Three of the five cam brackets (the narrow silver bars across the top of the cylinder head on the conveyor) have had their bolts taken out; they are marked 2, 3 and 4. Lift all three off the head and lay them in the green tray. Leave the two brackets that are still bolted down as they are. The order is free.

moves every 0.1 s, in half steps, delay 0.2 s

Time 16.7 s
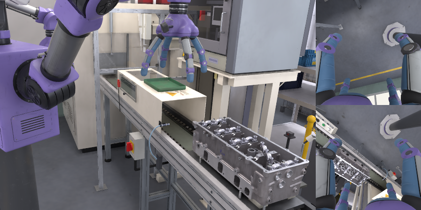C519 R514554491500600500464500593195t500390679i609500679m500609679r391500679 L362591639500600500576500435195t500610679i610500679m500390679r390500679

hold
Li503500499r497500499
Li513500495r487500495
Li523500489r477500489
Li529500483r471500483
Li522500484r478500484
Li512500490r488500491
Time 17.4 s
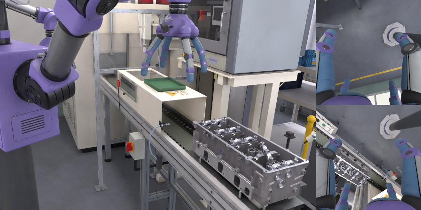C519 R514554491500600500464500593195t500390679i609500679m500609679r391500679 L362591639500600500576500435195t500610679i627500671m500390679r373500671

Li505500496r495500496
Li503500497
Rt500501500i499500500m500499500r501500500 Lt500499500i506500495m500501500r496500496
R506504509506494505500t500512500i488500500m500488500r512500500 L508500503495494494500t500488500m500512500r498500498
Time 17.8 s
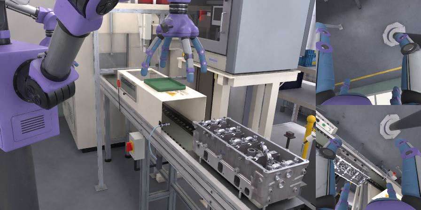C519 R514554491500600500464500593195t500390679i609500679m500609679r391500679 L362591639500600500576500435195t500610679i641500662m500390679r357500660

R516508522515484513500 L521502508486486482500t500488500m500512500
R527514537525474521500t500510499i489500499m500489499r511500499 L537504514478478469500t500490500m500511500
R533516546532466524500t500506499i490500499m500490499r510500499 L546504519470472460500t500494500m500511500
R537520552541464525500t500505500i489500500m500489500r511500500 L548504523465468457500t500495500m500511500
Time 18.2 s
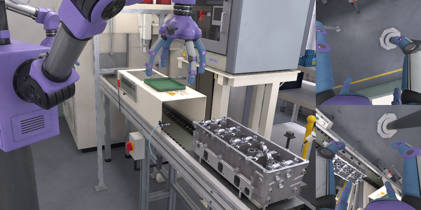C519 R516555494493600507457491590176t500402679i598500679m500598679r402500679 L365591640509599494580489441177t500598679i645500659m500402679r354500658

R543524556547464524500t500506500i488500500m500488500r512500500 L549506524460466456500t500495500m500511500
R546530556552468521500t500507500i487500500m500487500r513500500 L549506521459466455500t500493500m500511500
R547532554555472516500t500508500i488500500m500488500r512500500 L547504520460466456500t500492500m500511500
R549534551559478514500t500508500i488500500m500488500r512500500 L546502519459466458500t500492500m500511500
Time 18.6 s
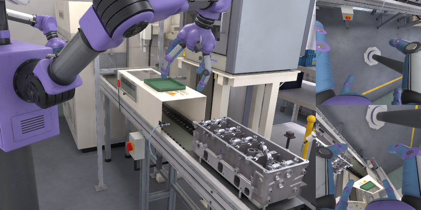C519 R525560508468588535440452564151t500411679i582500679m500582679r418500679 L378592644547584472580447473154t500590679i645500658m500416679r354500657

R552536551563484512500t500509500i488500500m500488500r512500500 L546502519456464458500t500492500m500511500
R552538551563492509500t500509500i488500500m500488500r512500500 L544502518455464460500t500492500m500512500
R551540549564498507500t500510500i488500500m500488500r512500500 L544500515454464461500t500492500m500512500
R551544545562508506500t500510500i488500500m500488500r512500500 L545496513453464463500t500492500m500512500
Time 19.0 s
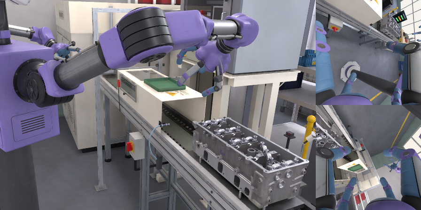C519 R533566518454565560438428531129t500420679i569500679m500569679r431500679 L387591647573559466565425509133t500581679i645500658m500428679r354500657

R550548544562518506500t500511500i488500500m500488500r512500500 L546492511452464465500t500492500m500512500
R544542542556528509500t500512500i488500500m500488500r512500500 L543488509452466467500t500490500m500512500
R541538542549534511500t500512500i488500500m500488500r512500500 L540484510454468471500t500489500m500511500
R538534540541536512500t500512500i488500500m500488500r512500500 L537482507456472475500t500488500m500506500
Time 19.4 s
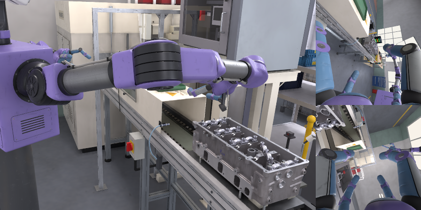C519 R545575530459525588444417498097t500436679i553500679m500553679r447500679 L398588651594523474534423555104t500568679i645500658m500445679r354500657

R534530532531536515500t500512500i495500500m500495500r505500500 L532482504458476479500t500487500m500504500
R529528528525534516500t500512500i495500500m500495500r505500500 L528482503460480483500t500487500
R527526527523532517500t500512500 L525484503463480486500t500494498i499500500m500511497r502500502
R524522528516532519500t500503499i491500498m500491498r509500498 L522486504465482487500t500496500i501500499m500501500r500501500
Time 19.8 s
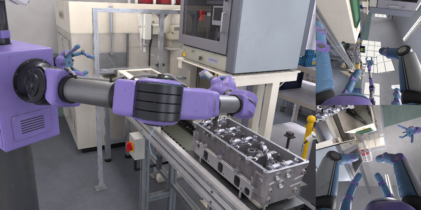C519 R552580536478501598450414490074t500450679i544500679m500544679r456500679 L404585652599504486513439578083t500554679i645500658m500451679r354500657

R523518527513530522500t500500501i499500500m500499500r501500500 L519488501464484488500t500498500i502500498r500500499
R518518523511530523500t500505499i494500498m500494498r506500498 L519486501461484489500i503500497r499500499
R523520522508532530500t500503500i503500501m500503501r497500501 L522486501453482490500i504500497
R530522527504536538500t500502500 L522488504443482490500
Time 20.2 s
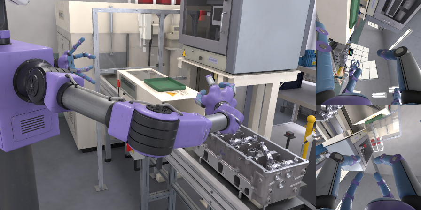C519 R558584541501488599460409489063t500456679i538500678m500538678r462500678 L409581654600492499498462593075t500548679i643500660m500454679r355500658

R533518529501538543500 L520494503435482490500i503500497
R532514528496536542500 L519498501436484493500i501500499
R526510522495526534500 L514502501448488494500
R517506515496516522500 L509504502461492496500
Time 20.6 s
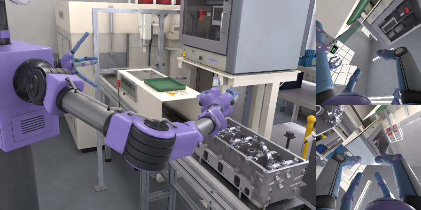C519 R566589546529490595484401494062t500459679i540500679m500540679r460500679 L413579655598489516485505599075t500548679i646500657m500453679r354500657

R510502507498510513500 L507504500470494498500
R504500505497506508500 L506504502471494499500
L504502501477496498500
L503502500488498499500
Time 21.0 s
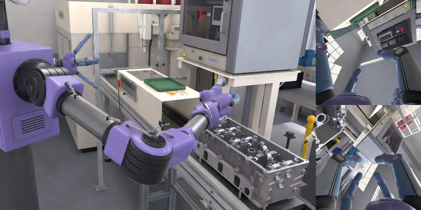C519 R570591548540498591498400498062t500459679i541500679m500541679r459500679 L415580655597492524480534592075t500548679i646500657m500453679r354500657

hold
hold
hold
R500500500499500502500 L502504501496500502500
R502502501 L501508506492498504500
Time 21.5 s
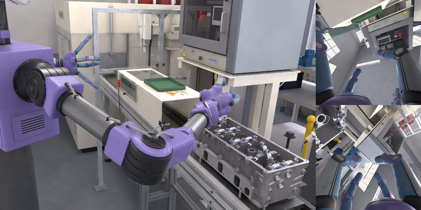C519 R570591548541499591499400499062t500459679i541500679m500541679r459500679 L416580655596493526479542588075t500548679i646500657m500453679r354500657

R502502501498502503500 L500506510490494503500
R502502501499502504500 L501504513492492501500
R502502501499502504500 L497504510490494503500
R502502501 L496504509490494503500
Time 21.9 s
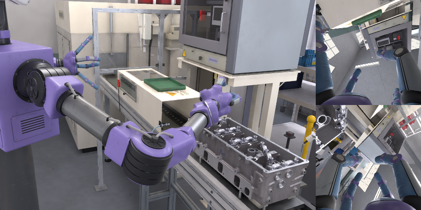C519 R570591548541500591500400500062t500459679i541500679m500541679r459500679 L416581656596496529476545586075t500548679i646500657m500453679r354500657

R504500501499502502500 L496502509492492504500
R504500501498504503500 L496502509492492501500
L496504509490492503500
R500502500499502504500 L494506508490494503500
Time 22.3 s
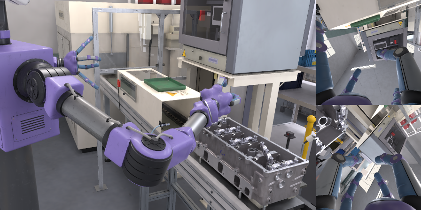C519 R571591549543501590503400500062t500459679i541500679m500541679r459500679 L415582659594500533472550582075t500548679i646500657m500453679r354500657

R501502498499502504500 L496504509490494503500
R503502500498502503500 L497506510490494503500
R504502501498504503500 L498502509490494503500
R512502501495510514500 L499488514474490501500
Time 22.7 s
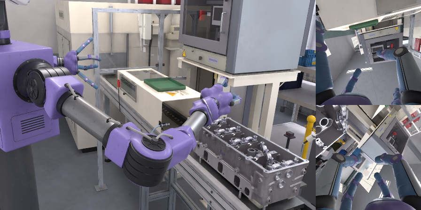C519 R572592549544504590506400501062t500459679i541500679m500541679r459500679 L414584662592505538466556576075t500548679i646500657m500453679r354500657

R520504503492518524500 L501472523458486499500
R527504500490526530500 L497458528450486498500
R531502495489528532500 L493452530445486497500
R531500488486526529500 L487448528444486499500
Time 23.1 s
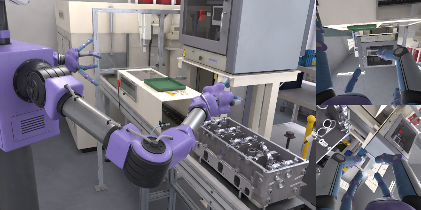C519 R575593549551514585518402505062t500459679i541500679m500541679r459500679 L414580666589514543461571558075t500548679i646500657m500453679r354500657

R531500485482522529500 L483444527444486499500
R529502484475516527500 L480444527446490500500
R527504483471510526500 L479444529447492498500
R525508483466504522500 L482444531448494497500
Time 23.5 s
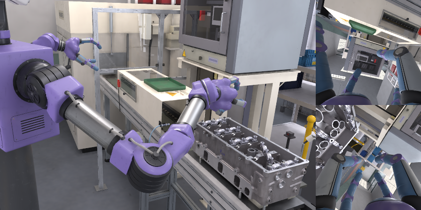C519 R582594546560535572540409510062t500459679i541500679m500541679r459500679 L411569672585531542458589520075t500548679i646500657m500453679r354500657

R523510485463498520500 L488446533450494498500
R519516491460492518500 L501454536450496498500
R514522498459488515500 L520466537448498497500
R508530506458482514500 L545484533450498498500
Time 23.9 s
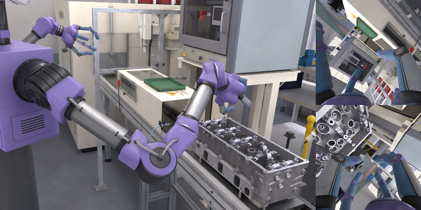C519 R587596542553560560554422531062t500459679i541500679m500541679r459500679 L407558677585543530460590483075t500548679i646500657m500453679r354500657

R503536510457478511500 L570504526453496500500
R499542514457476511500 L586520521453494503500
R491546518456474510500 L597536517452490505500
R488550523456472510500 L605550512454486506500
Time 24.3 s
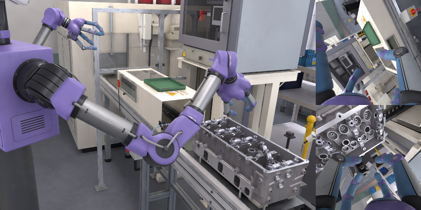C519 R588602542540578548554438556062t500459679i541500679m500541679r459500679 L416555683586549515461581455075t500548679i646500657m500453679r354500657

R486548522460474510500 L608558502454482509500
R485538517470480508500 L604560494456478510500
R491522508482490504500 L601560487459474509500
L601562484459470509500
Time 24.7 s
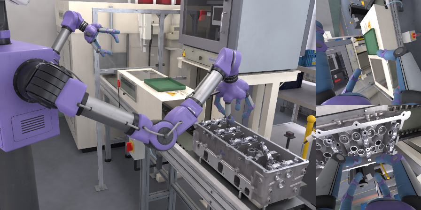C519 R585613546526592528544462582062t500459679i541500679m500541679r459500679 L437564684583556503463558427075t500548679i646500657m500453679r354500657

L599562483459466509500
L593564484460466510500
L585562483465466511500
L575556483469466509500
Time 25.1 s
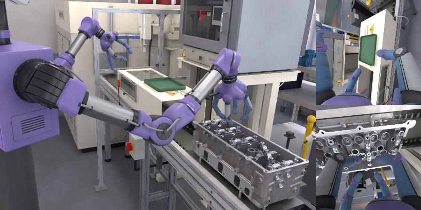C519 R584616546523595522541470586062t500459679i541500679m500541679r459500679 L458576681578562500477529407075t500548679i646500657m500453679r354500657

L563550484475468507500
L549540491481474506500
L527524497
L507510500
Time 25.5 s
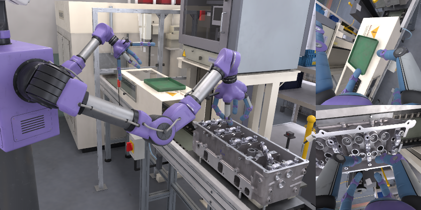C519 R584616546523595522541470586062t500459679i541500679m500541679r459500679 L474587677574567502498505400075t500548679i646500657m500453679r354500657

hold
hold
R500500500
hold
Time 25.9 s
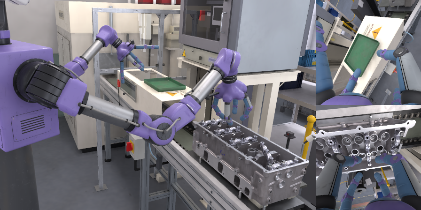C519 R584616547523595522541470586062t500459679i541500679m500541679r459500679 L478590676573569503504500400075t500548679i646500657m500453679r354500657

R495512504493496502500
R490528510482490507500
R485538514478488509500
R486542512478490509500
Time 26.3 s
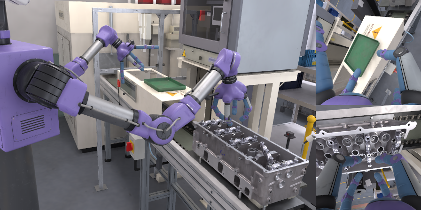C519 R583617547522596519539473588062t500459679i541500679m500541679r459500679 L478591676573569503504501400075t500548679i646500657m500453679r354500657

R491544506482494507500
R496540502489496505500
R498534499
R498526499
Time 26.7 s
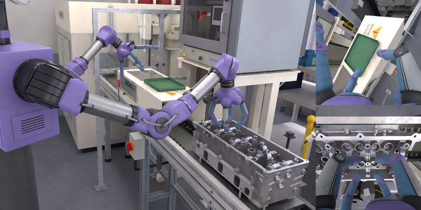C519 R580626549515599507535488593062t500459679i541500679m500541679r459500679 L478591677573569503504501400075t500548679i646500657m500453679r354500657

R500514500
R500504500
hold
hold
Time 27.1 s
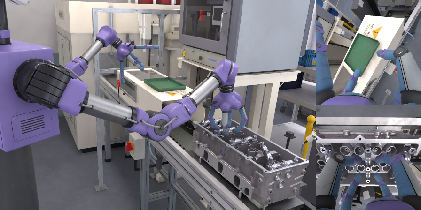C519 R580631548514599506534489593062t500459679i541500679m500541679r459500679 L478591677573569503504501400075t500548679i646500657m500453679r354500657

Rt500502500i498500500m500497500r503500500
Rt500505500i495500500m500495500r505500500
Rt500505500i495500500m500495500r505500500
Rt500505500i495500500m500495500r505500500
Rt500505500i495500500m500495500r505500500
Rt500505500i495500500m500495500r505500500
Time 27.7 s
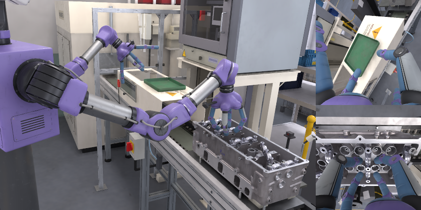C519 R580631548514599506534489593052t500464679i536500679m500536679r464500679 L478591677573569503504501400075t500548679i646500657m500453679r354500657

Rt500505500i495500500m500495500r505500500
Rt500505500i495500500m500495500r506500500
Rt500505500i495500500m500494500r506500500
Rt500505500i494500500m500494500r506500500
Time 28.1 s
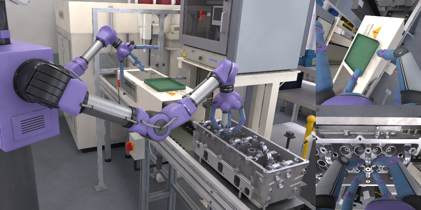C519 R580631548514599506534489593040t500470679i531500679m500531679r470500679 L478591677573569503504501400075t500548679i646500657m500453679r354500657

Rt500505500i494500500m500494500r506500500
Rt500505500i494500500m500494500r506500500
Rt500505500i494500500m500494500r506500500
R500496500t500502499i496500498m500496498r505500498
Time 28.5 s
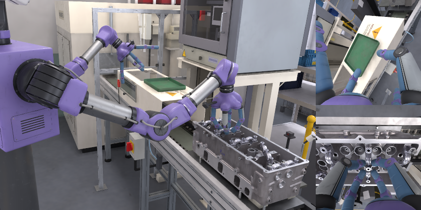C519 R580631548514599506534489593027t500477679i524500680m500524680r477500680 L478591677573569503504501400075t500548679i646500657m500453679r354500657

R500490500t500506496i491500494m499491494r510501494
R500476500t500509494i485499491m499485491r515501491
R499462502t500510494r514502492
R500456503i488497493r512503493
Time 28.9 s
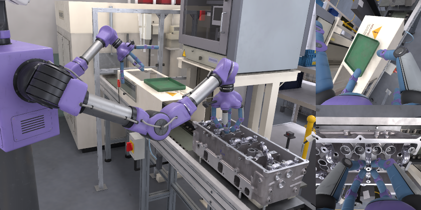C519 R580629548514599506534489593022t500479678i521502678m502521678r480498678 L478591677573569503504501400075t500548679i646500657m500453679r354500657

R502458501t500508496i488496494m497488494
R501472498i488495494r511504494
R500488500m496488494
R500498500
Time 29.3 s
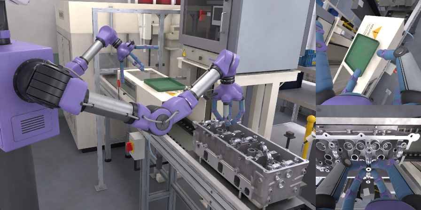C519 R580621549514599507534489593021t500480678i520502678m502520678r481498678 L478591677573569503504501400075t500548679i646500657m500453679r354500657

hold
R500498500i488494494r511505494
R491482516496502502500
R480462537490502503500
R462456569489500502500i488493494m495488494r511506494
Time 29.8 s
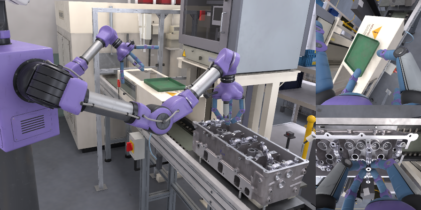C519 R580620548514599506534489593021t500479678i521502678m502520678r481498678 L478591676573569503504501400075t500548679i646500657m500453679r354500657

R447464590492500501500
R436476602496502502500
R432484604500504503500
R428490606505506504500i488492494m494488494r511507494
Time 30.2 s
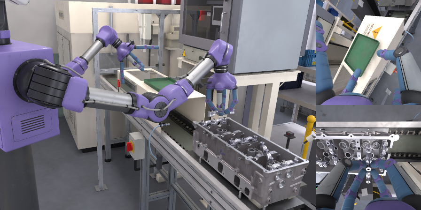C519 R571612564512599500535496593021t500479678i521501678m502520678r481498678 L478591677573569503504501400075t500548679i646500657m500453679r354500657

R428490608508508503500
R428486608510510503500
R424484608513512502500
R425482606518512503500i488491493m493488493r511508494
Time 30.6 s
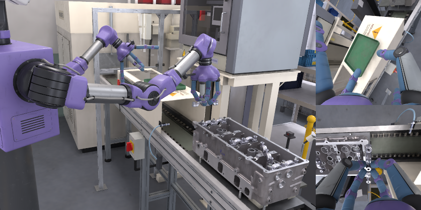C519 R558610584510599502540494592021t500479678i521501678m502520678r481498678 L478591677573569503504501400075t500548679i646500657m500453679r354500657

R428484608519514501500
R431482608522516501500
R428484606523516502500
R429486604523516502500i488491494m492489494r511509494
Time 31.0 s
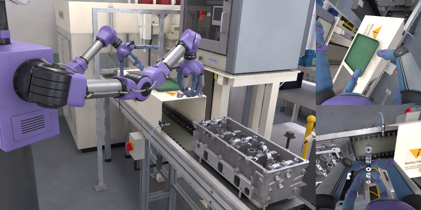C519 R542607607509599511548486586021t500479678i521501678m502520678r481498678 L478591677573569503504501400075t500548679i646500657m500453679r354500657

R428494606523518502500
R436514594520516503500
R451536573516514505500
R472554544509512504500
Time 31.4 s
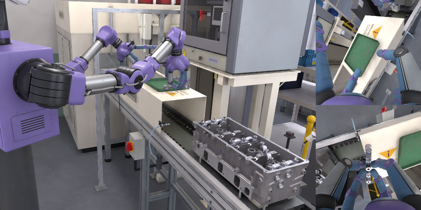C519 R526604630510596525559474576021t500479678i521501678m502520678r481499678 L478591677573569503504501400075t500548679i646500657m500453679r354500657

R491562518503508502500
R499554504
R501538498500500500500t501509495m491489494
R501522498
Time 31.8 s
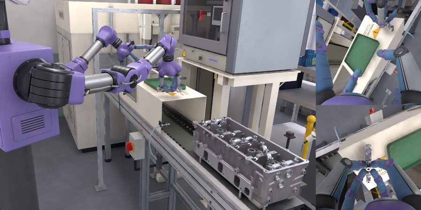C519 R519616641510595530566471569021t500479678i521501678m502520678r481499678 L478591677573569503504501400075t500548679i646500657m500453679r354500657

hold
hold
Rt501508496i489496494m496490495r510504495
R500504500t500503499i495496498m496495498r504504498
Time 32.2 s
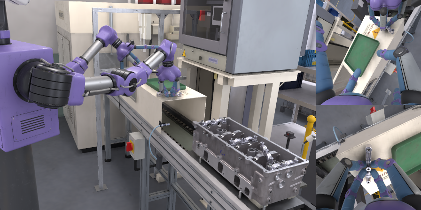C519 R519619641510595530566471569021t500479678i521501678m502520678r481499678 L478591677573569503504501400075t500548679i646500657m500453679r354500657

Rt500499500i501500500m500501500r499500500
Rt500497500i503499500m500502500r497500500
Rt500495500i504499500m499504500r495500500
Rt500493501i506498500m498506500r492501501
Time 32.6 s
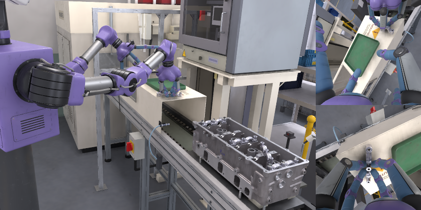C519 R519619641510595530566471569022t500479678i522502678m503522678r480498678 L478591677573569503504501400075t500548679i646500657m500453679r354500657

Rt500491502i506498500m497507500
Rt500490503m498504501r496501501
Rt500490504i501499501 Lt500498500m500503500
R500502500t500490504 L506500495502500507500t500488500m500512500
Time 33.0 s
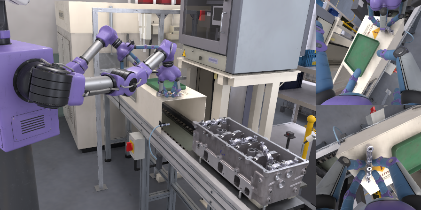C519 R519619641510595530566471569034t500475676i529501678m500528678r472499679 L478591677573569503504501400075t500548679i646500657m500453679r354500657

R498500499r499501500 L513502485505502516500t500488500m500512500
R499482494t500491504 L524504471507506528500t500498499m500503499
R500454490500498500500t500489503i503500499m500503500r496500500 L530508462510508534500t500491496i496500503m500514494r504500503
R511434471498492499500t500487500i512500499m500512500r488500500 L538510451510506537500t500498500i499500500m500503499r501500500
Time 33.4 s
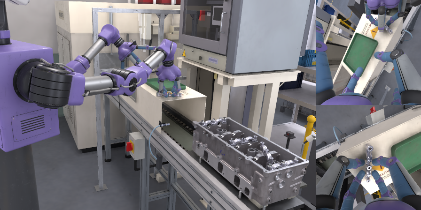C519 R519618641510595530566471569039t500470678i529500679m500529679r472500679 L479591674567574504502503400055t500537679i646500657m500463679r354500657

R526430447494486498500t500494498 L544512440510506537500t500488496i497500503m500516494r504500503
R545454421490480497500t500499498 L550512432506506532500t500482492i495500504m500525488r505500504
R558480404485478497500t500502499 L554516430502504521500t500478488i492500506m500531482r507500505
R568502394482478497500 L551520431498502509500t500509505i503500497m500487507r496500497
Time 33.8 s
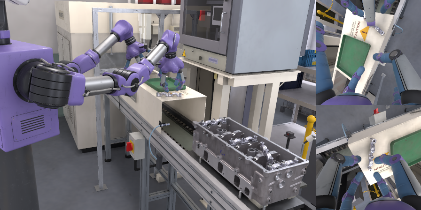C519 R522605633509595529561472574061t500457679i539500678m500539679r462500679 L487594663546588506495510401035t500529675i644500659m500474674r357500660

R574510393482478497500 L547522433494502498500r495500496
R575514394484478495500 L540526442491500488500r493500495
R574514396485480494500 L536526457487500481500
R571514396488482493500 L526530475487498478500t500500499r499500499
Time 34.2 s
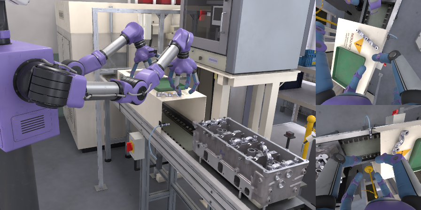C519 R537606610509598519547479586062t500459679i541500678m500541679r460500679 L498598649542591503493507400039t500531678i644500659m500472677r356500659

R571510396490484493500 L515530489488496476500t500499499
R571508396490486493500 L507522498492496484500t500501500
R570506398490488493500 L502510501496498492500
R570504398492490494500
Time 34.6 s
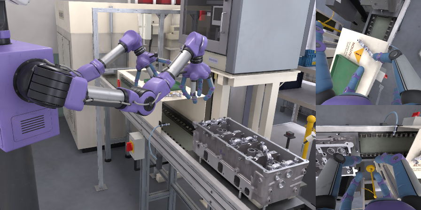C519 R552608588512598514534483593062t500459679i541500678m500541679r460500679 L503604644556583497496499400046t500533678i645500658m500467679r355500658

R568502396494494495500
R567502395495496496500
R566504392496498495500
R565506391496500495500
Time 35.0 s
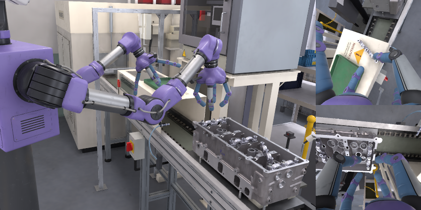C519 R569609563516598509526487596062t500459679i541500678m500541679r460500679 L503605644558582497496498400047t500534679i645500658m500467679r354500657

R560508391497504498500
R558510397497506500500
R555514404497506500500
R546524420499506502500
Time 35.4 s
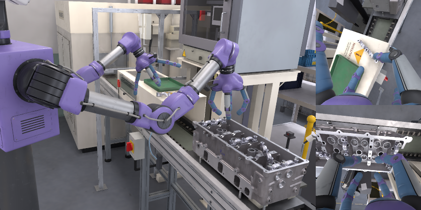C519 R581610543518598507527488595062t500459679i541500678m500541679r460500679 L503605644557582497496498400047t500534679i645500658m500467679r354500657

R535532439500508503500
R520526463
R508510486
hold
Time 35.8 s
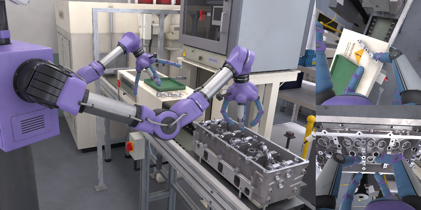C519 R590616527516599506532489594062t500459679i541500678m500541679r460500679 L503605644557582497496499400047t500534679i645500658m500467679r354500657

R500500500
R500502500
R502512494500502503500 L498512496502498494500
R505528486 L496530492505496484500
R506542485500504503500 L494544488504494478500
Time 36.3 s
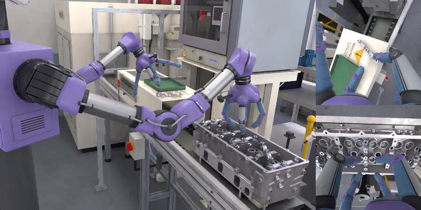C519 R590616526516598506532489594062t500459679i541500678m500541679r460500679 L503605644557582497496498400047t500534679i645500658m500467679r354500657

R505546489 L492546487501492476500
R504540495500502503500 L494544491500494480500
R502536497 L496542495499496487500
R500528500 L498532499
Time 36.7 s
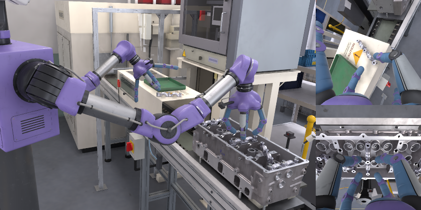C519 R591624524514599506535489593062t500459679i541500678m500541679r460500679 L502612642568573501501501400047t500534679i645500658m500467679r354500657

R498524499 L498526499500498497500
R498516499 L498514499
R500506500
L500502500
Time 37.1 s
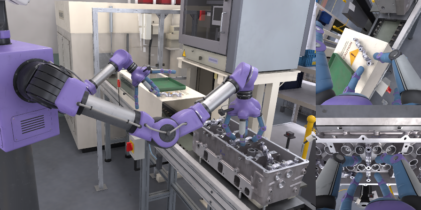C519 R591630523513599506535490593062t500459679i541500678m500541679r460500679 L502619642573569502503501400047t500534679i645500658m500467679r354500657

hold
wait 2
Rt500502500i499500500m500497500r502500500 L497500500t500498500m500502500
Rt500505500i496500500m500495500r505500500 Lt500496500m500505500
Rm500495500 Lt500496500
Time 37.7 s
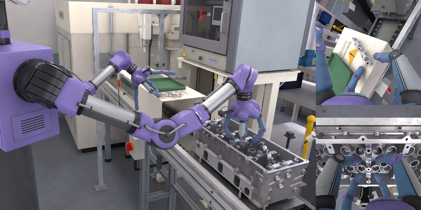C519 R591631523514599506535489593062t500459679i541500678m500541679r460500679 L502620641573568503503501400047t500534679i645500658m500467679r354500657

Rt500505500i496500500m500495500r505500500 Lt500496500m500505500
Rt500505500i496500500m500495500r505500500 Lt500496500m500505500
Rt500505500i496500500m500495500r505500500 Lt500496500m500505500
Rt500505500i496500500m500494500r505500500 Lt500496500m500505500
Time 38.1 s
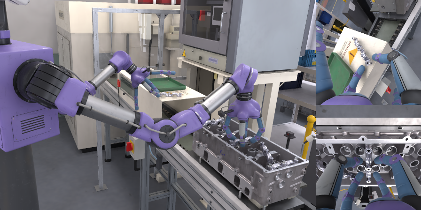C519 R591631523514599506535489593050t500465679i537500678m500535679r465500679 L501620641573569503503501400037t500529679i645500658m500472679r354500657

Rt500505500i496500500m500494500r505500500 Lt500496500m500505500
Rt500505500i496500500m500494500r505500500 Lt500496500m500505500
Rt500505500i496500500m500494499r505500500 Lt500496500m500506500
Rt500505500i496500500m500494499r505500500 Lt500496500m500506499
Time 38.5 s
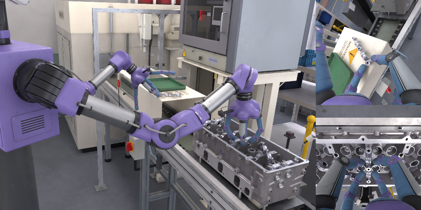C519 R591631523514599506535489593035t500472679i531500679m500527679r472500679 L501620641573569503503501400024t500523679i645500658m500479679r354500657

Rt500505500i496500500m500494500r505500500 Lt500496500m500506499
Rt500505500i496500500r505500500 Lt500495500m500506500
Rt500499500i496500501m500501500r501500500 Lt500495500
Ri495500500 Lt500494497i499500501m500509495r501500501
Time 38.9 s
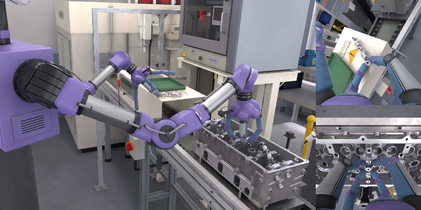C519 R591631523514599506535489593026t500477679i527500679m500523680r476500679 L501620641573569503503501400015t500518679i645500658m500484679r354500657

Ri498500500 Lt500485490i495500504m500524483r505500505
Rt500506498i495500497m499492497r507501497 Lt500476482i492500506m500536471r508500506
Rt500510496i491500494m499486494r513501494 Lt500475482i492500506m500536471r508500506
Rt500512495i486500493m499482492r517501492 Lt500474483i492500506m500536472r508500506
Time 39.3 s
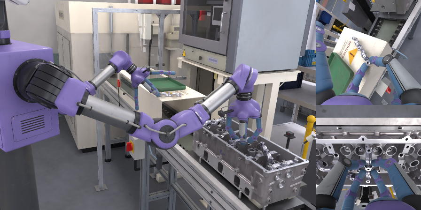C519 R591631523514599506535489593028t500476679i524500679m501524679r476499679 L501620641573569503503501400010t500516678i643500660m500487678r356500660

R500498500i487498493 L500498500i492500505r508500506
R500494500i489497495m497486493r513503493 L498494499i492500505r508500505
R502490501i490496495 L498490499i492500505r508500505
R502486501i490495495m496487493r512505493 L500486500i494500504r508500505
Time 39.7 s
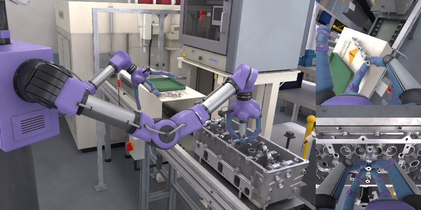C519 R591631523514599506535489593019t500480678i521502677m503519678r481497678 L501620641573569503503501400009t500516678i631500668m500487678r369500669

R499482502 L499482502i494500504r508500505
R500476500 L498478499i494500504r509500505
R500472500 L500464500i493500504
R500470500i490494495m495487493r512506494 L502448501i492500504r505500502
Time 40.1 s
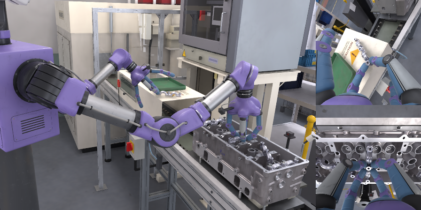C519 R591628523514599506535489593019t500480678i521502677m503519678r481497678 L501617641573569503503501400009t500516678i625500672m500487678r377500674

R500468500 L502446501
R500470500 L500456500r503500501
R500480500 L500472500
Rt500510495i490493495m494487493r512507494
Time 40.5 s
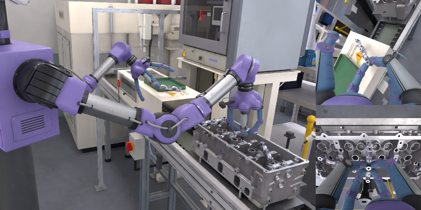C519 R591621523514599506535489593019t500480678i521502677m503519678r481498678 L501607642573569503503501400009t500516678i617500676m500487678r383500677

L500498500
hold
hold
R493486517498500496500i491492495r512508493 L497492515
R480466540493500492500 L494480535500496500500
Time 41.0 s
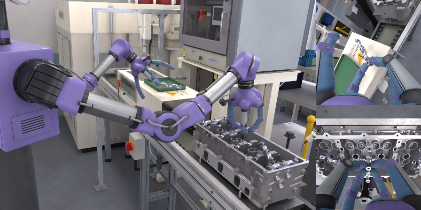C519 R591620523514599506535489593019t500480678i521502677m503519678r481498678 L501604641573569503503501400009t500516678i616500677m500487678r384500677

R464460573492498491500i491491495m493486492 L489470559503490502500
R449470597495498494500 L488468573505482506500
R441480608498498496500 L487472582507474508500
R438486611501500498500t501510494m492486492r511509493 L484478590510468510500
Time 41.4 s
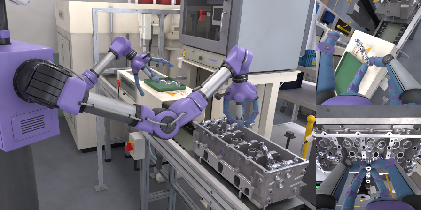C519 R588614531518598503534491594019t500480678i521501677m503519678r481498678 L500601648572569505506501400009t500516678i616500677m500487678r384500677

R438486608503502500500 L481486593512462511500
R436488604503502502500 L481494593512458514500
R435486606505502504500 L481500593512458514500
R432488609506504505500 L481502593513460512500
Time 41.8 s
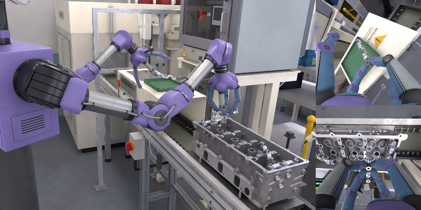C519 R573610557520598503534490593019t500480678i521501677m503519678r481498678 L496596670561574527531509405009t500516678i616500677m500487678r385500677

R431488611508508506500t501510495m491486492r511510494 L481508593513466509500
R431488608508510506500 L481512590511474508500
R432486606511512505500 L489526569508482506500
R430486605511514505500t501510494m490486492 L500546540506490502500
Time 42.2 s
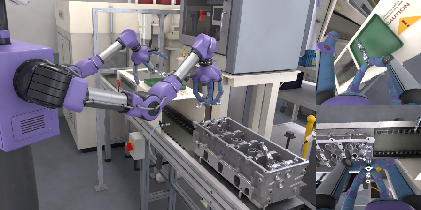C519 R560608578517598506538488592019t500480678i521501677m503519678r481498677 L492597688546577545551519416009t500516678i616500677m500487678r385500677

R430488605514516505500t501510494 L509556519
R429486607516516505500t501510494 L507552510
R432486606518518506500t501510495 L506542505
R432486606518520506500t501510495 L507538500
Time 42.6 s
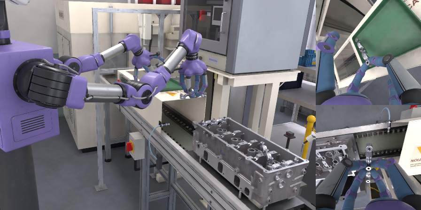C519 R545606601514598512548483586019t500480678i521501677m502519678r481498678 L491606699540576551557523421009t500516678i616500677m500487678r385500677

R432492604519522504500t501510495 L507530500
R431500601522522504500t501511495 L503524500
R442520589519520504500t502511495 L500518500
R457540572515518503500t502511494 L500516500
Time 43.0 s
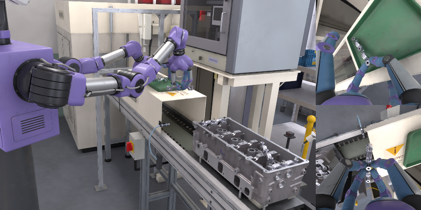C519 R530603624512597522561475575019t500480678i521501677m502519678r481498678 L493614700540576551557523421009t500516678i616500677m500487678r385500677

R473556547509514502500t502510494 L502512501
R486560522504508501500t502510494i491492496 L500508500
R497552508t502510494 L500506500
R502540501t502510494
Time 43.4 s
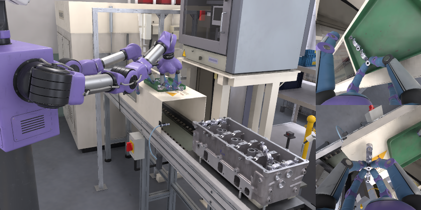C519 R520610639514595529571470564019t500480678i521501677m502519678r481498678 L493617700540576552557523422009t500516678i616500677m500487678r385500677

R501522498500500500500t502510494i491492495 L500500500
Rt502510495
Rt502510495
Rt502510495 L500500500499500502500
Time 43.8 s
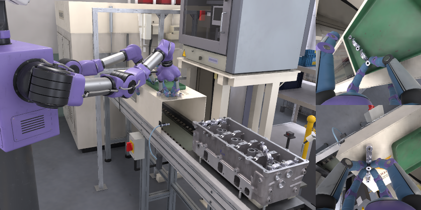C519 R520619640514595529572470563019t500480678i521501677m502519678r481498678 L493618700540576552557523422009t500516678i616500677m500487678r385500677

Rt502511494
Rt502511494
Rt502511494
Rt502510494
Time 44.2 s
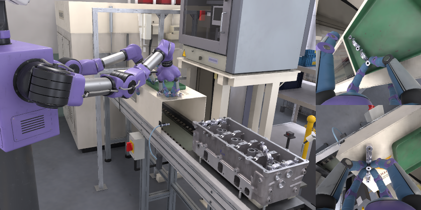C519 R520619640514595529572470563019t500480678i521501677m502519678r481498678 L493618700540576552557523421009t500516678i616500677m500487678r385500677

Rt501507496i494496497m496490495r507504496 Lt500483489m501525483
R500500503t500502499i499499499m498498499r502501499 Lt500496498m500506497
Rt500498500i501500500m500502500r498500500 Lt500501500m500499500
Rt500496500i503499500m499504500r496501500 Lt500503500m500497500
Rt500494500i506499500m499507500r493501500 Lt500504499m500496499
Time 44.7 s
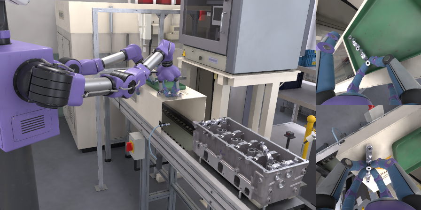C519 R520619640514595529572470563020t500480678i522502677m503519678r481498678 L493618700540576551557523421010t500517678i616500677m500487678r385500677

Rt500493501i508498501m497508501r492502501
Rt500493501r494502501
Rt500493502 Lt500500501i514500493m500496501r486500493
Rt500494502m499501500 Li517500491r483500491
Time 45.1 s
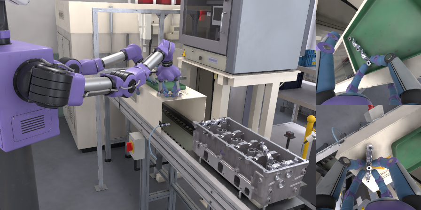C519 R520619641514595529572470563033t500474678i529501678m501527679r473499678 L493618700540576551557523421019t500521678i616500677m500483677r385500677

R500500500t500494502 L500496500i517500490r483500490
R500492500 L500490497i516500489r484500489
R500468497500498500500t500495502i498499500 L496482495i513500490m500499500r486500490
R503442485498492499500t500489501i508500500m500510500r490500500 L495474494i509500493r490500492
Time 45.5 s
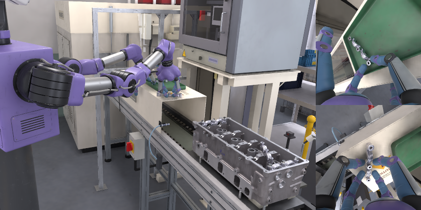C519 R520618641514595529572470563038t500471678i531501679m500529679r471500678 L493617700540576551557523421022t500521679i632500669m500479678r369500669

R514428463491478498500i510500500m500512500r488500500 L496460495502502501500t500501500i504500497
R529436440484464498500t500494499 L500452490502504504500i504500496r498500498
R546462420478454496500t500499499 L499448482502506507500i502500498r496500496
R557492405475450497500 L498452469500510510500t500509500m500491500
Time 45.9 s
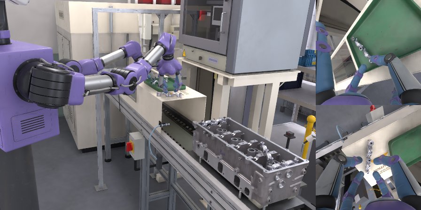C519 R521608637512595528566471569056t500460680i536500678m500536679r464500678 L492612699540576552557524421023t500521679i644500660m500479678r357500660

R564506398474450498500 L501474454493516512500t500512500m500488500
R570512398474452501500 L508492439489520515500
R573512397476452502500 L512498432487522515500r497500497
R574510396479452502500 L516498430488522513500
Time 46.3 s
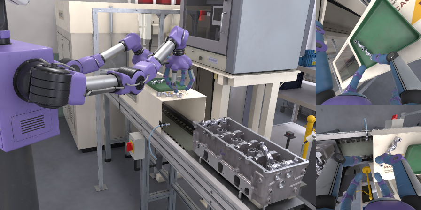C519 R532604618508598516537483591062t500459679i541500679m500541679r459500678 L492603692539579548549527417037t500529679i646500658m500472678r357500660

R574508396482454501500 L518494431489522512500
R574508396483458503500 L519494430487524511500
R576508397486460505500 L518490431488524509500r497500497
R573506397491462506500 L518492431488524506500
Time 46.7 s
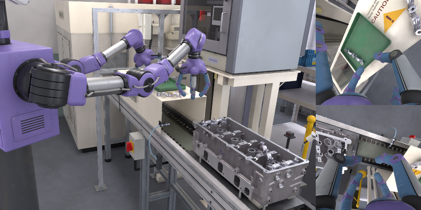C519 R547606595503600503503497600062t500459679i541500679m500541679r459500678 L495602677538585536532524408047t500534679i646500658m500467678r358500661

R571504396494466505500 L520496433489524505500
R570506395495470504500 L518498434490524503500r497500497
R571506393496472505500 L519500437490524500500
R572504392499474504500 L517502443490522497500r497500497
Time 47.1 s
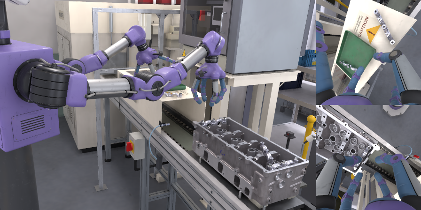C519 R563608573500600496475504597062t500459679i541500679m500541679r459500678 L499600663539589523515518403048t500534679i646500658m500467678r359500662

R572502392502478504500 L512504449489520495500r497500497
R568504391503480502500 L510510455490516493500r497500497
R566504390506480502500 L509520467489512492500r497500497
R564502388508482499500 L505524479489510492500
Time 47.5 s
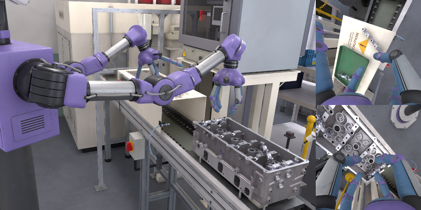C519 R578609550497600495456503590062t500459679i541500679m500541679r459500678 L502600650544589511499512401048t500534679i646500658m500467678r361500664

R562502384510486497500 L500516493r495500496
R560504385512488497500 L500506497
R556512393512490497500 Lr494500495
R551518406512492494500 Lr495500496
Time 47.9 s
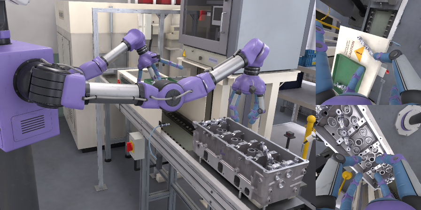C519 R592609526497600501444498583062t500459679i541500679m500541679r459500678 L503604645549587502493507400048t500534679i646500658m500467678r363500665

R541528424512494494500 Lr496500496
R531530441509496494500
R515518469505498496500
hold
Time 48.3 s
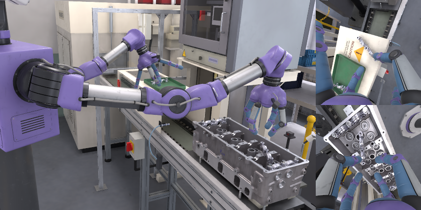C519 R603613506499600510439492579062t500459679i541500679m500541679r459500678 L503604645549587502493506400048t500534679i646500658m500467678r356500660

hold
hold
R505520489504498498500 L495520496497500498500
R509538482507496498500 L492540491494502495500
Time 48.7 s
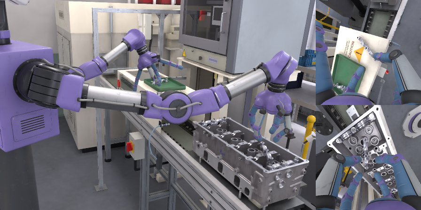C519 R605615502501599512438491578062t500459679i541500679m500541679r459500678 L504604645549587502493506400048t500534679i646500658m500467678r354500658

R510548480508498499500 L492550491492502494500
R505546489 L494546495492500494500
R502542494504500498500 L494540498494498495500
R501536498503500500500 L497534500
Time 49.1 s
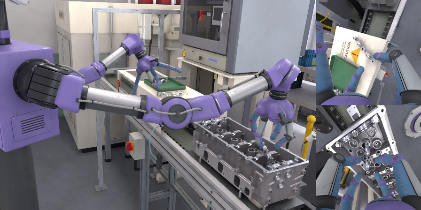C519 R606623499501599517437488576062t500459679i541500679m500541679r459500678 L502612643552586498492502400048t500534679i646500658m500467678r354500658

R500530500 L500528500
R499522502 L499524502
R500514500
L500504500
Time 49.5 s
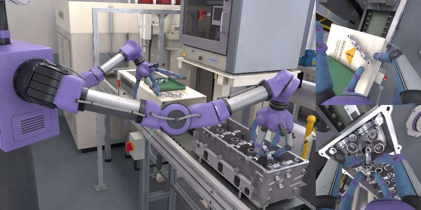C519 R606629499501598518436487576062t500459679i541500679m500541679r459500678 L502618643553585497493500400048t500534679i646500658m500467678r354500658

hold
hold
Rt500505500i496500500m500495500r504500500 Lt500495500m500504500
hold
Rt500505500i496500500m500495500r504500500 Lt500495500m500504500
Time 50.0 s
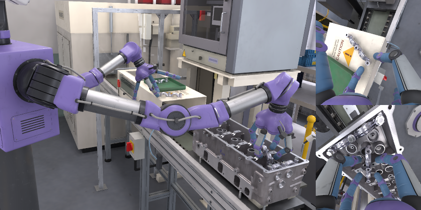C519 R606631499501598518436487576062t500459679i541500679m500541679r459500678 L502620643553585497493500400047t500534679i646500658m500467678r354500658

Rt500505500i496500500m500495500r504500500 Lt500495500m500504500
Rt500505500i496500500m500495500r504500500 Lt500495500m500504500
Rt500505500i496500500m500495500r504500500 Lt500495500m500504500
Rt500505500i495500500m500495500r504500500 Lt500495500m500505500
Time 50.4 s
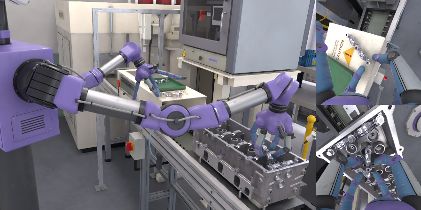C519 R606631499501598518436487576050t500465679i536500679m500535679r464500679 L502620643553585497493500400037t500528679i646500658m500471679r354500658

Rt500505500i495500500m500495500r504500500 Lt500495500m500505500
Rt500505500i495500500m500494500r504500500 Lt500495500m500505500
Rt500505500i495500500m500494500r504500500 Lt500495500m500505500
Rt500505500i495500500m500494500r505500500 Lt500495500m500505500
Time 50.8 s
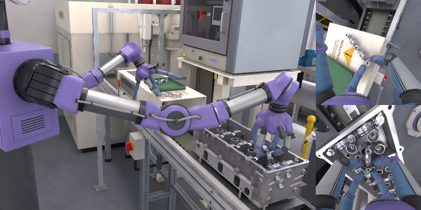C519 R606631499501598518436487576036t500473679i530500679m500528679r469500679 L502620643553585497493500400023t500520679i646500658m500477679r354500658

Rt500505500i495500500m500494500r505500500 Lt500495500m500505500
Rt500505500i495500500m500494499r505500500 Lt500495500m500505500
Rt500500499i500499500m500496499r505500500 Lt500495497m500507496
Rt500503498i496499498m500495497r503500498 Lt500486490i495500505m500522486r505500505
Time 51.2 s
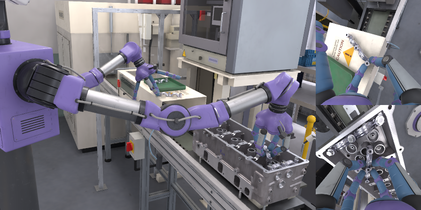C519 R606631499501598518436487576025t500478679i526500679m500523680r474500679 L502620643553585497493500400014t500515679i646500658m500482679r354500658

Rt500507496i491499495m499490495r508501495 Lt500477483i493500506m500534474r508500506
Rt500511495i485500492m499486492r512501493 Lt500474482i492500506m500537472
Rt500511495i485499493m499485493r512501494 Li492500506r510500508
Ri487498494m498486493r511502495 Li492500506r505500504
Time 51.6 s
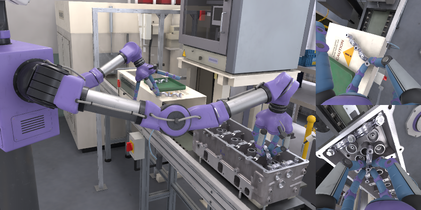C519 R606631499501598518436487576021t500479679i524500679m501520679r477499678 L502620643553585497493500400010t500513678i642500661m500484678r357500661

R499496502i489496495 L500496500i492500505r503500502
R499492502i489495495r509504496 L500492500i492500505r502500501
R500490500m497487493 L502490501i492500505r502500501
R500486500 L502486501i492500505r503500502
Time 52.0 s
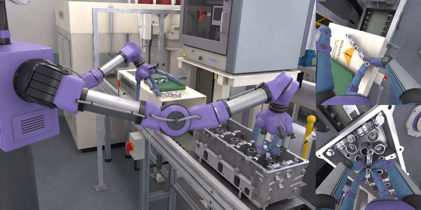C519 R606631499501598518436487576018t500480678i521503677m502519678r479498677 L502619643553585497493500400009t500513678i632500669m500484678r369500670

R500480500 L500480500i491500505m501536473r505500503
R500474500i489494494m496487493r509505495 L498472499
R501470498 L500458500
R501468498 L500448500i497500501r502500501
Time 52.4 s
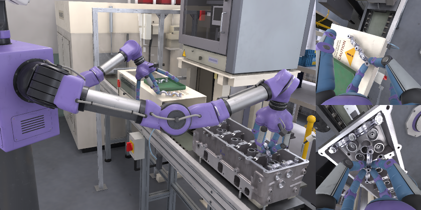C519 R606628499501598518436487576019t500480678i521502678m502519678r479498677 L502616643553585497493500400009t500513678i622500675m499484678r373500672

R500468500i489493494 L500448500
R500474500 L500460500i498500501r502500501
R500484500 L500478500
R500496500i489492494m495487493r509506496 L500492500i499500500r502500501
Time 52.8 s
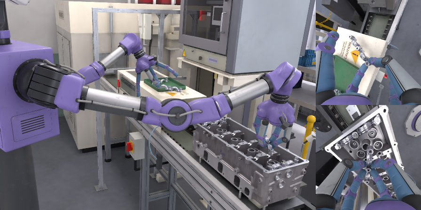C519 R606622499501598518437487576019t500480678i521502678m502519678r479498677 L502607643553585497493500400009t500513678i617500677m500484678r376500674

L499498502500500497500
hold
Lr502500501
R498496503 L500498503
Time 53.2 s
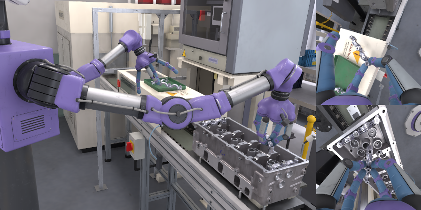C519 R607620499501598518436487576019t500480679i521502678m502519678r479498677 L502604643553584497493500400009t500513678i615500677m500484678r378500675

R490484517493506502500i489491494m494487492r509507495 L499490519500498500500
R478472536485514504500 L496478539503492500500
R464466566478518506500 L494470562504480498500
R453470587475518507500 L492472576506470499500
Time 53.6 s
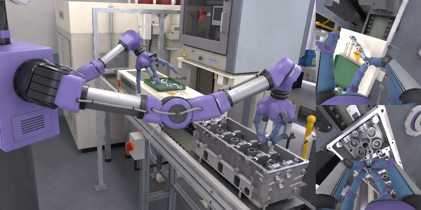C519 R606619500501599516438488577019t500480679i521502678m502519678r479498677 L502603645554584497494500400009t500513678i615500677m500484678r379500675

R448474605478514506500t501510494i489491494m493487493r508508496 L490482582507458498500
R446482611482512504500 L487492585510448497500
R444486613486510502500 L486498587511446495500
R444492610490510500500 L488498588511448495500
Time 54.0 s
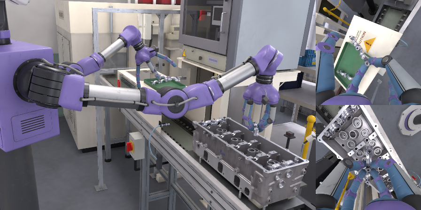C519 R595612519498600500449499586019t500480678i521501678m502519678r479499677 L500598662553584514519504402009t500513678i615500677m500484678r379500675

R442492609491512498500 L487510585510456497500
R440494605494514498500 L492522576508466499500
R440494605498514496500 L499540552507478498500
R439496604501514496500t501511495m492487493 L504550525
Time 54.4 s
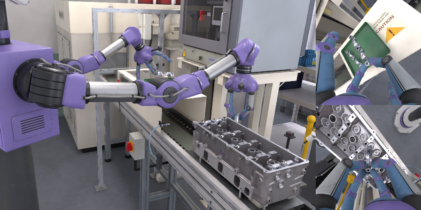C519 R585610540498600493456506589019t500480678i521501678m502519678r479499677 L497599679546582533548508413009t500513678i615500677m500484678r380500675

R436494602501516496500 L507552510
R431494601504518495500 L507544508503498500500
R428490601508520496500 L506534505
R428488601510524497500 L504530501
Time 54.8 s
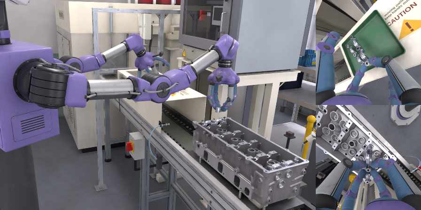C519 R572609562501600492466508594019t500480679i521501678m502519678r479499677 L497608687543581540556510418009t500513678i615500677m500484678r380500675

R430488602511526495500 L503524502
R432488604512528497500t501511494m491487493r508509496 L502520501
R433488602517530497500 L500516500
R431486601518532499500 L499514502
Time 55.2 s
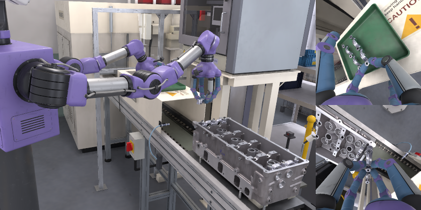C519 R557607584504600497483503599019t500480679i521501678m502519678r479499677 L498615688543581540557511419009t500513678i615500677m500484678r380500675

R431488598520534500500 L500510503
R433486598523534499500 L502508501
R436490597524536501500
R436496597525536503500 L500502500
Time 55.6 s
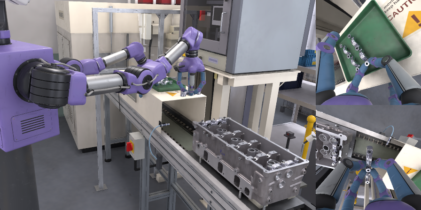C519 R542604606506599508507491599019t500480679i521502678m502519678r479499677 L498618688543581541557511419009t500513678i615500677m500484678r380500675

R437504596525536506500
R443512592525536506500
R455530579522534507500
R467546562517528507500t501511494
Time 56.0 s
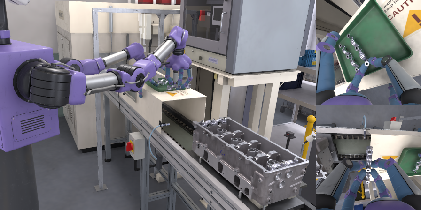C519 R528603627508597523534475591019t500480679i521502678m502519678r479499677 L498618688543581541557511419009t500513678i615500677m500484678r380500675

R483558537510518507500t501511493
R495554516505510504500t501511493
R500544503502504501500t501511494
R500530500500502500500
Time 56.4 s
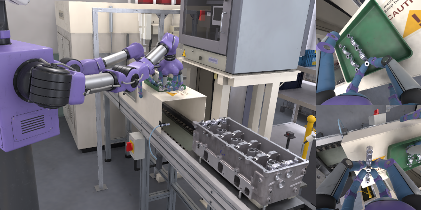C519 R520612641509594532553468579019t500480678i521502678m502519678r479499677 L498618688543581541557511419009t500513678i615500677m500484678r380500675

R500516500
Rt501511494
Rt501511494
R500500500t501511494
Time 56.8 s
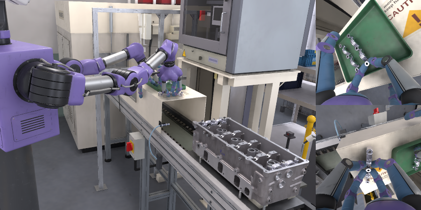C519 R520619642509594532555468577019t500480678i521502678m502519678r479499677 L498618688543581541557511419009t500513678i615500677m500484678r380500675

Rt501509496i492496496m496490495r506504497 Lt500481488m501528481r501500500
Rt500503499i497498499m498497499r502502499 Lt500493496m500510494
Rt500499500i501500500m500501500r499500500 L501500498t500501500m500499500r499500500
Rt500496500i503499500m499503500r497500500 Lt500503500m500497500r499500500
Rt500494500i505499500m499505500r495501500 Lt500504500m500496500
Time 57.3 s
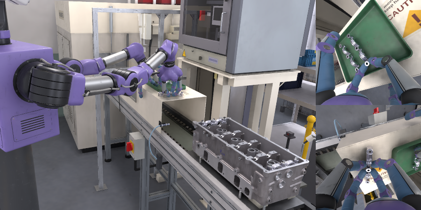C519 R520619642509594532555468577019t500480679i521502678m502519679r479499677 L498618688543581541557511419010t500513678i616500677m500484678r381500676

Rt500492500i507498500m498509500r492502501
Rt500491500i506498500m498507500r493501501 Lt500503500i504500498m500499500r497500498
Rt500492501i504498501r498501501 Lt500503500i515500492m500499500r487500492
Rr500500501 Lt500503500i517500491r481500487
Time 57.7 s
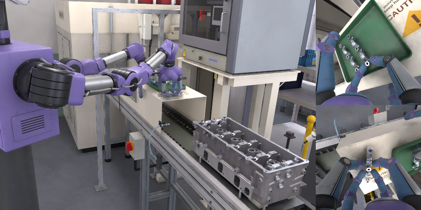C519 R520619642509594532555468577029t500476678i527502678m502525679r474499678 L499618688543581541557511419018t500517678i615500677m499480678r379500676

R500500500t500495502 L500498500t500502501i517500490r482500487
R498496499t500495503i498500500 L498492499i514500490r487500490
R498476496 L495480496i512500490m501499501
R497452490 L493468492t500501500i509500493r496500497
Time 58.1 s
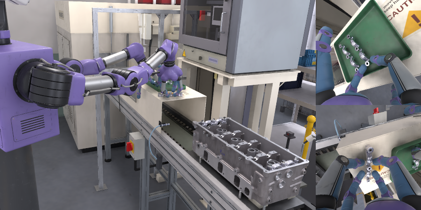C519 R520618642509594532555468577038t500471677i531500679m500529679r471500679 L499618688543581541557511419022t500521678i632500668m499479678r362500664

R502428477498498499500t500502500 L494452491500502503500r498500498
R511424461494496498500t500497499i507500500m500507500r493500500 L496442485502506504500t500506500m500495500
R529442437488494499500t500485499i519500500m500518500r481500500 L500444466501512508500t500512500m500488500
R542468412486492499500t500473499i530500500m500529500r470500500 L501458444497516515500m500489500r496500497
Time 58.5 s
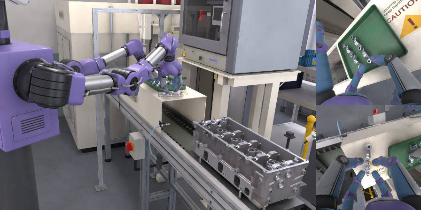C519 R520609639509594532554468578042t500467680i529500679m500529679r471500679 L497612687543581541557511418025t500522679i646500658m500478679r354500658

R552484399487490498500 L510476425494520518500
R554486399488490496500 L514490416493522517500r497500497
R554484399493490492500 L515494415492524514500i500500499
R556484397499492492500 L514488416492524511500
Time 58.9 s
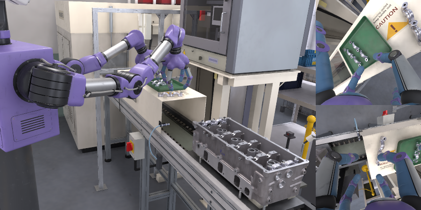C519 R528600622510596525549473583090t500444679i554500679m500554679r445500679 L498602676540585535546515412047t500533679i646500658m500467679r355500658

R556484397509496492500 L516488417493524510500i501500499
R554484399516500492500 L518494421492524507500
R549486402521506495500 L519502427493522502500
R542488409524512498500 L514506436491520498500
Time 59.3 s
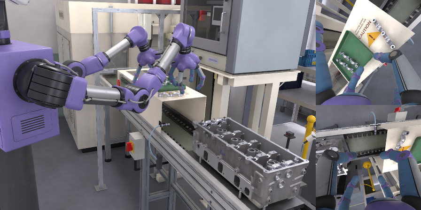C519 R540596601515595527543469585099t500440679i560500679m500559679r440500679 L501600658538589525529514405048t500534679i646500657m500466679r354500657

R532490422524512501500 L511518451490516493500
R523492438520510503500 L505526469490510490500
R513496465512506501500 L503522485
R504500488 L502506494497502498500
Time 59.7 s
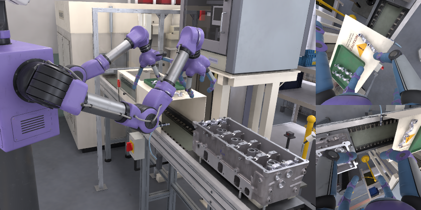C519 R549593582520588542547453575099t500440679i560500679m500559679r440500679 L504601644543589515515509402048t500534679i646500657m500466679r354500657

R500500500
hold
hold
hold
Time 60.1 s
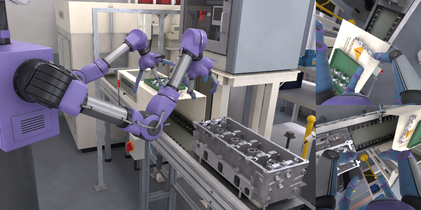C519 R550593578521586546549450571099t500440679i560500679m500559679r440500679 L505604642546588511513506401048t500534679i646500657m500466679r354500657

R500500500 L498522496498498499500
L498542493495496496500
L498552493494494495500
L498548496495494496500
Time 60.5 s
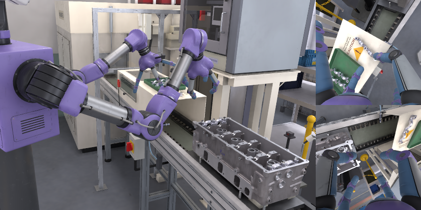C519 R550592578521586546549450571099t500440679i560500679m500559679r440500679 L505605641546588511513505401048t500534679i646500657m500466679r354500657

L500542497498496496500
L498538499498498496500
L497530500
L499522502
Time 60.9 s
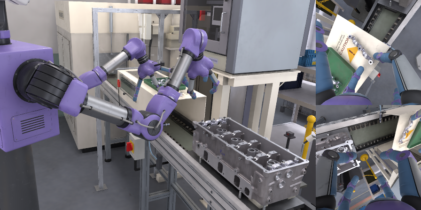C519 R550592578521586546549450571099t500440679i560500679m500559679r440500679 L504615640548587509517501401048t500534679i646500657m500466679r354500657

L500512500
L500506500
hold
hold
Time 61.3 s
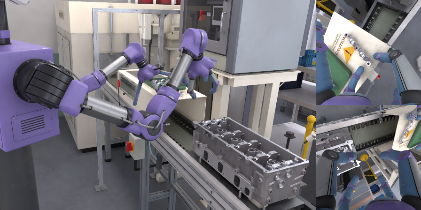C519 R550593578521586546549450571099t500440679i560500679m500559679r440500679 L504620640549587509518500402048t500534679i646500657m500466679r354500657

L497498498
L494498495t500495500m500506500
hold
Lt500495500m500506500
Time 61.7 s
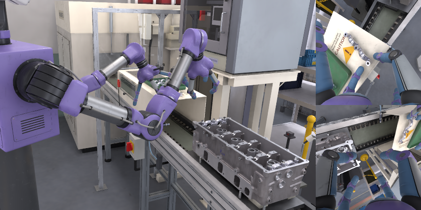C519 R550593578521586546549450571099t500440679i560500679m500559679r440500679 L504620640549587509518500402048t500534679i646500657m500466679r354500657

Lt500495500m500506500
Lt500495500m500506500
Lt500495500m500506500
Lt500495500m500506499
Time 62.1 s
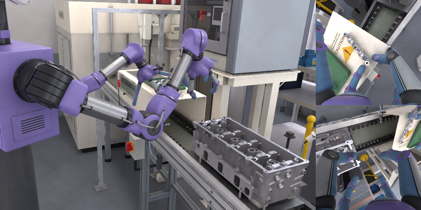C519 R550592578521586546549450571099t500440679i560500679m500559679r440500679 L503620640549587509518500402031t500525679i646500657m500475679r354500657

Lt500495500m500506499
Lt500495500m500506500
Lt500495500m500505500
Lt500495500m500505500
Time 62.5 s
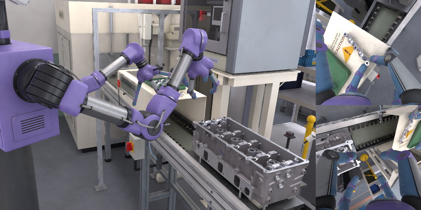C519 R550592578521586546549450571099t500440679i560500679m500559679r440500679 L503620640549587509518500402018t500519679i646500657m500482679r354500657

Lt500495500m500506500
Lt500494497i499500501m500509495r501500501
Lt500485490i494500505m500524484r507500506
Lt500476482i493500506m500536471
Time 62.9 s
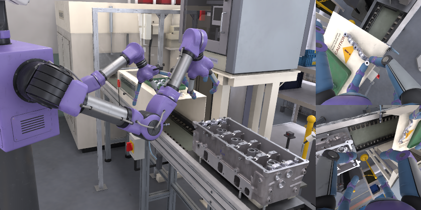C519 R550592578521586546549450571099t500440679i560500679m500559679r440500679 L503620640549587509518500402012t500516680i646500657m500484681r354500657

Lt500474481i492500506m500537470r508500506
L500498500t500473481i492500506m500537471r508500506
L500496500t500474482i492500506r508500506
L500494500i492500505r508500505
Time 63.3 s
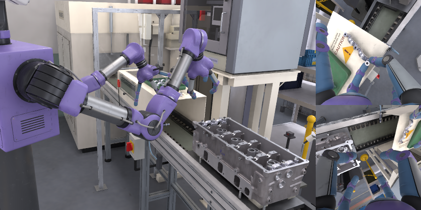C519 R550592578521586546549450571099t500440679i560500679m500559679r440500679 L503620640549587509518500402009t500515678i638500664m500486678r362500664

L498490499i492500505r508500505
L498486499i492500505r508500505
L498480499i492500505r508500505
L500474500i491500505r509500505
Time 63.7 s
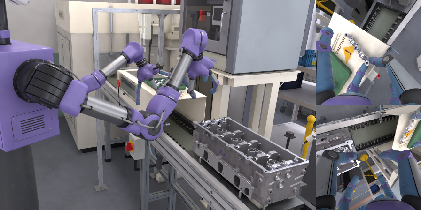C519 R550593578521586546549450571099t500440679i560500679m500559679r440500679 L503618640549587509518500402009t500515678i627500671m500486678r373500671

L500458500
L498446499
L498446499i497500501r504500501
L500460500
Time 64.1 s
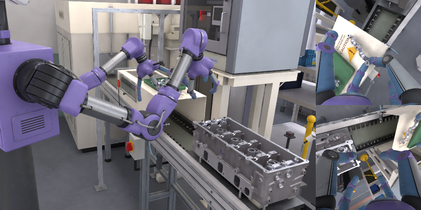C519 R550593578521586546549450571099t500440679i560500679m500559679r440500679 L503611640549587509518501402009t500515678i619500676m500486678r381500676

L500478500
Li499500501
hold
hold
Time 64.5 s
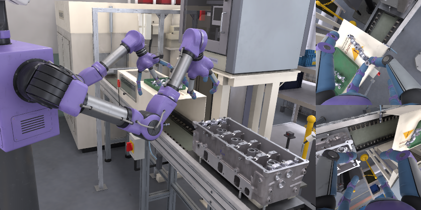C519 R550593578521586546549450571099t500440679i560500679m500559679r440500679 L503604639549587509518501402009t500515678i617500677m500486678r385500677

L500486520500498500500
L501472543501492498500
L499470566500482497500
L497478575501472496500
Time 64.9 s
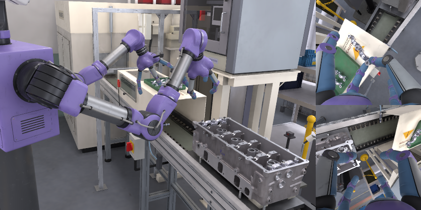C519 R550592578521586546549450571099t500440679i560500679m500559679r440500679 L503602642549587510519501402009t500515678i616500677m500486678r385500677

L495488585504462495500
L492496588504458495500
L493506591504460495500
L497518585504466495500
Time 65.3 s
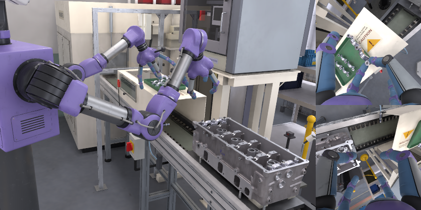C519 R550592578521586546549450571099t500440679i560500679m500559679r440500679 L502598659547586521540500408009t500515678i616500677m500486678r385500677

L502538558504478495500
L506552532
L511558513
L510550507503498500500
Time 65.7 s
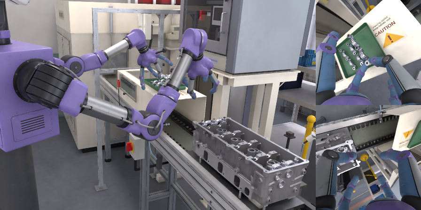C519 R550593578521586546549450571099t500440679i560500679m500559679r440500679 L502604674544585531558500418009t500515678i616500677m500486678r384500677

L508540503
L506530502
L504524501
L502520501
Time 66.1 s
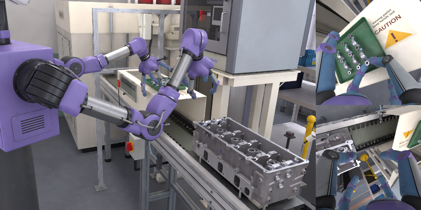C519 R550593578521586546549450571099t500440679i560500679m500559679r440500679 L503614676543584532559501419009t500515678i616500677m500486678r384500677

L502514501
L502512501
L502510501
L500508500
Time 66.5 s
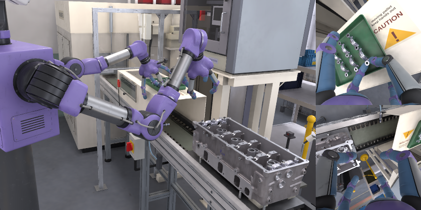C519 R550592578521586546549450571099t500440679i560500679m500559679r440500679 L504618676543584532559501419009t500515678i616500677m500486678r384500677

hold
L500502500
hold
hold
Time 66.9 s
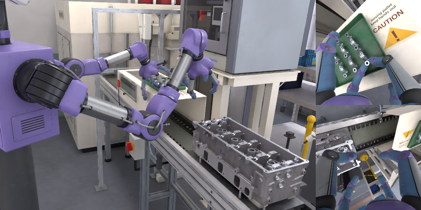C519 R550592578521586546549450571099t500440679i560500679m500559679r440500679 L504619676544584532559501419009t500515678i616500677m500486678r384500677

Lt500480487m500529480
Lt500493496m500511494
Lt500501500m500499500
Lt500503500m500497500
Lt500504499m500496499
hold
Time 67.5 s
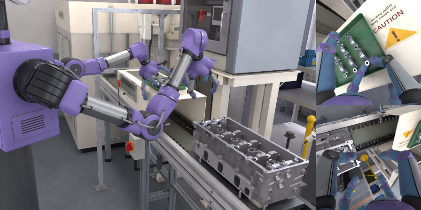C519 R550592578521586546549450571099t500440679i560500679m500559679r440500679 L504619676544584532559501419012t500516679i616500677m500485679r384500677

Lt500502500i504500498m500497500r496500498
Li516500491m500497501r483500491
Li521500487r480500489
L500498500i520500487r484500490
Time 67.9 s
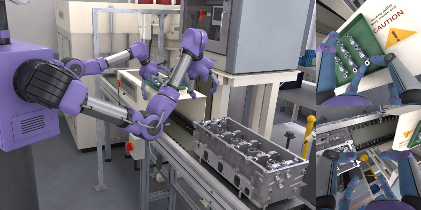C519 R550592578521586546549450571099t500440679i560500679m500559679r440500679 L504619676544584532559501419019t500520678i617500677m500481678r384500676

L499492502i515500489r487500491
L495470496i509500493m500499500r490500492
L489448492i505500495r492500494
L482432487500502503500t500501501r495500496
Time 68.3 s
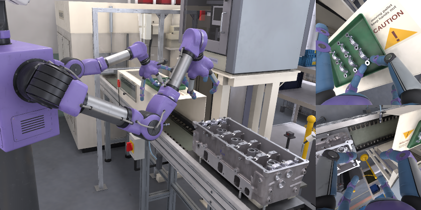C519 R550593578521586546549450571099t500440679i560500679m500559679r440500679 L504618676543584532559501419022t500521678i642500661m500480679r361500663

L472426484498502506500t500507500i502500498m500493500
L457422478496502512500t500518500m500482500
L443424473494502515500t500525500m500474500
L440432473
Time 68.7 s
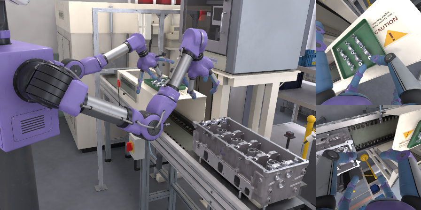C519 R550593578521586546549450571099t500440679i560500679m500559679r440500679 L500605674543585532558502419025t500523679i645500658m500478679r354500658

L445444477500500500500
L456458482502498491500
L468470486502496487500
L483484493
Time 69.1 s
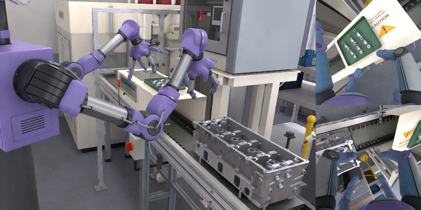C519 R550592578521586546549450571099t500440679i560500679m500559679r440500679 L488591668539587531557503418074t500547679i646500657m500453679r354500658

hold
L500500500
hold
hold
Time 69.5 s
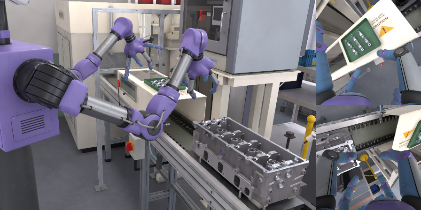C519 R550592578521586546549450571099t500440679i560500679m500559679r440500679 L484586667544584532559501419076t500548679i646500657m500452679r354500658

hold
L500500500
hold
hold
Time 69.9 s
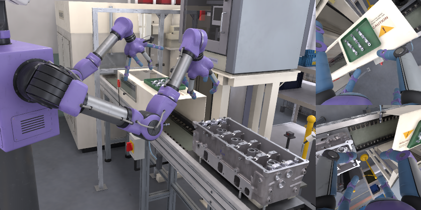C519 R550593578521586546549450571099t500440679i560500679m500559679r440500679 L484586667543584532559501419076t500548679i646500657m500452679r354500658

hold
hold
hold
hold
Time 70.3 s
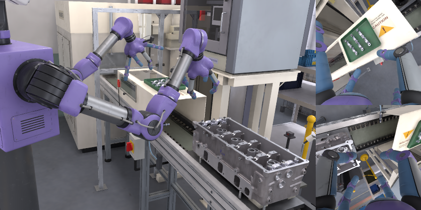C519 R550593578521586546549450571099t500440679i560500679m500559679r440500679 L484586667543584532559501419076t500548679i646500657m500452679r354500658

done
